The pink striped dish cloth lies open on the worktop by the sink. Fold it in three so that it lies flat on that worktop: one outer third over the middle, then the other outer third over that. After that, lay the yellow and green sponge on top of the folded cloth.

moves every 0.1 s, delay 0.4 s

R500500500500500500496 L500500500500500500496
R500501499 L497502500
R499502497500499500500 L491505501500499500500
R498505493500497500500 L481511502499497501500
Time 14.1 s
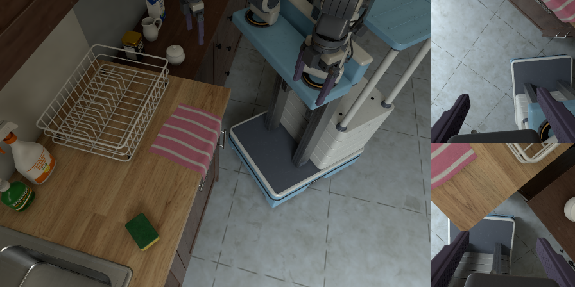C559 R484686474500600500452500588080e538592512 L559649378500600500452500588080e594591442

R497507489500495500496 L471517503499496501496
R496511485500494500500 L460524504498494502500
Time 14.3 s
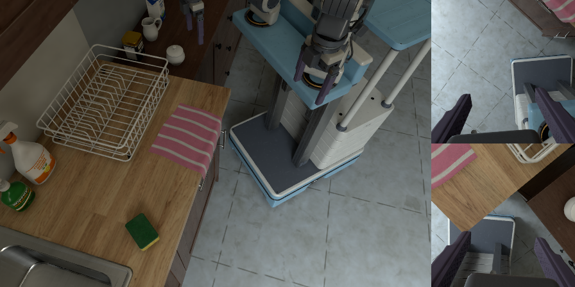C559 R484686474500600500452500588076e538592512 L559649378500600500452500588076e594591442

R495513482500493500495 L451530505498493502495
R494514481500492500500 L445533506498492502500
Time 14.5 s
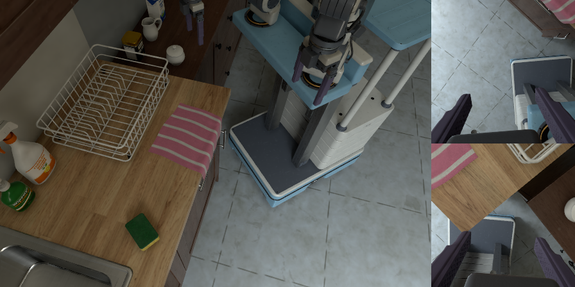C559 R484686473500600500452500588076e538592512 L557650378500600500452500588076e594591441

R494515479500492500496 L442534506498492503496
R494515479500492500500 L442534506498492503500
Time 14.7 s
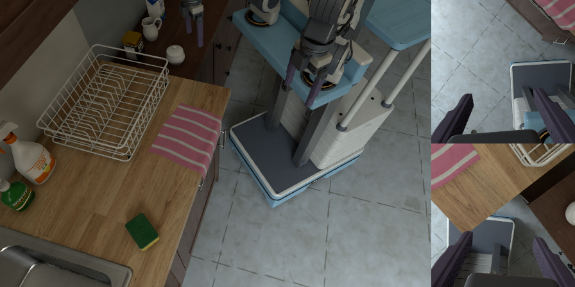C559 R483688471500600500449500586072e537592511 L552653378500600499449501586072e593591440

R494515479500492500496 L442534506498492503496
R494515479499492500500 L442535506498491503500
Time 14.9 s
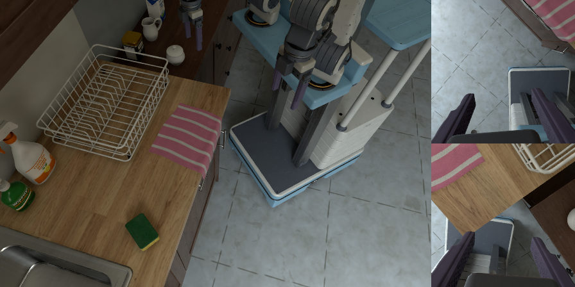C559 R482690468500600500446500584067e534593509 L544659379499600498446501584067e592591438

R494515479499492500496 L441535505498491503496
R494515479499491500500 L441535505498492503500
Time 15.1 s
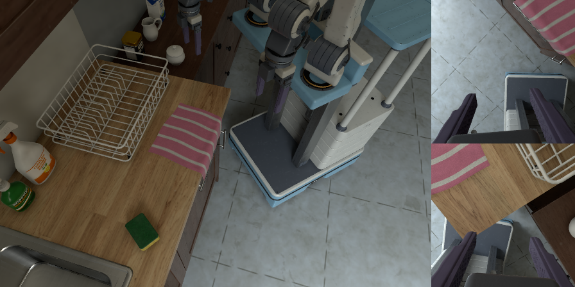C559 R481692465500600500442500581063e532594506 L534664380498600496442502581063e588591434

R494515479500491500496 L441535505498492503496
R494515479500491500500 L441534505497492503500
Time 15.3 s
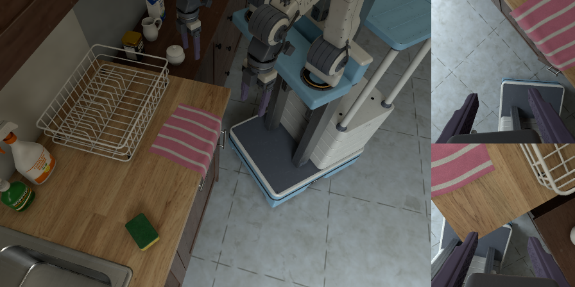C559 R480695461500600501438500578059e529595503 L524670381497600495438502578059e583592430

R495515479500492500495 L441534505497492503495
R494515479500492500500 L442534506498492503500
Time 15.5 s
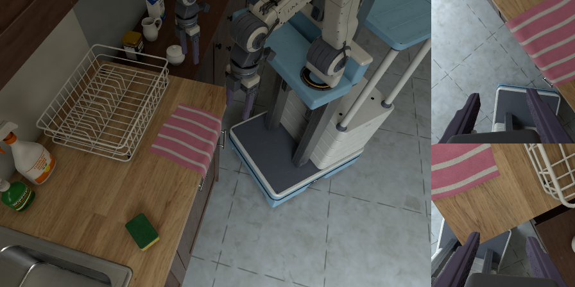C559 R479698457500600500434500575055e527596500 L514676382496600494434502575055e577593427

R494515479500492500496 L442535506498491503496
R494515479499492500500 L442535505498491503500
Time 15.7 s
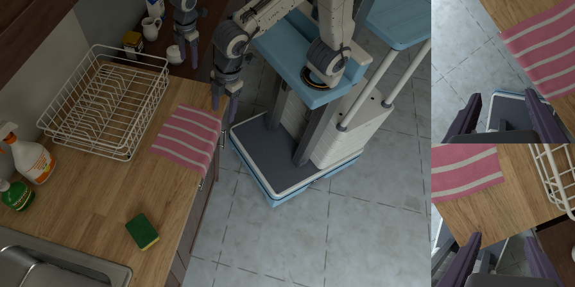C559 R478700454500600500430500572051e524597497 L504682383495600492430502572051e569595424

R494515479499492500496 L442535505497492503496
R494516480500492500500 L442535505498492503500
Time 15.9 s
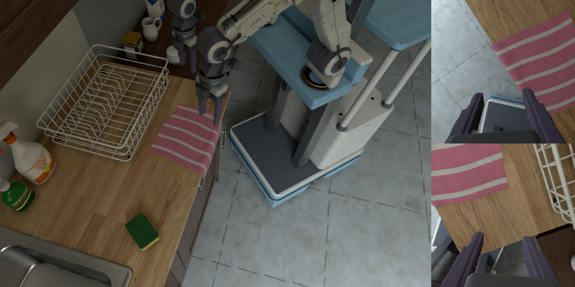C559 R477703450500600500427500568046e522599494 L494688384494599490427502568046e561598422

R494516479500492501496 L442535505498492503496
R494518481500491501500 L445536505498492503500
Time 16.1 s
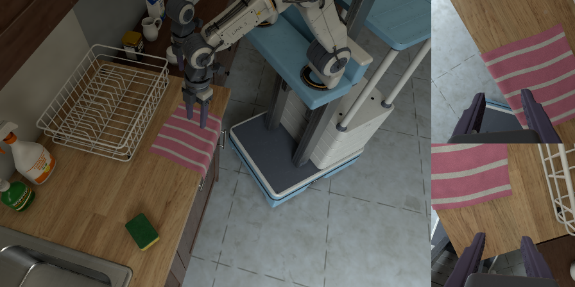C559 R476705447500600501423500564042e520601491 L484694385494599489423502564042e553603420

R493521484500491500500 L449537506497492503500
R490528488500492500500 L456541505497492503500
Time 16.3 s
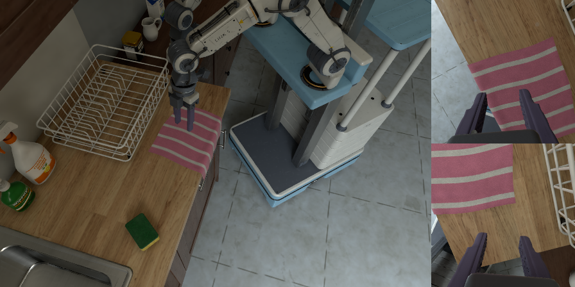C559 R475708443501600500421500561038e518603488 L475700385493599487420502560038e545608419

R488535493500492500500 L463544505497492503500
R487539498499493500500 L472545504498493503500
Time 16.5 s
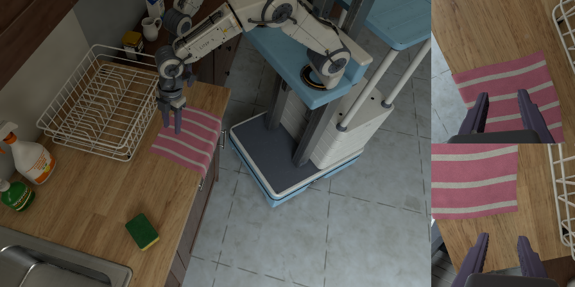C559 R474711440500600500418500557034e516605485 L465706386492599486417502556034e537615418

R487540501499493500500 L479542504498493502500
R489534502499495500500 L486535503499495502500
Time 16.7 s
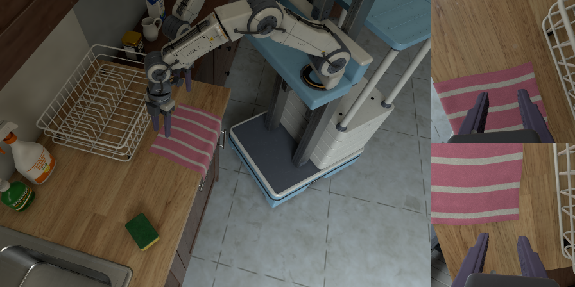C559 R473714437500600501415500552034e514608482 L456712387492598484415502552034e529623418

R491526502500496500500 L491526502499496501500
R495516502 L495516501
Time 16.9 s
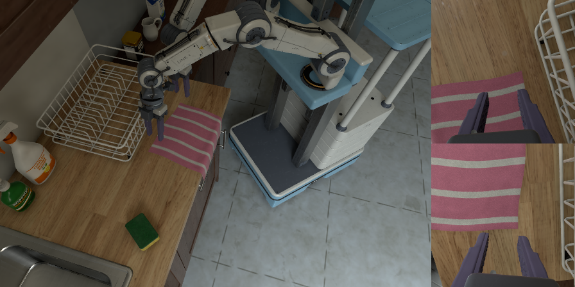C559 R471721436500600501412500548034e511611479 L450720388491598482412501548034e523631418

hold
hold
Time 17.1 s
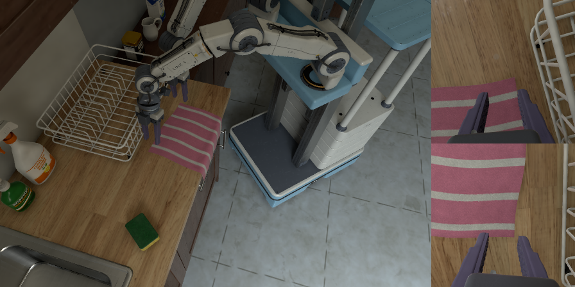C559 R468727436500600500411500545034e508615477 L447727389491598481411501545034e520638419

R500500500
hold
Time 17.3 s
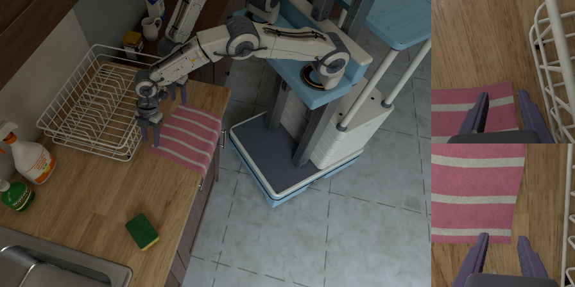C559 R467732436501600500410500543034e505618475 L445731389491598480410500543034e518642419

hold
R500506501 L499506500
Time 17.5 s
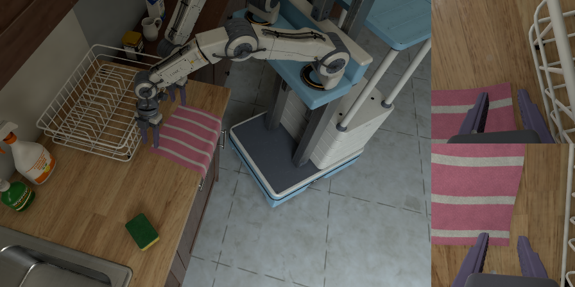C559 R467733437501600500410500543034e504619475 L445733389491598480409500542034e517644419

R500513502 L498513499
R499521503 L497520499
R499524503 L497523498
R500522502 L498521499
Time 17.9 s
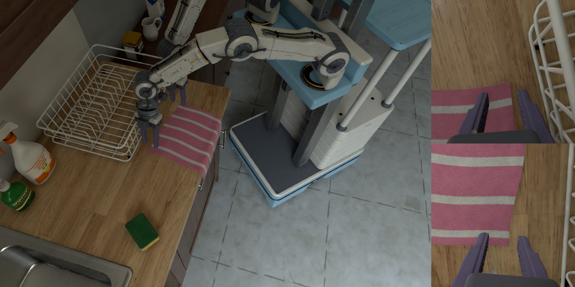C559 R467733437500600500410500543034e504619475 L445733389491597480409500542034e517644419

R500517501 L499518499
R501511500 L501512500
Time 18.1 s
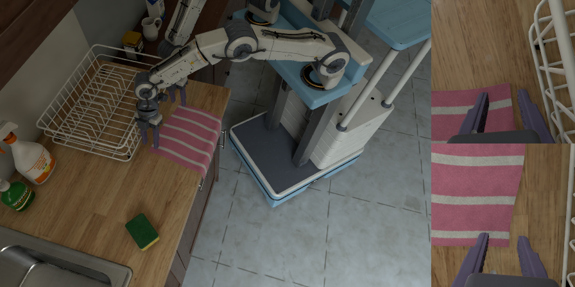C559 R467735437500600500410500543034e503620474 L445735389491598480409500542034e517645419

R502510500500500500490 L502510499500500500489
R503510499 L503510499
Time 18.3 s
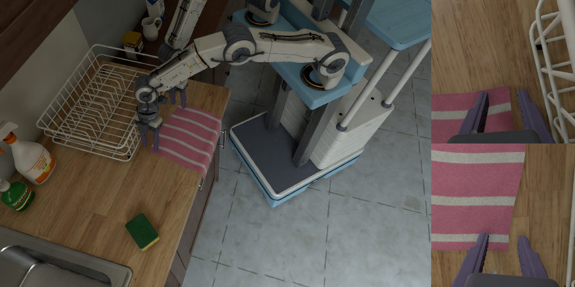C559 R466739437500600500410500543034e502622473 L444738389491598480409500542034e516648418

R503510500501500501490 L503510499501500500490
R504510499 L504510498
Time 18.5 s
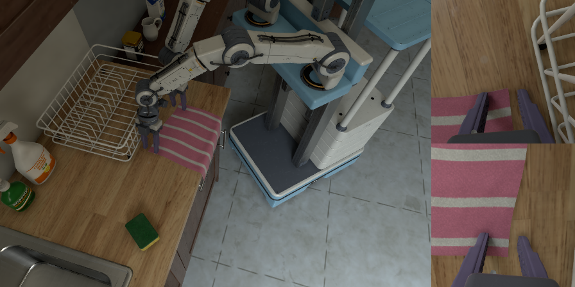C559 R466741437500600500410500543034e501623473 L444741389490597480409500542034e515650418

R504510499501500501493 L505510498501500500493
R505510499 L506510498
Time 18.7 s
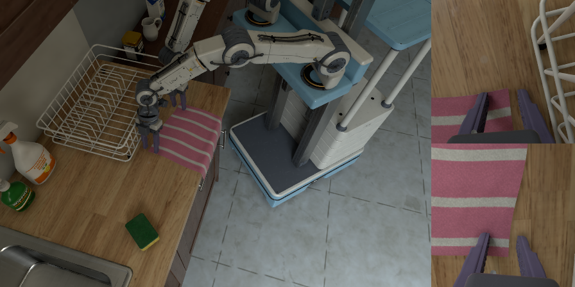C559 R467741437501600499410501543024e501624472 L444741389490597479409500542024e515650418

R505510499 L506510498500500500495
R505510499501500500495 L506510498500500499500
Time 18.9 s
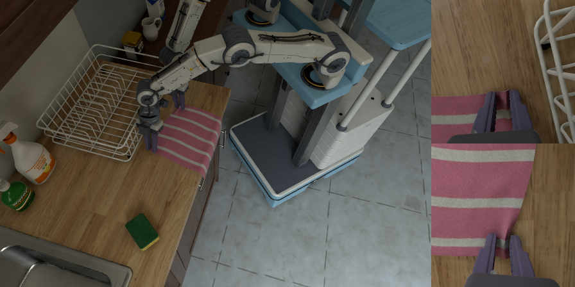C559 R467741437501600499409501543014e501623472 L445741388490597479409500542014e515649418

R506510499 L506510498
L506511498
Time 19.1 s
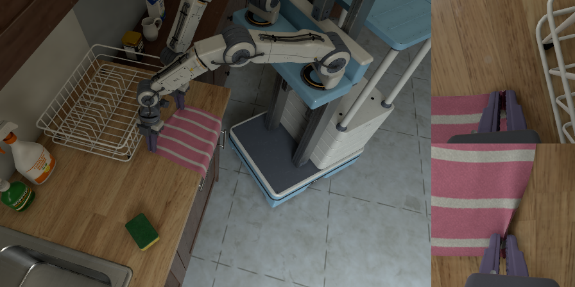C559 R468741437500600500410501543006e502623472 L445741388490597479409500542006e516648418

hold
hold
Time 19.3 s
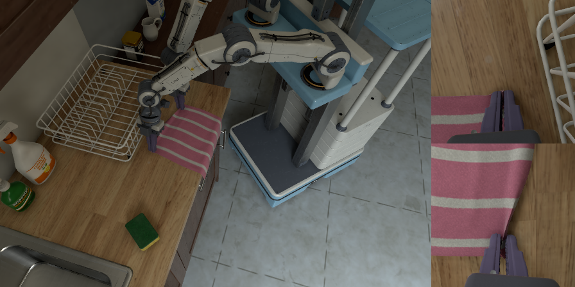C559 R468741437500600500410500543006e502623472 L445741388489597479409499542002e516647418

hold
hold
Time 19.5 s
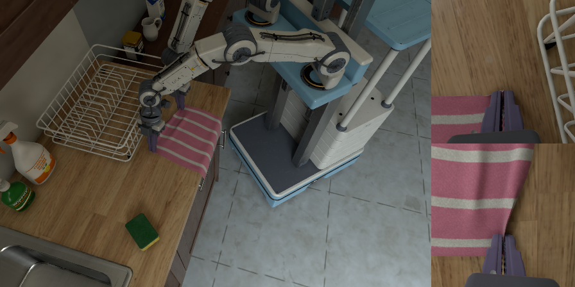C559 R468741436500600500410500543002e502623472 L445741388489597479410499543002e516647418

R503507501 L505507498
R503503501 L505503498
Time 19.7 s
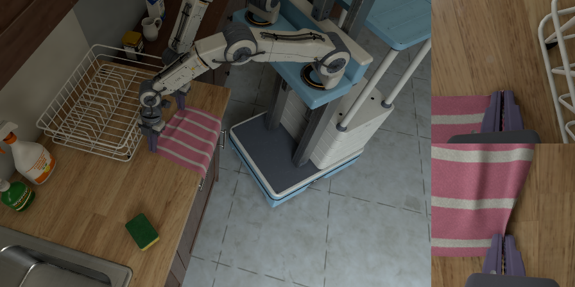C559 R468741436499600500410500543002e503623472 L446741388489597479410499543002e516647418

R503494501 L504495498
R502484501500499500500 L503485499501499499500
R499471500500498501500 L501473499502498500500
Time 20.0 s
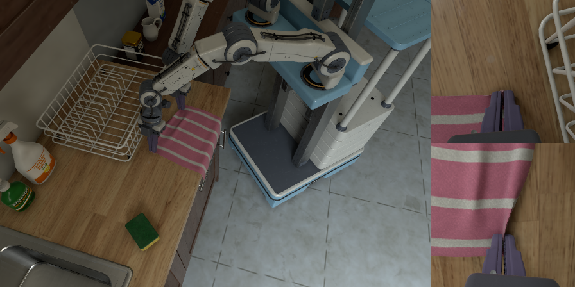C559 R469741436499600500410500543002e503623472 L446741388489597479409499542002e516647418

R496462500500497501500 L501463498503497501500
R493457500501495502500 L501457497504495501500
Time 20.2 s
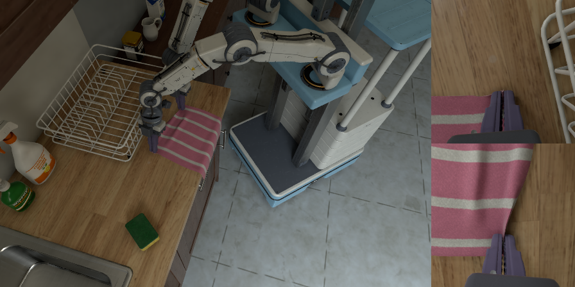C559 R469741436500600500410500543002e503623472 L446741387490597479409499542002e516646418

R491454501502494503500 L501454496505494501500
R488456501502492503500 L501455496506493501500
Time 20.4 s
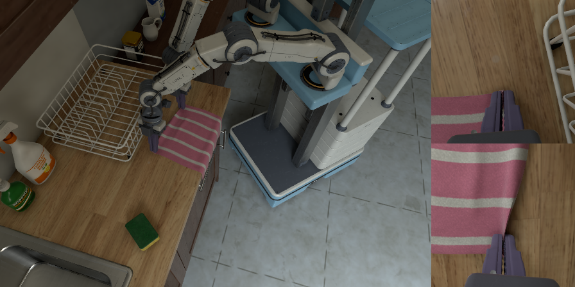C559 R469738436500600500409500542002e504622472 L447738387490598480409500542002e517645417

R486461500502492503500 L500461495507493501500
R487474500501493503500 L500474495506493501500
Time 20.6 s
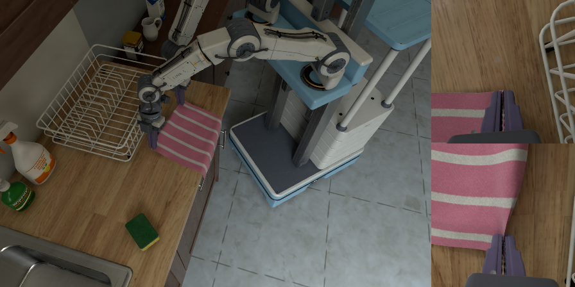C559 R468732436499600500409499540002e505618474 L447732387490598482408498540002e518642417

R489485499501495503500 L499485496505494501500
R493494500 L499494498
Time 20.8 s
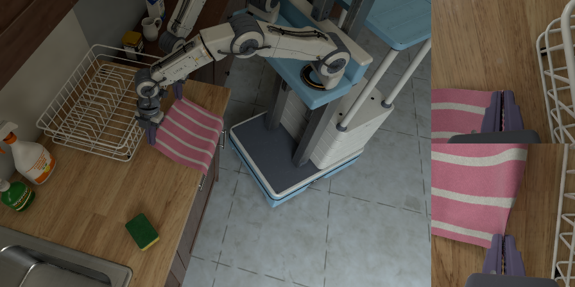C559 R467724436497600501407497537002e508615477 L447724386490598484407497537002e520639417

R496498500
R499500500500499500500
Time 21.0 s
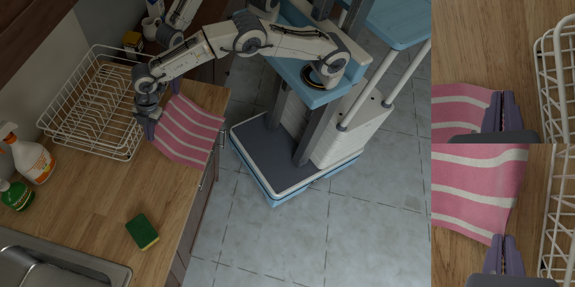C559 R464717436496600502405495532002e509613479 L447717385490599488406494533002e521637415

R500500500
hold
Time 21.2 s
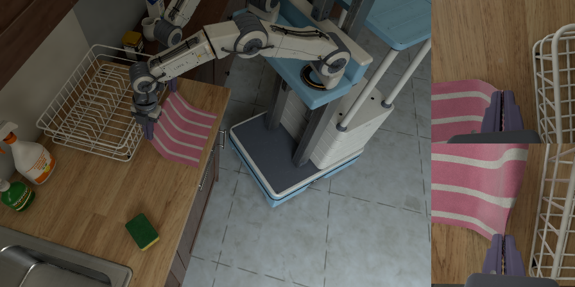C559 R463715436494600502405494530002e510612480 L447715385490599490405493529002e522637414

hold
hold
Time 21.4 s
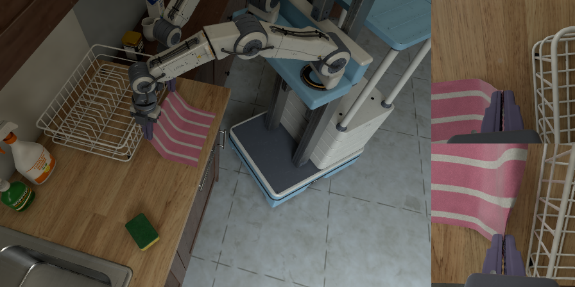C559 R462715436493600502405493529002e510612480 L447715385490599491404493528002e521637414

hold
R500506502500501499500 L499506503498501499500
R500512504499501497500 L497512505496501498500
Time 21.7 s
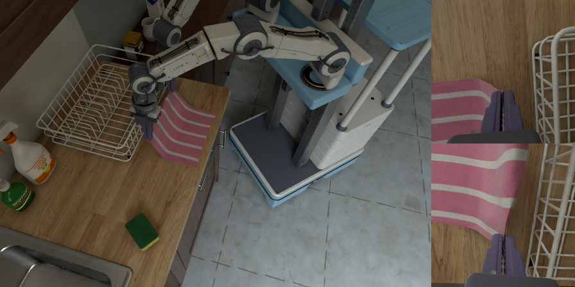C559 R462715436494600502404493529002e509612480 L447715385490599490404493528002e521637414

R500523508498503494500 L495523510493503495500
R502531510497504490500 L494531512490504492500
R507534509496504487500 L500534511488504489500
R513532504494503484500 L508532506488503486500
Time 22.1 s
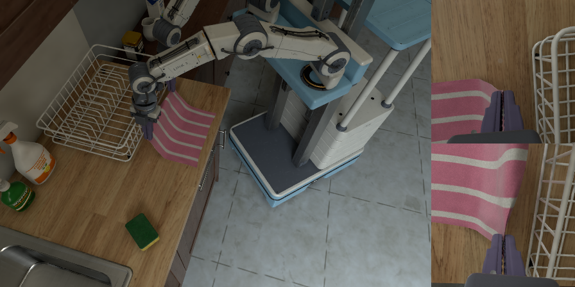C559 R462715436494600502404494529002e509612480 L447715385490599490404493529002e521637414

R520527498493502483500 L517527499490502484500
R524524494493501483500 L522524494492501483500
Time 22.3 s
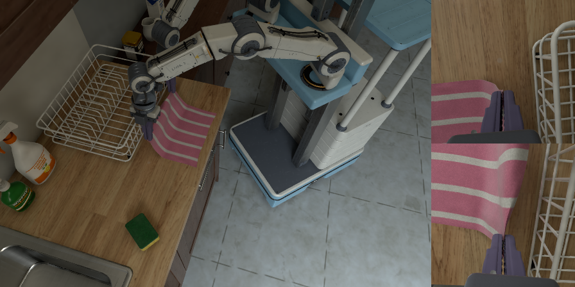C559 R462718437497600501405497530002e508613479 L446718386492599487405496530002e520640416

R523522492495500486500 L522523493494500486500
R520520493496500490510 L520520493496500490510
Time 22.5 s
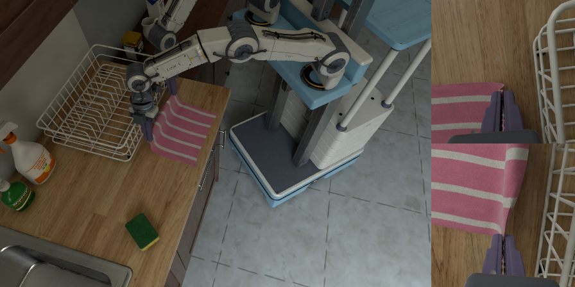C559 R463724439504600499406504533002e504616479 L445724388498598481406504533002e516646418

R516516495499500496508 L515516494499500497508
R513511496501500502515 L513511495501500503524
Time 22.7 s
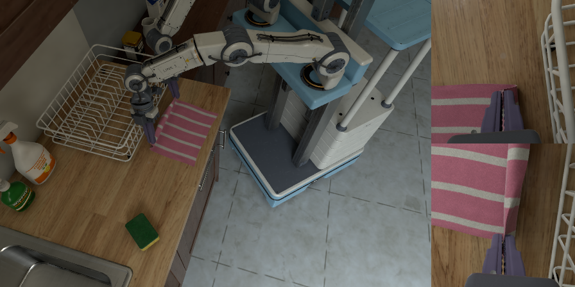C559 R466729439514599495407514533002e500619479 L448729388506596474407515533002e514652420

R511507496503500509500 L511506496503500509500
R510505496505500514509 L511503497505500513532
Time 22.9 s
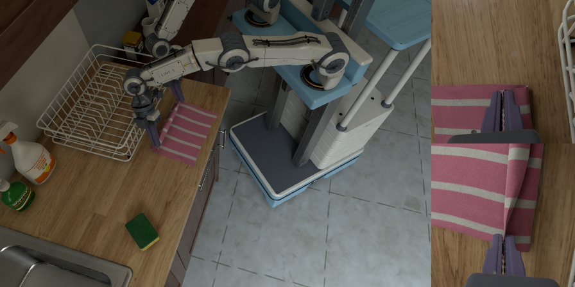C559 R470733438523597492409524533002e498622478 L452733387515594471409524533002e512657421

R512504496506500516500 L512502497506500515500
R514502494505500515500 L515501495506500515500
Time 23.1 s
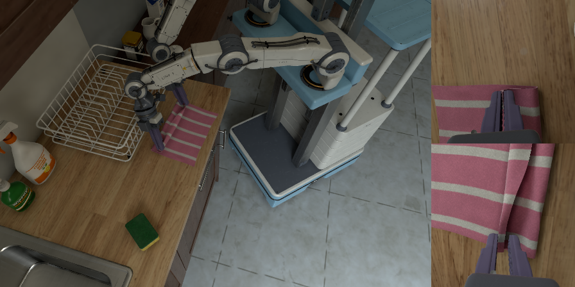C559 R473736437526596491410528533012e497624477 L454736386518593469410528533002e512658421

R518497490504500513500 L519497493505500513500
R522492487503500510500 L524492491504500510500
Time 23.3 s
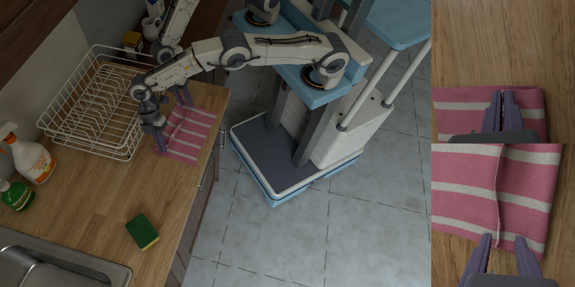C559 R475737436523597492409524533027e499623476 L456737385514594470409524533002e514651420

R526485483 L529486489
R530481480501500503500 L533482488501500503500
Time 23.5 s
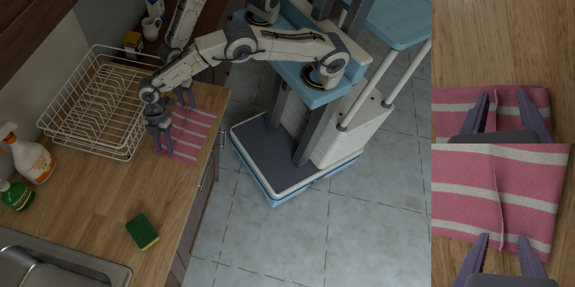C559 R477738436514599496407514534034e503621474 L458738385506596474407515534034e517643418

R533482480 L536483487
R535486482 L536486487
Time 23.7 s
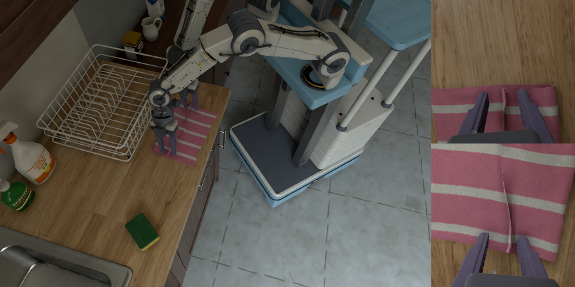C559 R479738434506600498406506534034e507619472 L461738384498597477406506534034e521636416

R530491487 L531491489
R523494491 L523494492
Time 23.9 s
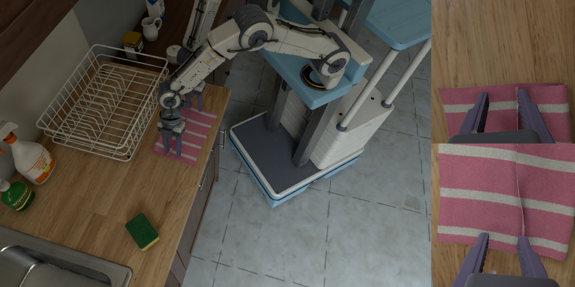C559 R483736432501600499406501534034e512617471 L465736382493597478406501534034e525630415

R513497495 L514497496
hold
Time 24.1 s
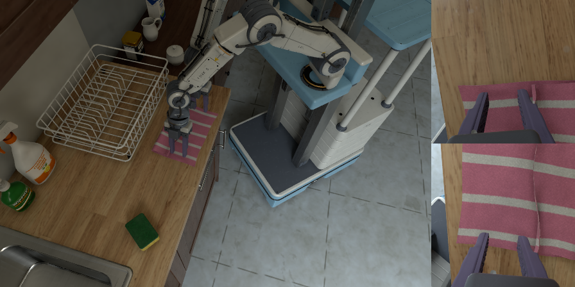C559 R489733428500600500406500534034e516615470 L471733380492597479406500534034e530625414

hold
hold
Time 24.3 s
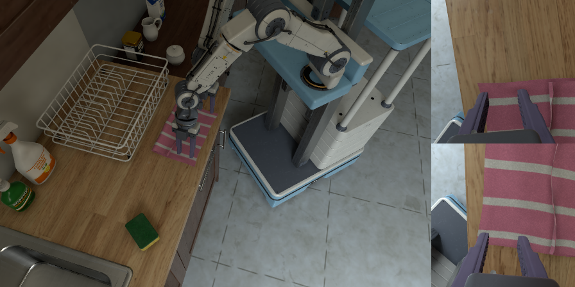C559 R495731425500600500406500534034e520614469 L477731378492597479406500534034e533621413

R503506501 L502506499
R505513502 L503513498
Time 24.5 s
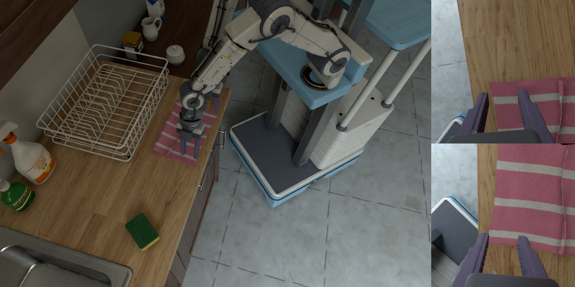C559 R497730424500600500406500534034e521613469 L480730377492597479406500534034e535619413

R507521503 L504521497
R507525504 L505524497
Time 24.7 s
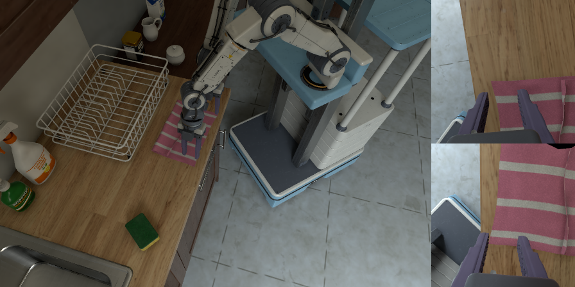C559 R498730424500600500406500534034e521613469 L481730377492597479406500534034e535619413

R506523503 L503523498
R503519502 L502519499
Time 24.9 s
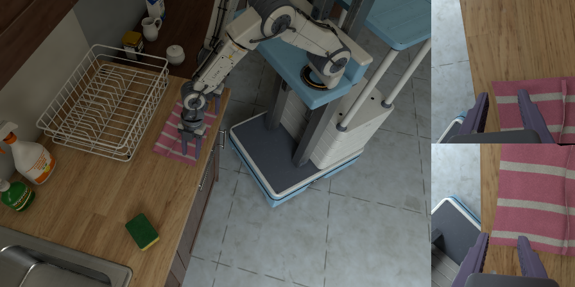C559 R498731424500600500406500534034e521613469 L481731377492597479406500534034e535619412

R501512501 L500512500
R499507501500500500490 L499507500500500500490
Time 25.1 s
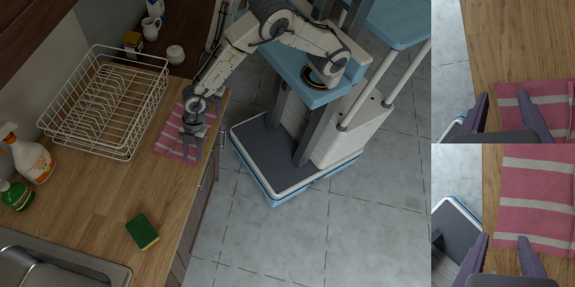C559 R499735425500600500406500534034e521615468 L482735376492597479406500534034e534620412

R497503501 L498503501
R496503501500500500490 L497503501500500500490
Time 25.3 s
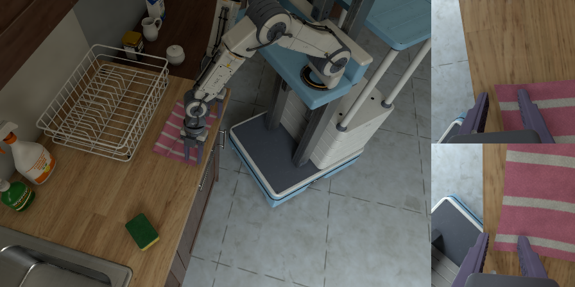C559 R500739425500600500406500534034e521617466 L482739376492597479406500534034e533623410

R495503502 L496503502
R496503502500500500493 L496503502500500500493
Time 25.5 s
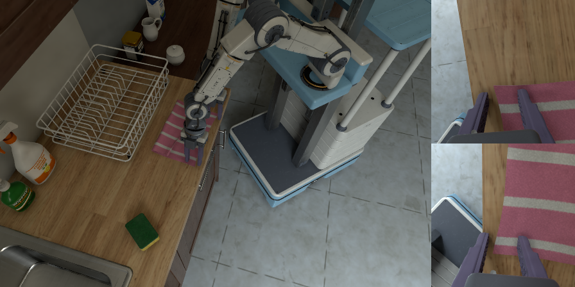C559 R500741426500600500406500534031e520618464 L482741376492597479406500534031e532624410

R495503502 L495503502
R496503502500500500495 L495503502
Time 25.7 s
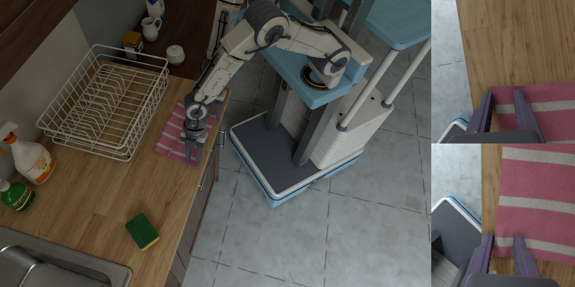C559 R500741426500600500406500534014e520618464 L482741376492597479406500534014e532624410

R496503502 L495503502
R496503502
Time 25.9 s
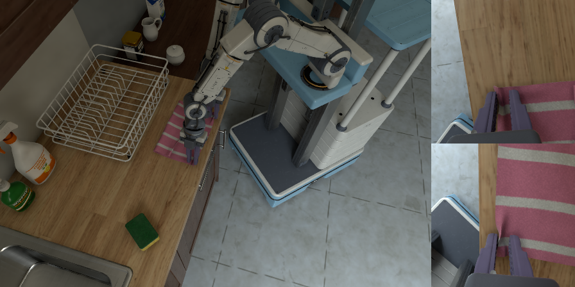C559 R499741426500600500406500534005e520618464 L481741376492597479406500534004e531624410

L498503501
hold
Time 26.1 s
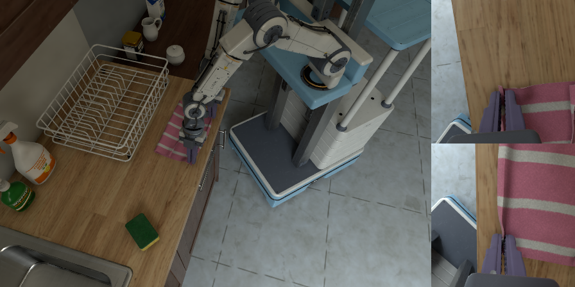C559 R499741426500600500406500534002e519618465 L481741376492597479406500534004e531625410

hold
hold
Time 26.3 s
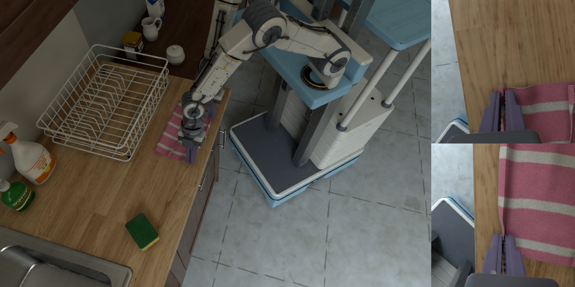C559 R498741426500600499406500534002e519618465 L480741377492597479406500534004e531625411

R498498502 L498499501501500499500
R497493503 L497494502
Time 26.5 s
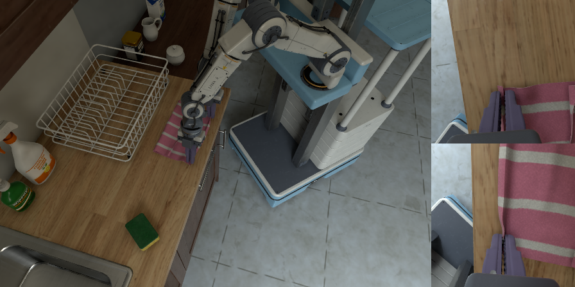C559 R498741426500600499406500534002e519618465 L479741377492597479406500534004e531625411

R493484504 L493485503502500499495
R490475504 L490475504503500500500
R483470506 L484470506504500499500
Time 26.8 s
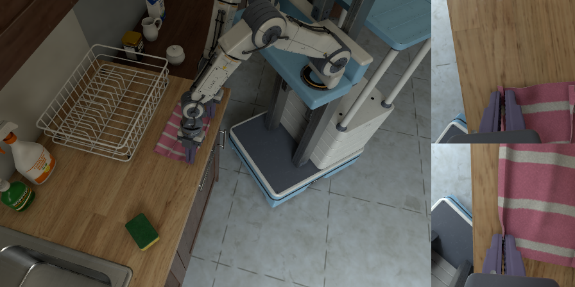C559 R498741426500600499406500534002e519618465 L479741377492597479406500534004e530625411

R477469509 L477470509505500499500
R468473512 L468474512505500498500
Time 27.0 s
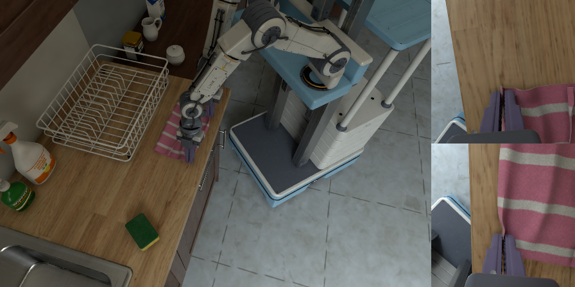C559 R497740427500600500406500534002e518618465 L479740377493598479406500534003e530625411

R462480514500500498500 L462481514505500497500
R459492515500500497500 L460492515503500495500
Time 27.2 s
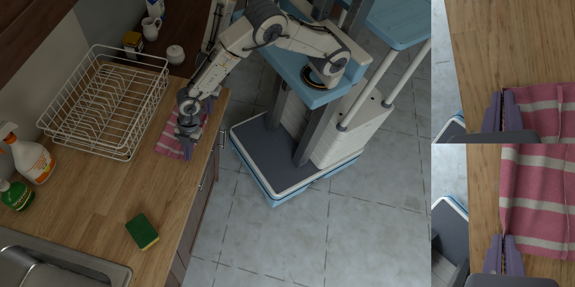C559 R495736428500600499406500534002e519616468 L477735378493598481406500534002e531624411

R460503515499500495500 L460503515501500494500
R465514513498500495500 L465514513499500494500
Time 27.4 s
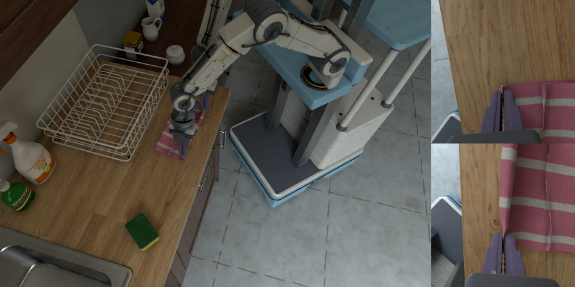C559 R491730429500600499406500534002e518613471 L473730379494598484406500534002e531623412

R471520511498500495500 L471521511498500495500
R478522508 L478522508
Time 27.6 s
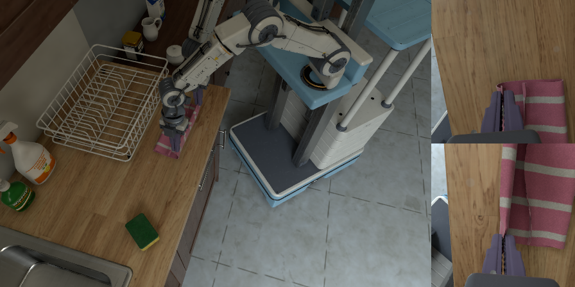C559 R484727431501600499406501534002e516612474 L466727381496599487406501534002e529626413

R483520506500500500511 L483520506500500500511
R487515505501500504500 L487514504501500504500
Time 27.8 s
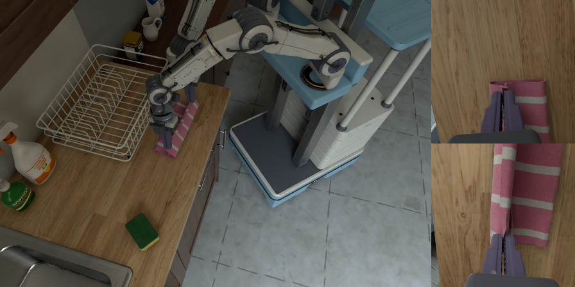C559 R478728434504600499406504534002e512613475 L460728384500599487406504534002e524632414

R489509504502500507525 L489509504503500507517
R490504504504500510500 L490504504504500511500
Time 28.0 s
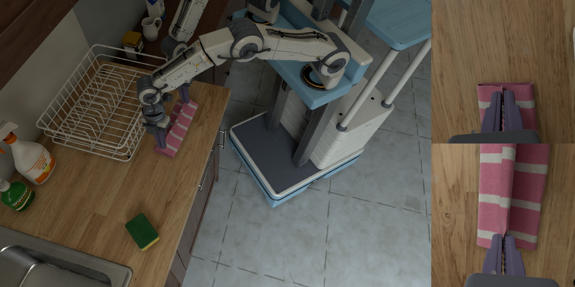C559 R473731436507600498406507534002e507616476 L455731386503599486406507534002e520641415

R490502504505500513504 L489501504504500513504
R488498504505500514500 L488498504505500514500
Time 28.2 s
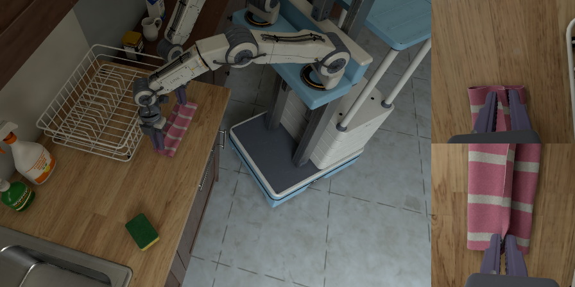C559 R470735437507600498406507534013e503619475 L452735387503599486406508534013e517646415

R488494504504500513500 L488494504504500513500
R493485502503500510500 L493486502504500510500
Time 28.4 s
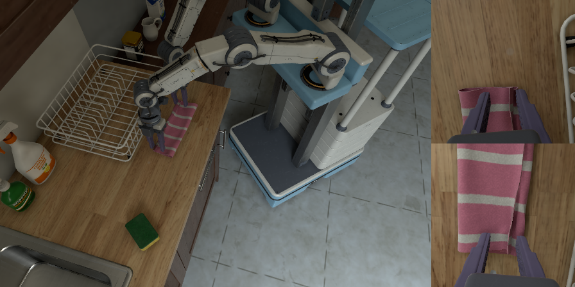C559 R468736437503600499406503534030e503620475 L450736388499599488406503534030e517647415

R500477500502500506500 L500477500
R510469496 L510469497501500503500
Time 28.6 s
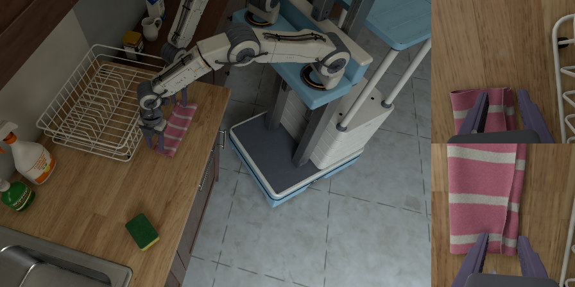C559 R466737438495600502406495534034e504620474 L448737388491599490406495534034e518644415

R518466493 L518466494
R520470494 L520470493
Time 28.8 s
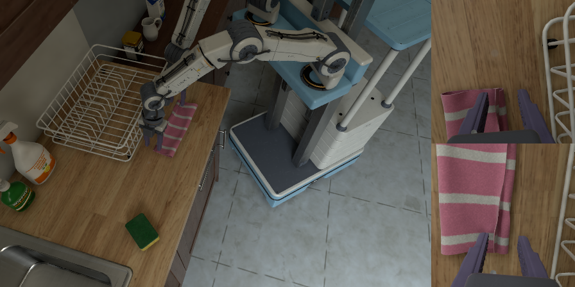C559 R464735439488599504407487534034e506619473 L446735389483598493407487534034e519642414

R517477495 L517477494
R510487497 L510487496
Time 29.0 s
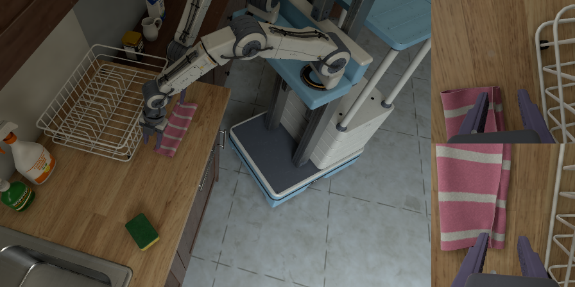C559 R464731439484599505407484534034e508617474 L446731389480598494407483533034e521638414

hold
hold
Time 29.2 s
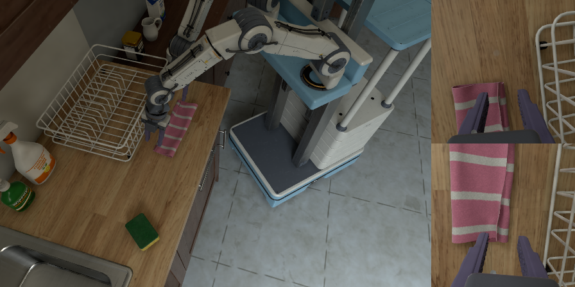C559 R468725437484599505407483534034e511614475 L450725388479598494407482533034e524633414

hold
hold
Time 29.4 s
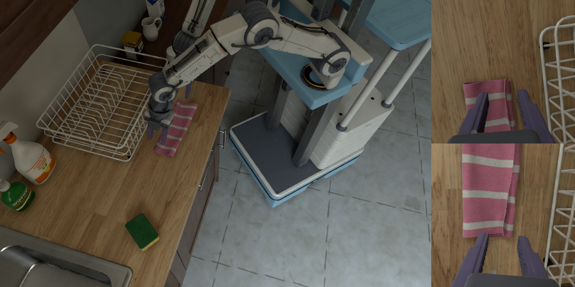C559 R470722437484599506407483534034e514611477 L452722387479598494407482533034e527628414

R500498505 L500500497499500500500
R500495512 L499500493497500500509
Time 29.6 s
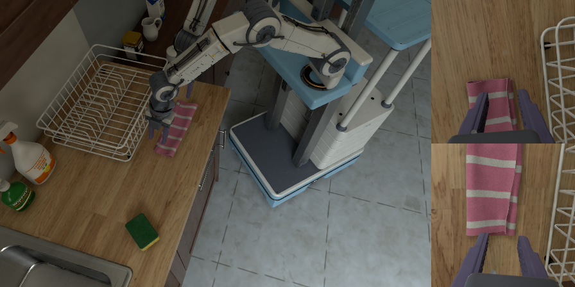C559 R471721437484599506407483534034e515610477 L453721386479598494407482533034e528627414

R501489524 L499499487495499501500
R502484535 L498499481492498501512
R502478546 L498499475489497501500
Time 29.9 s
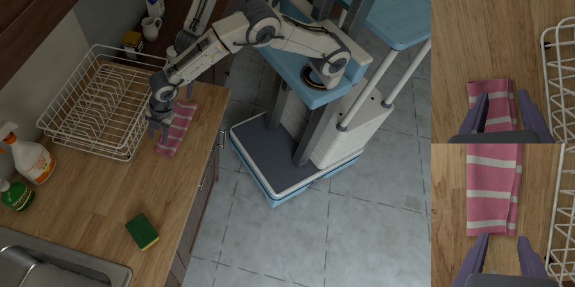C559 R471721436484599506407483534034e515610477 L453721386480598494407483533034e528627414

R502475554 L496498470487497501509
R502473558 L496498468486497501500
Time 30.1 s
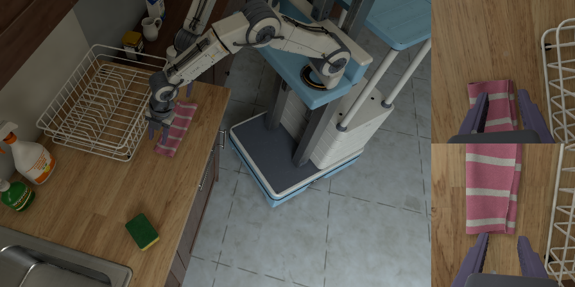C559 R471720438484599506407483534034e516609478 L453721386480598493407483534039e528627413

R503473559 L496498467486497502508
R503473560 L496499466486497502500
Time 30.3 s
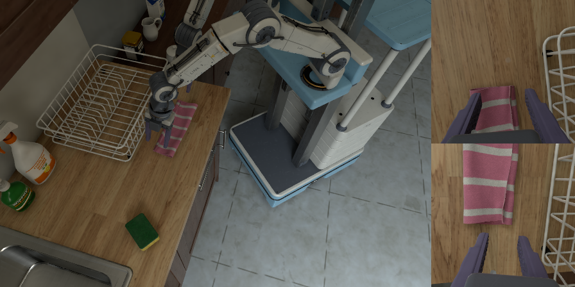C559 R471718443484599505407483534034e517607482 L453721383479597489407484533051e528627413

R503473560 L497500466486497502512
R503474560 L497501466485497501500
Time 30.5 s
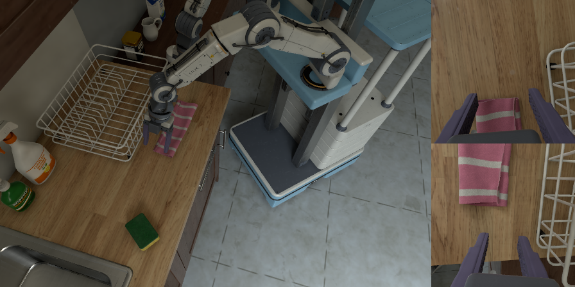C559 R472714452484599505407483534034e519602489 L452721378479596482407486533060e528628413

R503476561 L497501466485497501500
R503480562 L496502465485497502500
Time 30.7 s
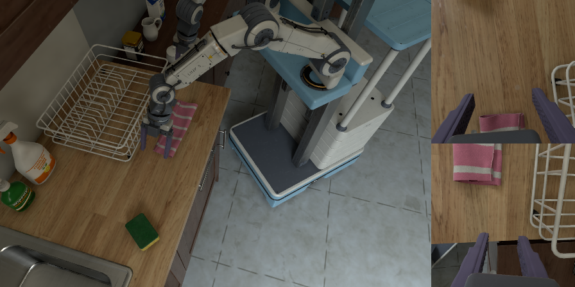C559 R472709462484599505407483534034e523598496 L451720372479594474406488532068e527629413

R503484562 L496503464484496502500
R503490561 L496504461483496502500
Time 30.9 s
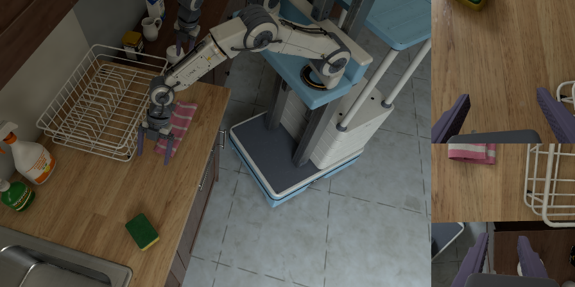C559 R472704472484599505407483534034e528595503 L451720366478591466406489532080e526630412

R502494559 L496506458481496502500
R502498553 L495507454480496502500
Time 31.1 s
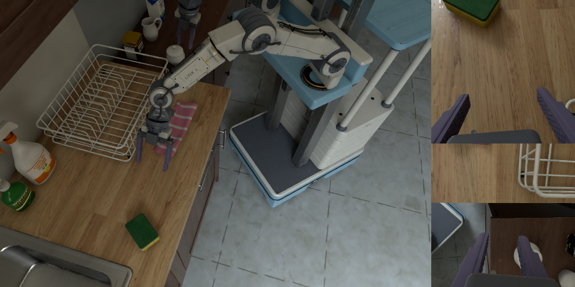C559 R473700482484599505407483534034e533593510 L450721361478588458405492531080e525632412

R502499545 L495508453479495502500
R501500535 L496508455480496502500
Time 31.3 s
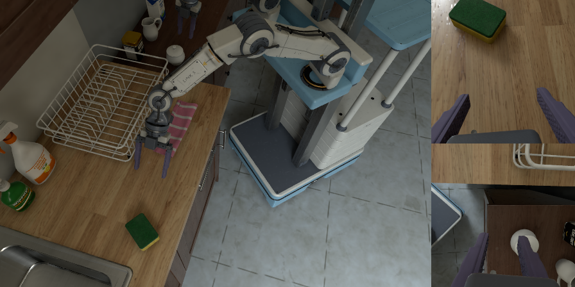C559 R473697493484599505407483534034e538592514 L450721354478584450405493529080e524634411

R501500525 L497508460482496502500
R500500516 L498506469486497502500
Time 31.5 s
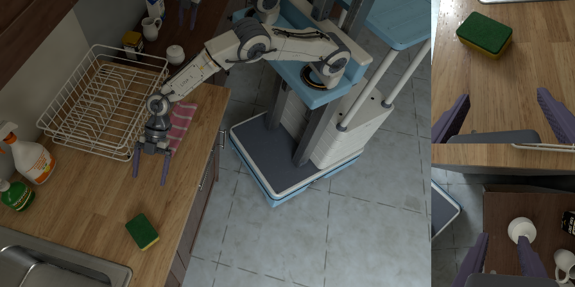C559 R474696503484599505407483534034e542591517 L449722348479578441404495528080e523638410

R500500509 L498504478490498501500
L499502488494499501500
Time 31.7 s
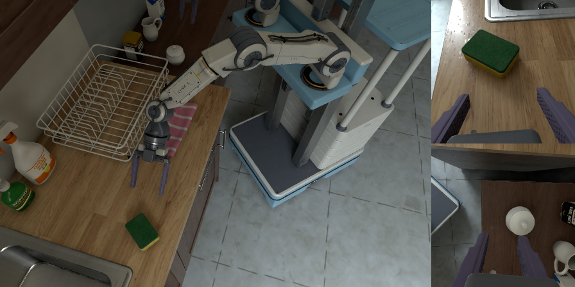C559 R474696511484599505407483534034e544591518 L448723340480570432403497526080e521644408

L499501494
hold
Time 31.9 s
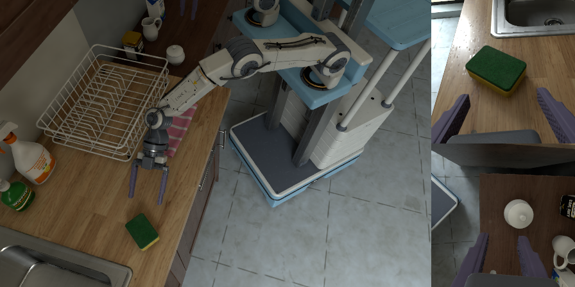C559 R474696516484599505407483534034e545591519 L448725332481562424403499523080e519650406

hold
hold
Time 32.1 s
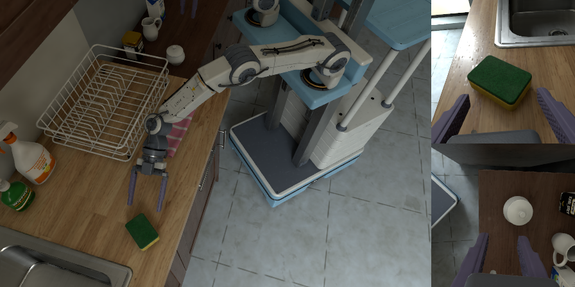C559 R474696518484599505407483534034e545591519 L447726328482557420402500522080e518655405

L498506501500499500500
L497513500500498500500
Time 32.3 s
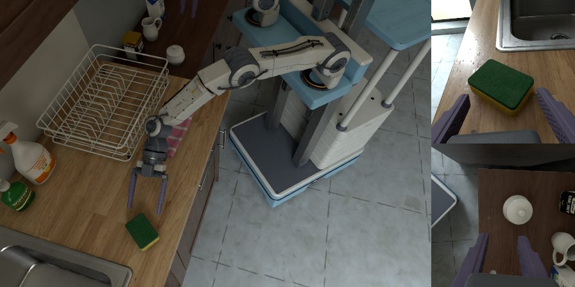C559 R474696518484599505407483534034e545591519 L447726327482555418402500522080e518656405

L496522496500497500500
L496525491
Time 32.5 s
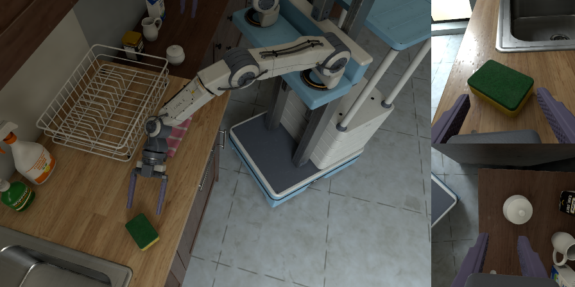C559 R474696518484599506407483534034e545591519 L447726327482554418402500522080e518657405

L496524487
L496520485
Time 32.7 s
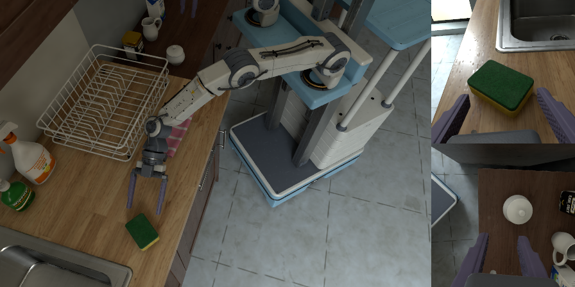C559 R474696518484599506407483534034e545591519 L447726327482554418402500521080e518657405

L497514486
L498510488
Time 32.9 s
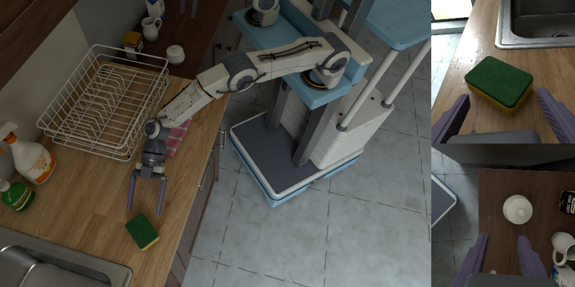C559 R474696518484599506407483534034e545591519 L446730326483554418402500520080e517662405

hold
hold
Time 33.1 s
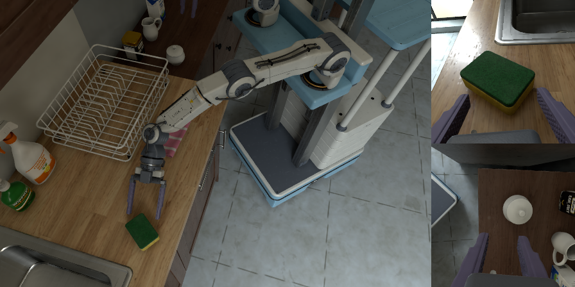C559 R474696518484599506407483534034e545591519 L446734324484555418402500519080e516669404

L499500499
L500501500500500500497
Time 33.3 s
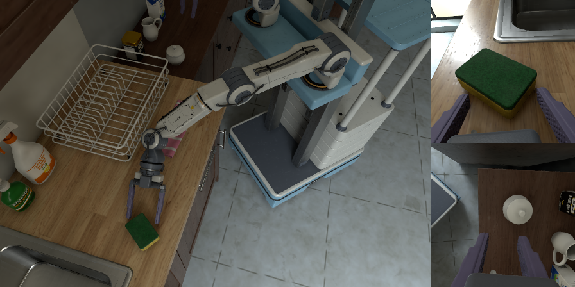C559 R474696518484599506407483534034e545591519 L445737322484555418402500519080e517675403

hold
L500500500500500500497
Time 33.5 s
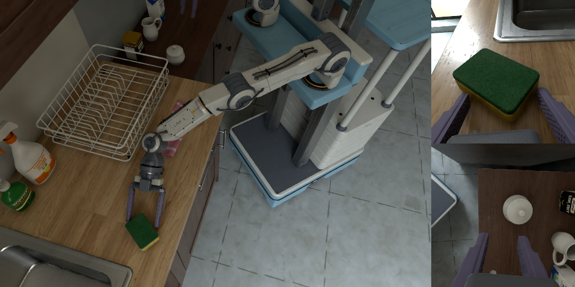C559 R474696518484599506407483534034e545591519 L445738320484555418402500519080e517679402

hold
L500499500500500500497
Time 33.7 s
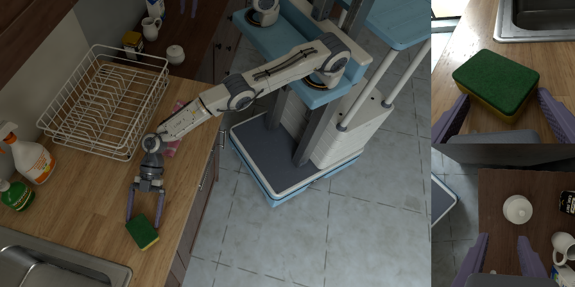C559 R474696518484599506407483534034e545591519 L445738320484554418402500519080e517679402

hold
L500499500500500500497
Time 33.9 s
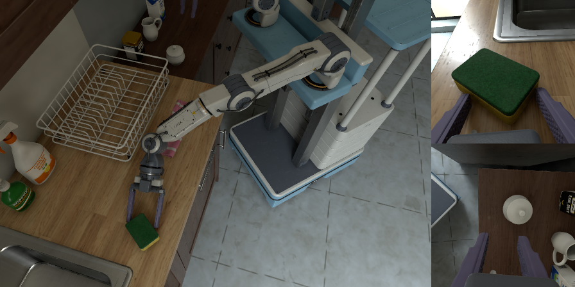C559 R474696518484599506407483534034e545591519 L445738320484554418402500519077e517679402

L500500500
L500500500500500500497
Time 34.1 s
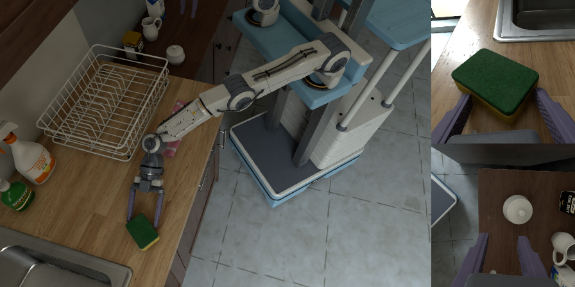C559 R474696518484599506407483534034e545591519 L445738320484554418402500519074e517680402

hold
L500500500500500500497
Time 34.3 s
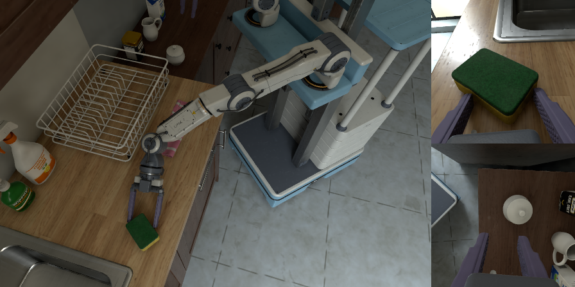C559 R474696518484599506407483534034e545591519 L445738320484554418402500519071e517679402

hold
L500500500500500500497
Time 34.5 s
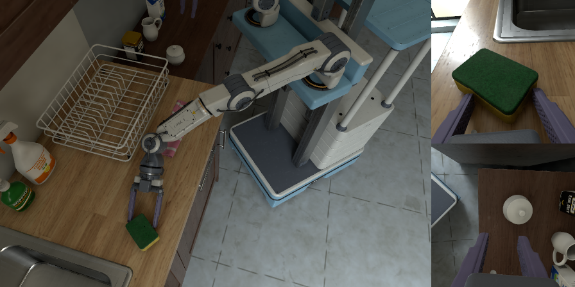C559 R474696518484599506407483534034e545591519 L445738320484554418402500519069e517679402

hold
L500500500500500500497
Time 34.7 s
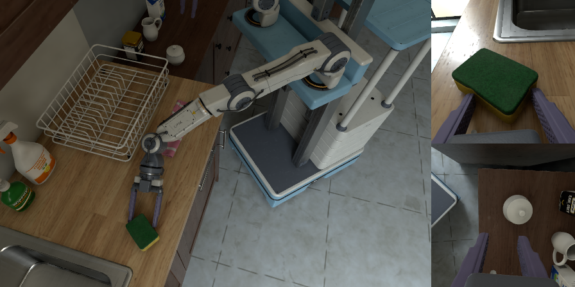C559 R474696518484599506407483534034e545591519 L445738320484554418402500519066e517679402

hold
L500500500500500500497
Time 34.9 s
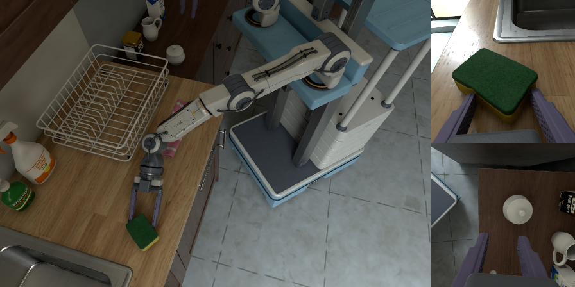C559 R474696518484599506407483534034e545591519 L445738320484554418402500519063e517679402

hold
L500500500500500500497
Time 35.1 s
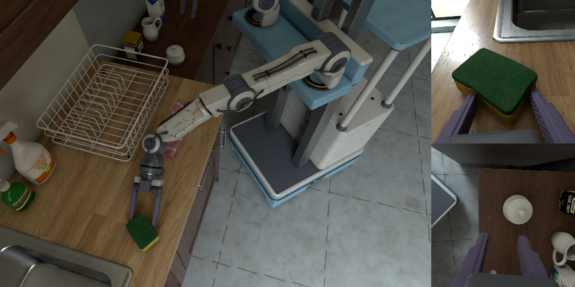C559 R474696518484599506407483534034e545591519 L445738320484554418402500519061e517679402

hold
L501500500500500500497
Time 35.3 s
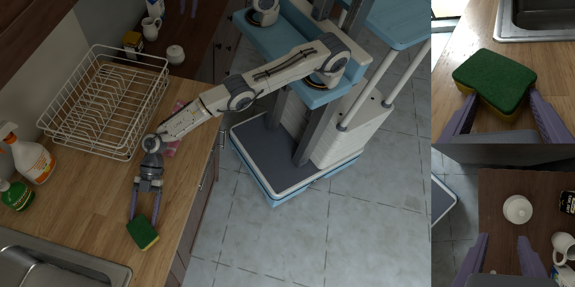C559 R474696518484599506407483534034e545591519 L445738320484554418402500519059e517680402

hold
L500500500500500500497
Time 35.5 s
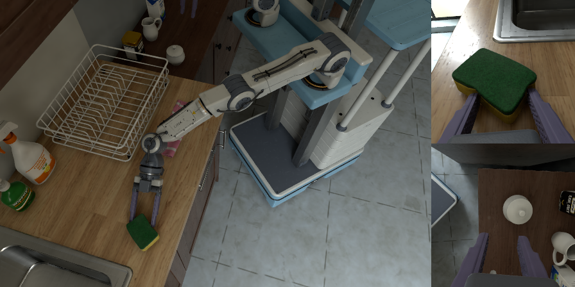C559 R474696518484599506407483534034e545591519 L445738320484554418402500519057e517680402

L500500500
L500500500500500500497
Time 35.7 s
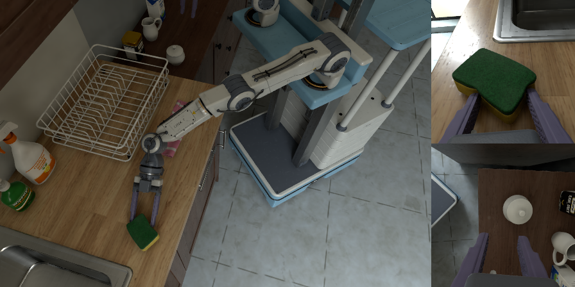C559 R474696518484599506407483534034e545591519 L444738320484554418402500519054e517680402

hold
L500500500500500500497
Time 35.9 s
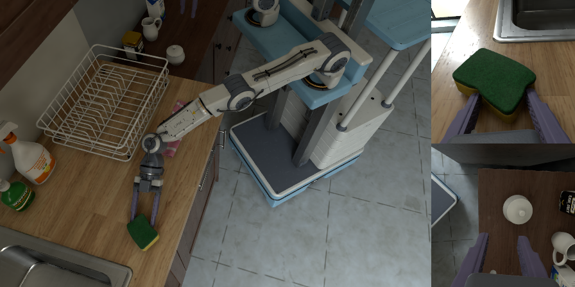C559 R474696518484599506407483534034e545591519 L445738320484554418402500519052e517679402

hold
L500500500500500500497
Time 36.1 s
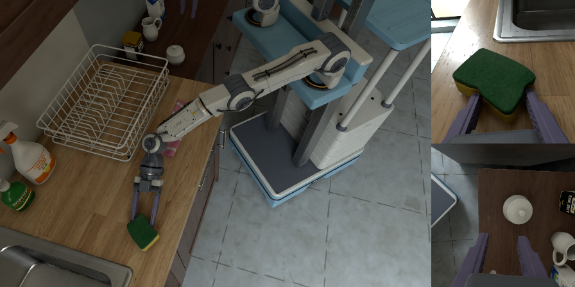C559 R474696518484599506407483534034e545591519 L445738320484554418402500519051e517679402

hold
L500500500500500500497
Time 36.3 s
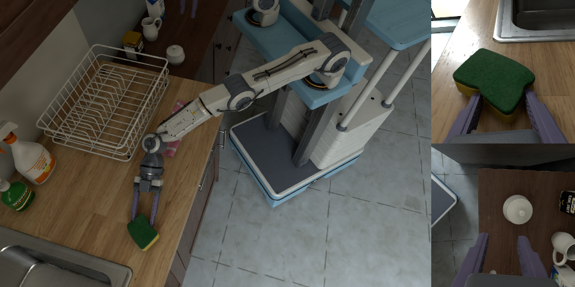C559 R474696518484599506407483534034e545591519 L445738320484554418402500519049e517679402

hold
L500500500500500500497
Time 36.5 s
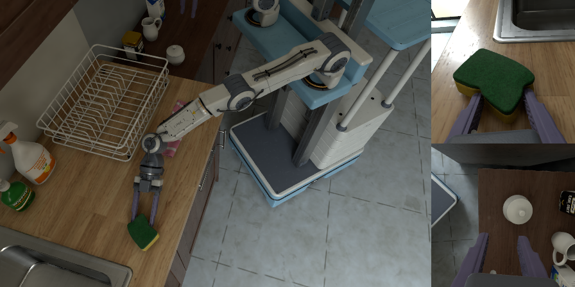C559 R474696518484599506407483534034e545591519 L445738320484554418402500519047e517679402

hold
L500500500500500500497
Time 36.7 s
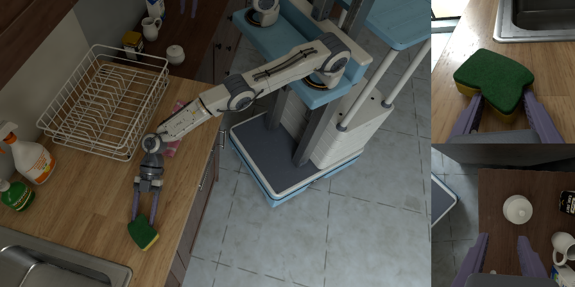C559 R474696518484599506407483534034e545591519 L445738320484554418402500519045e517679402

hold
L501499500500500500497
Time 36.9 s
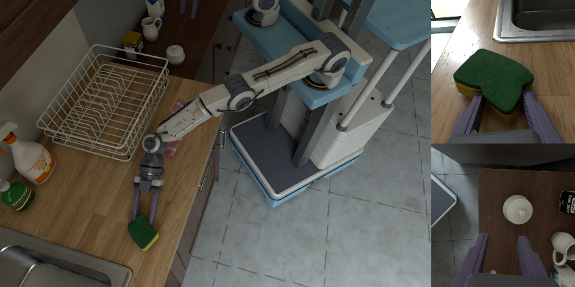C559 R474696518484599506407483534034e545591519 L445738320484554418402500519044e517679402

L501496501
L501490502
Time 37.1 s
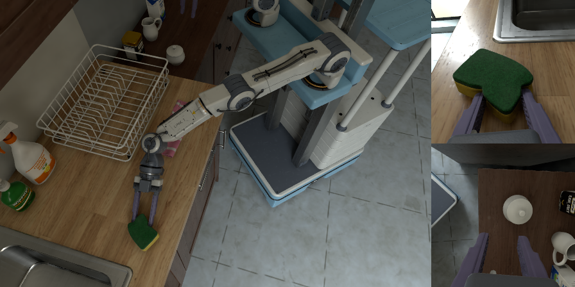C559 R474696518484599506407483534034e545591519 L445738320484554418402500519042e517679402

L501482504
L501473506500500500497
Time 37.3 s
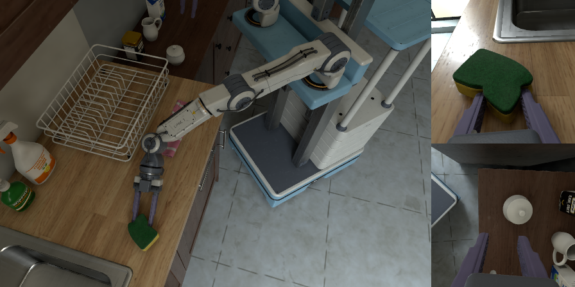C559 R474696518484599506407483534034e545591519 L444738320484554418402500519040e517679402

L501473506
L501477505
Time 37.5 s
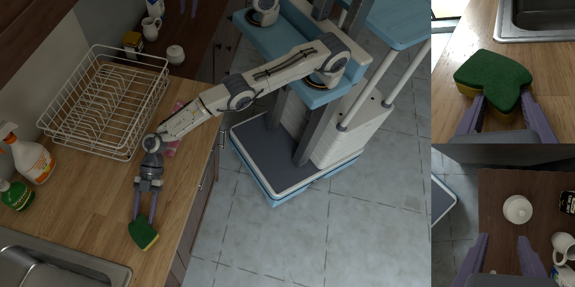C559 R474696518484599506407483534034e545591519 L445738320484554417402500519039e517678402

L501486503500500500497
hold
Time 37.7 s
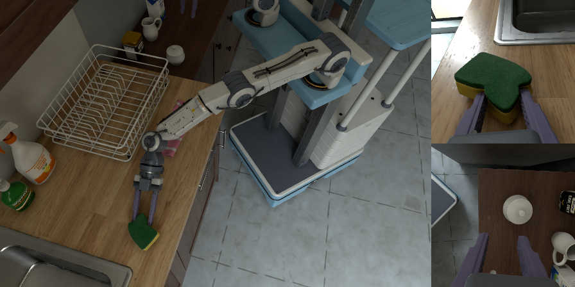C559 R474696518484599506407483534034e545591519 L445736320484554417402500519039e517675402

L501498500500500500497
L500500500
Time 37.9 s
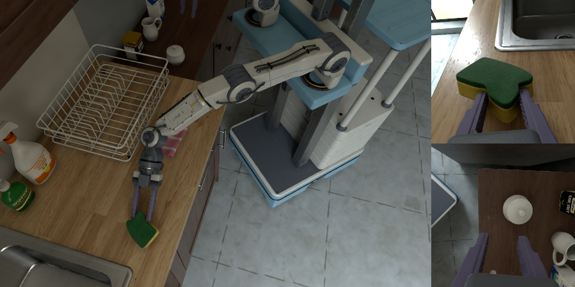C559 R474696518484599506407483534034e545591519 L445731322484554417402500519037e517669403

L500500500500500500497
hold
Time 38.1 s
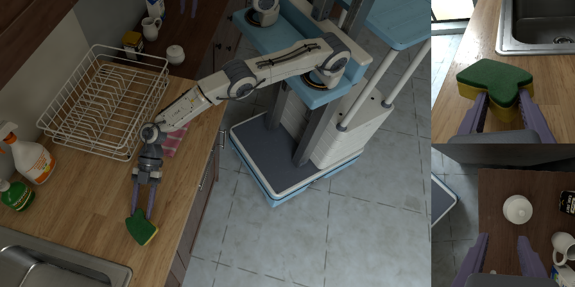C559 R474696518484599506407483534034e545591519 L445728322484554417402500519036e517665403

L500500500500500500497
hold
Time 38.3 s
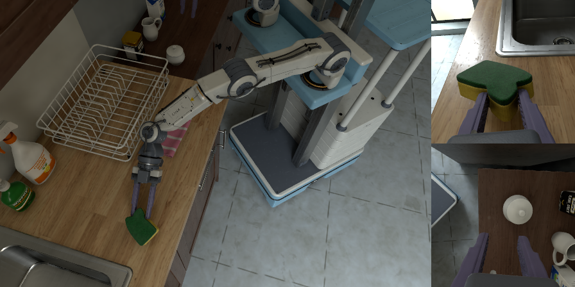C559 R474696518484599506407483534034e545591519 L445727322484554417402500519034e517665403

hold
hold
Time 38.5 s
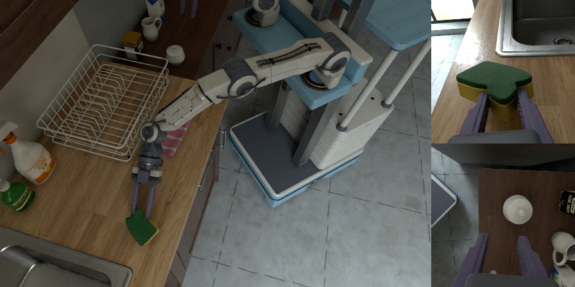C559 R474696518484599506407483534034e545591519 L445727322484554417402500519033e517665403

hold
hold
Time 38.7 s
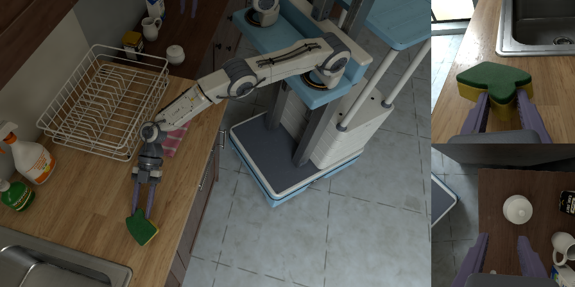C559 R474696518484599506407483534034e545591519 L445727322484554418402500519031e517665403

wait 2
L502497506500501500500
L503494514500503499500
L505488527500505499500
L508484538500507499500
L511483548500508500500
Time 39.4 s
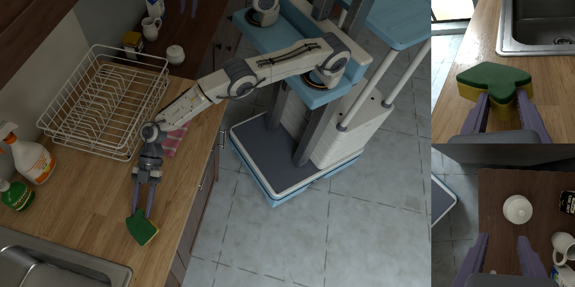C559 R474696518484599506407483534034e545591519 L445727322484554418402500519031e517665403

L513484554500510499500
L514489556500510499500
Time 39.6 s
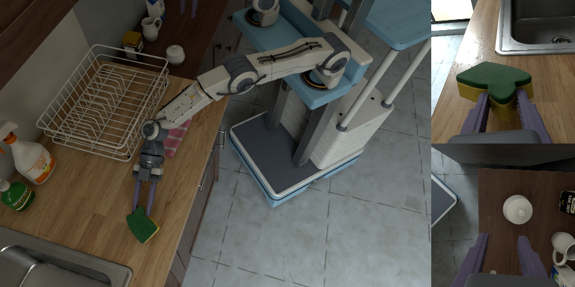C559 R474696518484599506407483534034e545591519 L446726325483554418402500521031e517661404

L514493557500510499500
L514496558500510499500
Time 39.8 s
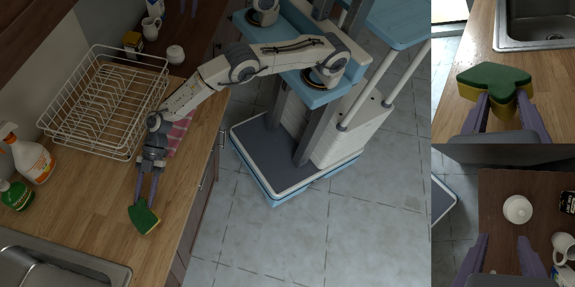C559 R474696518484599506407483534034e545591519 L447723332479554418403501525031e518653407

L514498558500511499500
L514499558500511499500
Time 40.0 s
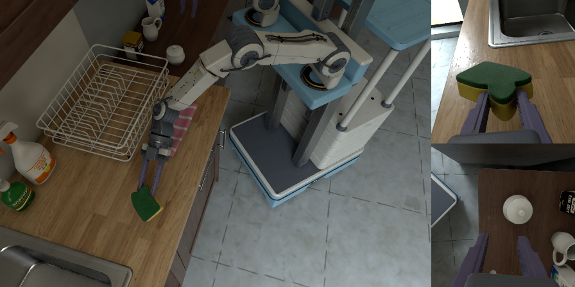C559 R474696518484599506407483534034e545591519 L449721341474554420405501531031e520644411

L513500558500511499500
L513500559500511499500
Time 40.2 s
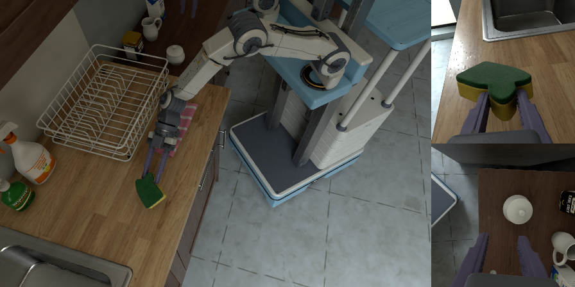C559 R474696518484599506407483534034e545591519 L451719351470554421407501537031e521636415

L513501559499511499500
L514502558499511499500
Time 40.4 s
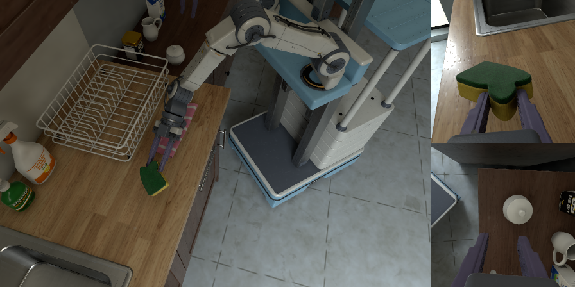C559 R474696518484599506407483534034e545591519 L454719361465554423410502543031e523631420

L514503558500511499500
L514503558500511499500
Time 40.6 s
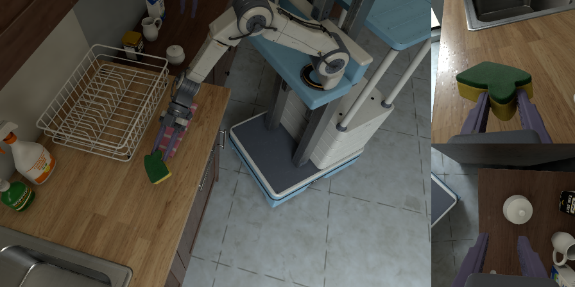C559 R474696518484599506407483534034e545591519 L456719371460554426413502548031e525627425

L513504558500511499500
L513505557499510499500
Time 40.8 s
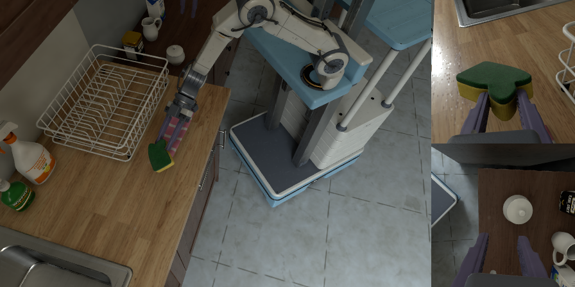C559 R474696518484599506407483534034e545591519 L458719381456554428416503554031e526624429

L513505555499510499500
L511509548500509499500
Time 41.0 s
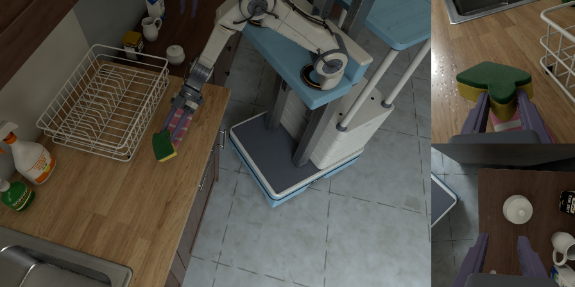C559 R474696518484599506407483534034e545591519 L461720391451554431420503560031e527622434

L509515538500507499500
L507522525500505499500
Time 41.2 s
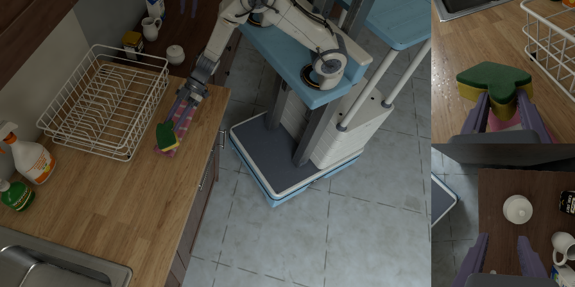C559 R474696518484599506407483534034e545591519 L463720400447554434424504565031e529620439

L505526515
L504527508
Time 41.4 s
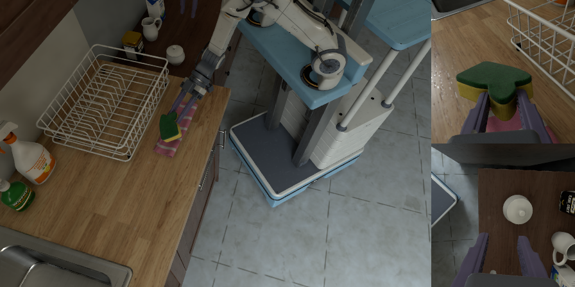C559 R474696518484599506407483534034e545591519 L465721410444554437428505569031e530620445

L503525505
L503519503
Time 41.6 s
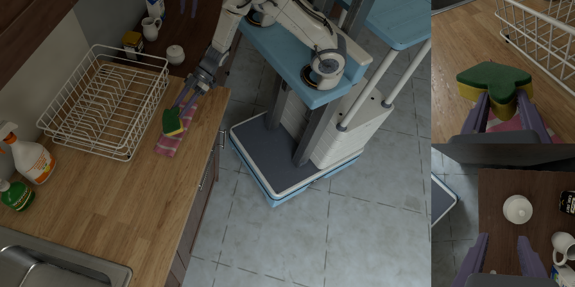C559 R474696518484599506407483534034e545591519 L467724416442554440431505572031e530620449

L503514502
L502509501
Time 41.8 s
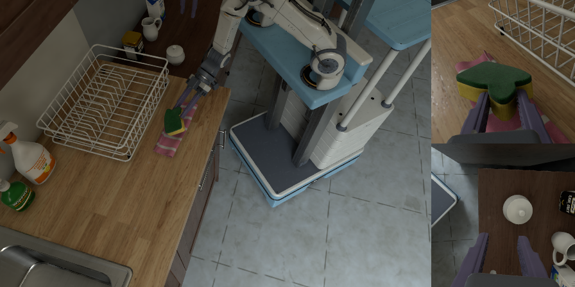C559 R474696518484599506407483534034e545591519 L467728418441554440432505573031e528623451

L501504501500500500533
hold
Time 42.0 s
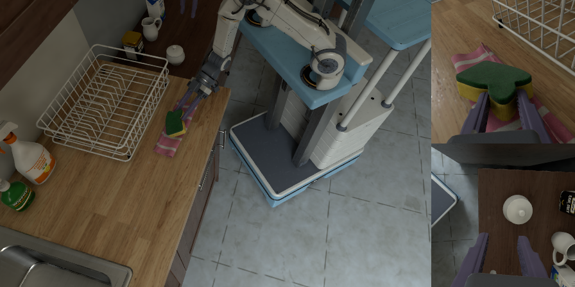C559 R474696518484599506407483534034e545591519 L468733419441554440432505573031e525627453

hold
hold
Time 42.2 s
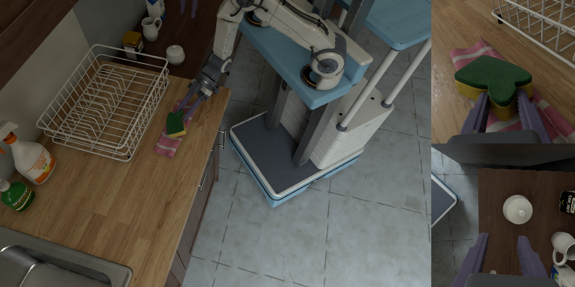C559 R474696518484599506407483534034e545591519 L468735420441554440432505573031e524629453

L500500500500500500516
hold
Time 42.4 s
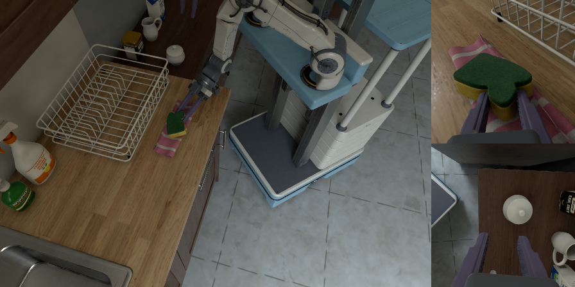C559 R474696518484599506407483534034e545591519 L468735420441554440432505573046e524630454

L500499500
L503494502
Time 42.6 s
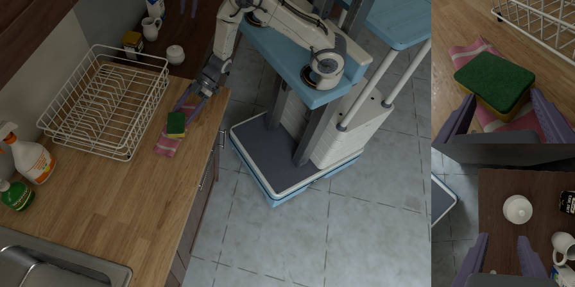C559 R474696518484599506407483534034e545591519 L468736420441554440432505573064e524630454

L506489505
L510481510
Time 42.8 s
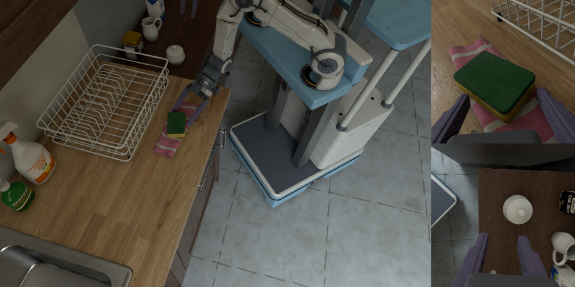C559 R474696518484599506407483534034e545591519 L468736420441554440432505573080e524630454

L512473513
L515465516
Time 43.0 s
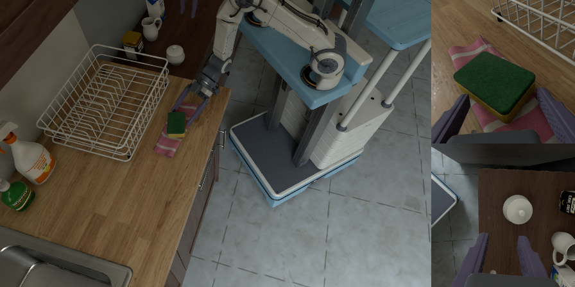C559 R474696518484599506407483534034e545591519 L468735420441554440432505573080e524630454

L516459516
L516454516
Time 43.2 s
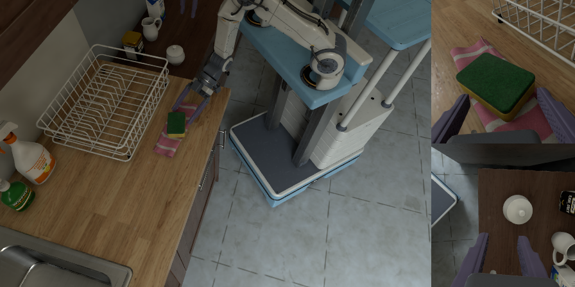C559 R474696518484599506407483534034e545591519 L470733421441554440432505573080e525628454

L515453515
L512460512
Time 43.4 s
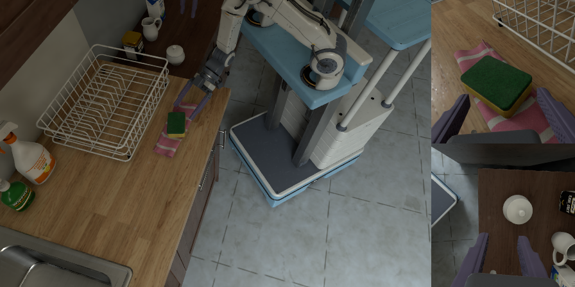C559 R474696518484599506407483534034e545591519 L472729423441554441432505573080e528625455

L509470508
L505483504
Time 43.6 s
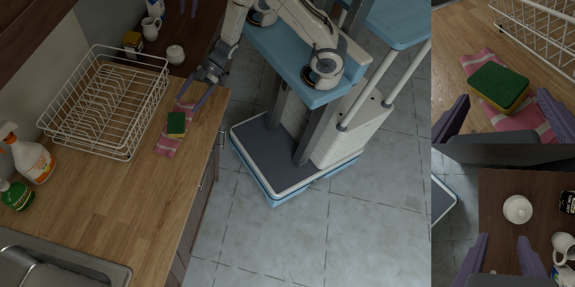C559 R474696518484599506407483534034e545591519 L475721426440554441432505573080e533619456

hold
hold
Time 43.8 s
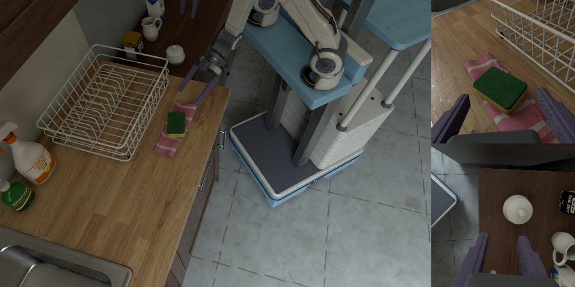C559 R474696518484599506407483534034e545591519 L477713429440554441432505573080e540612457

hold
hold
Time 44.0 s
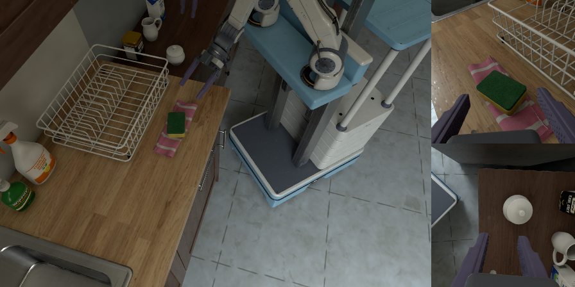C559 R474696518484599506407483534034e545591519 L478709430441554441432505573080e545608456

hold
hold
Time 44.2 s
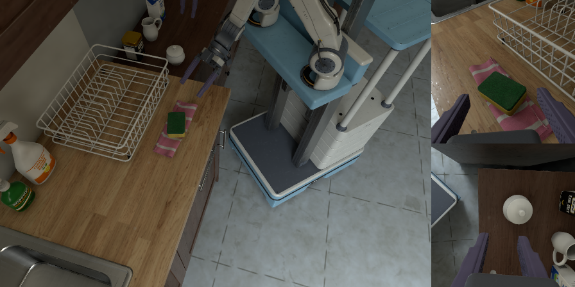C559 R474696518484599506407483534034e545591519 L479707430441554441432505573080e547607456

hold
hold
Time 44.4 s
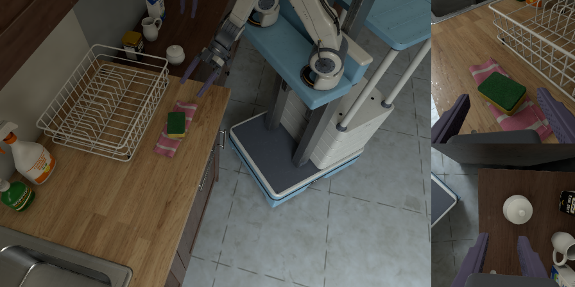C559 R474696518484599506407483534034e545591519 L479707430441554441432505573080e547607456

hold
hold
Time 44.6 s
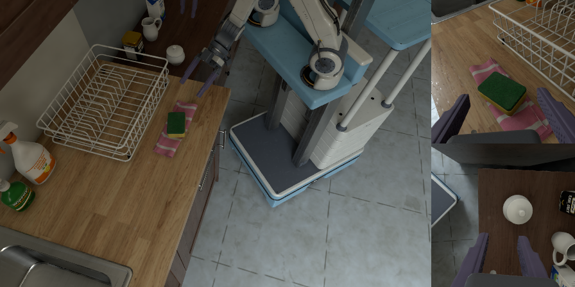C559 R474696518484599506407483534034e545591519 L479707430441554440432505573080e547607456

hold
hold
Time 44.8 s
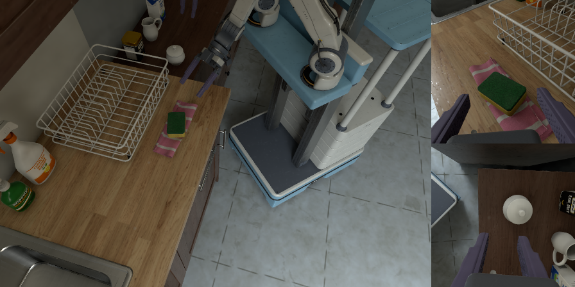C559 R474696518484599506407483534034e545591519 L479707430441554440432505573080e547607456

hold
hold
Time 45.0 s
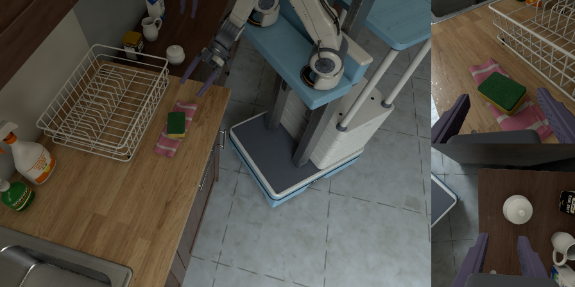C559 R474696518484599506407483534034e545591519 L479707430441554440432505573080e547607456

done
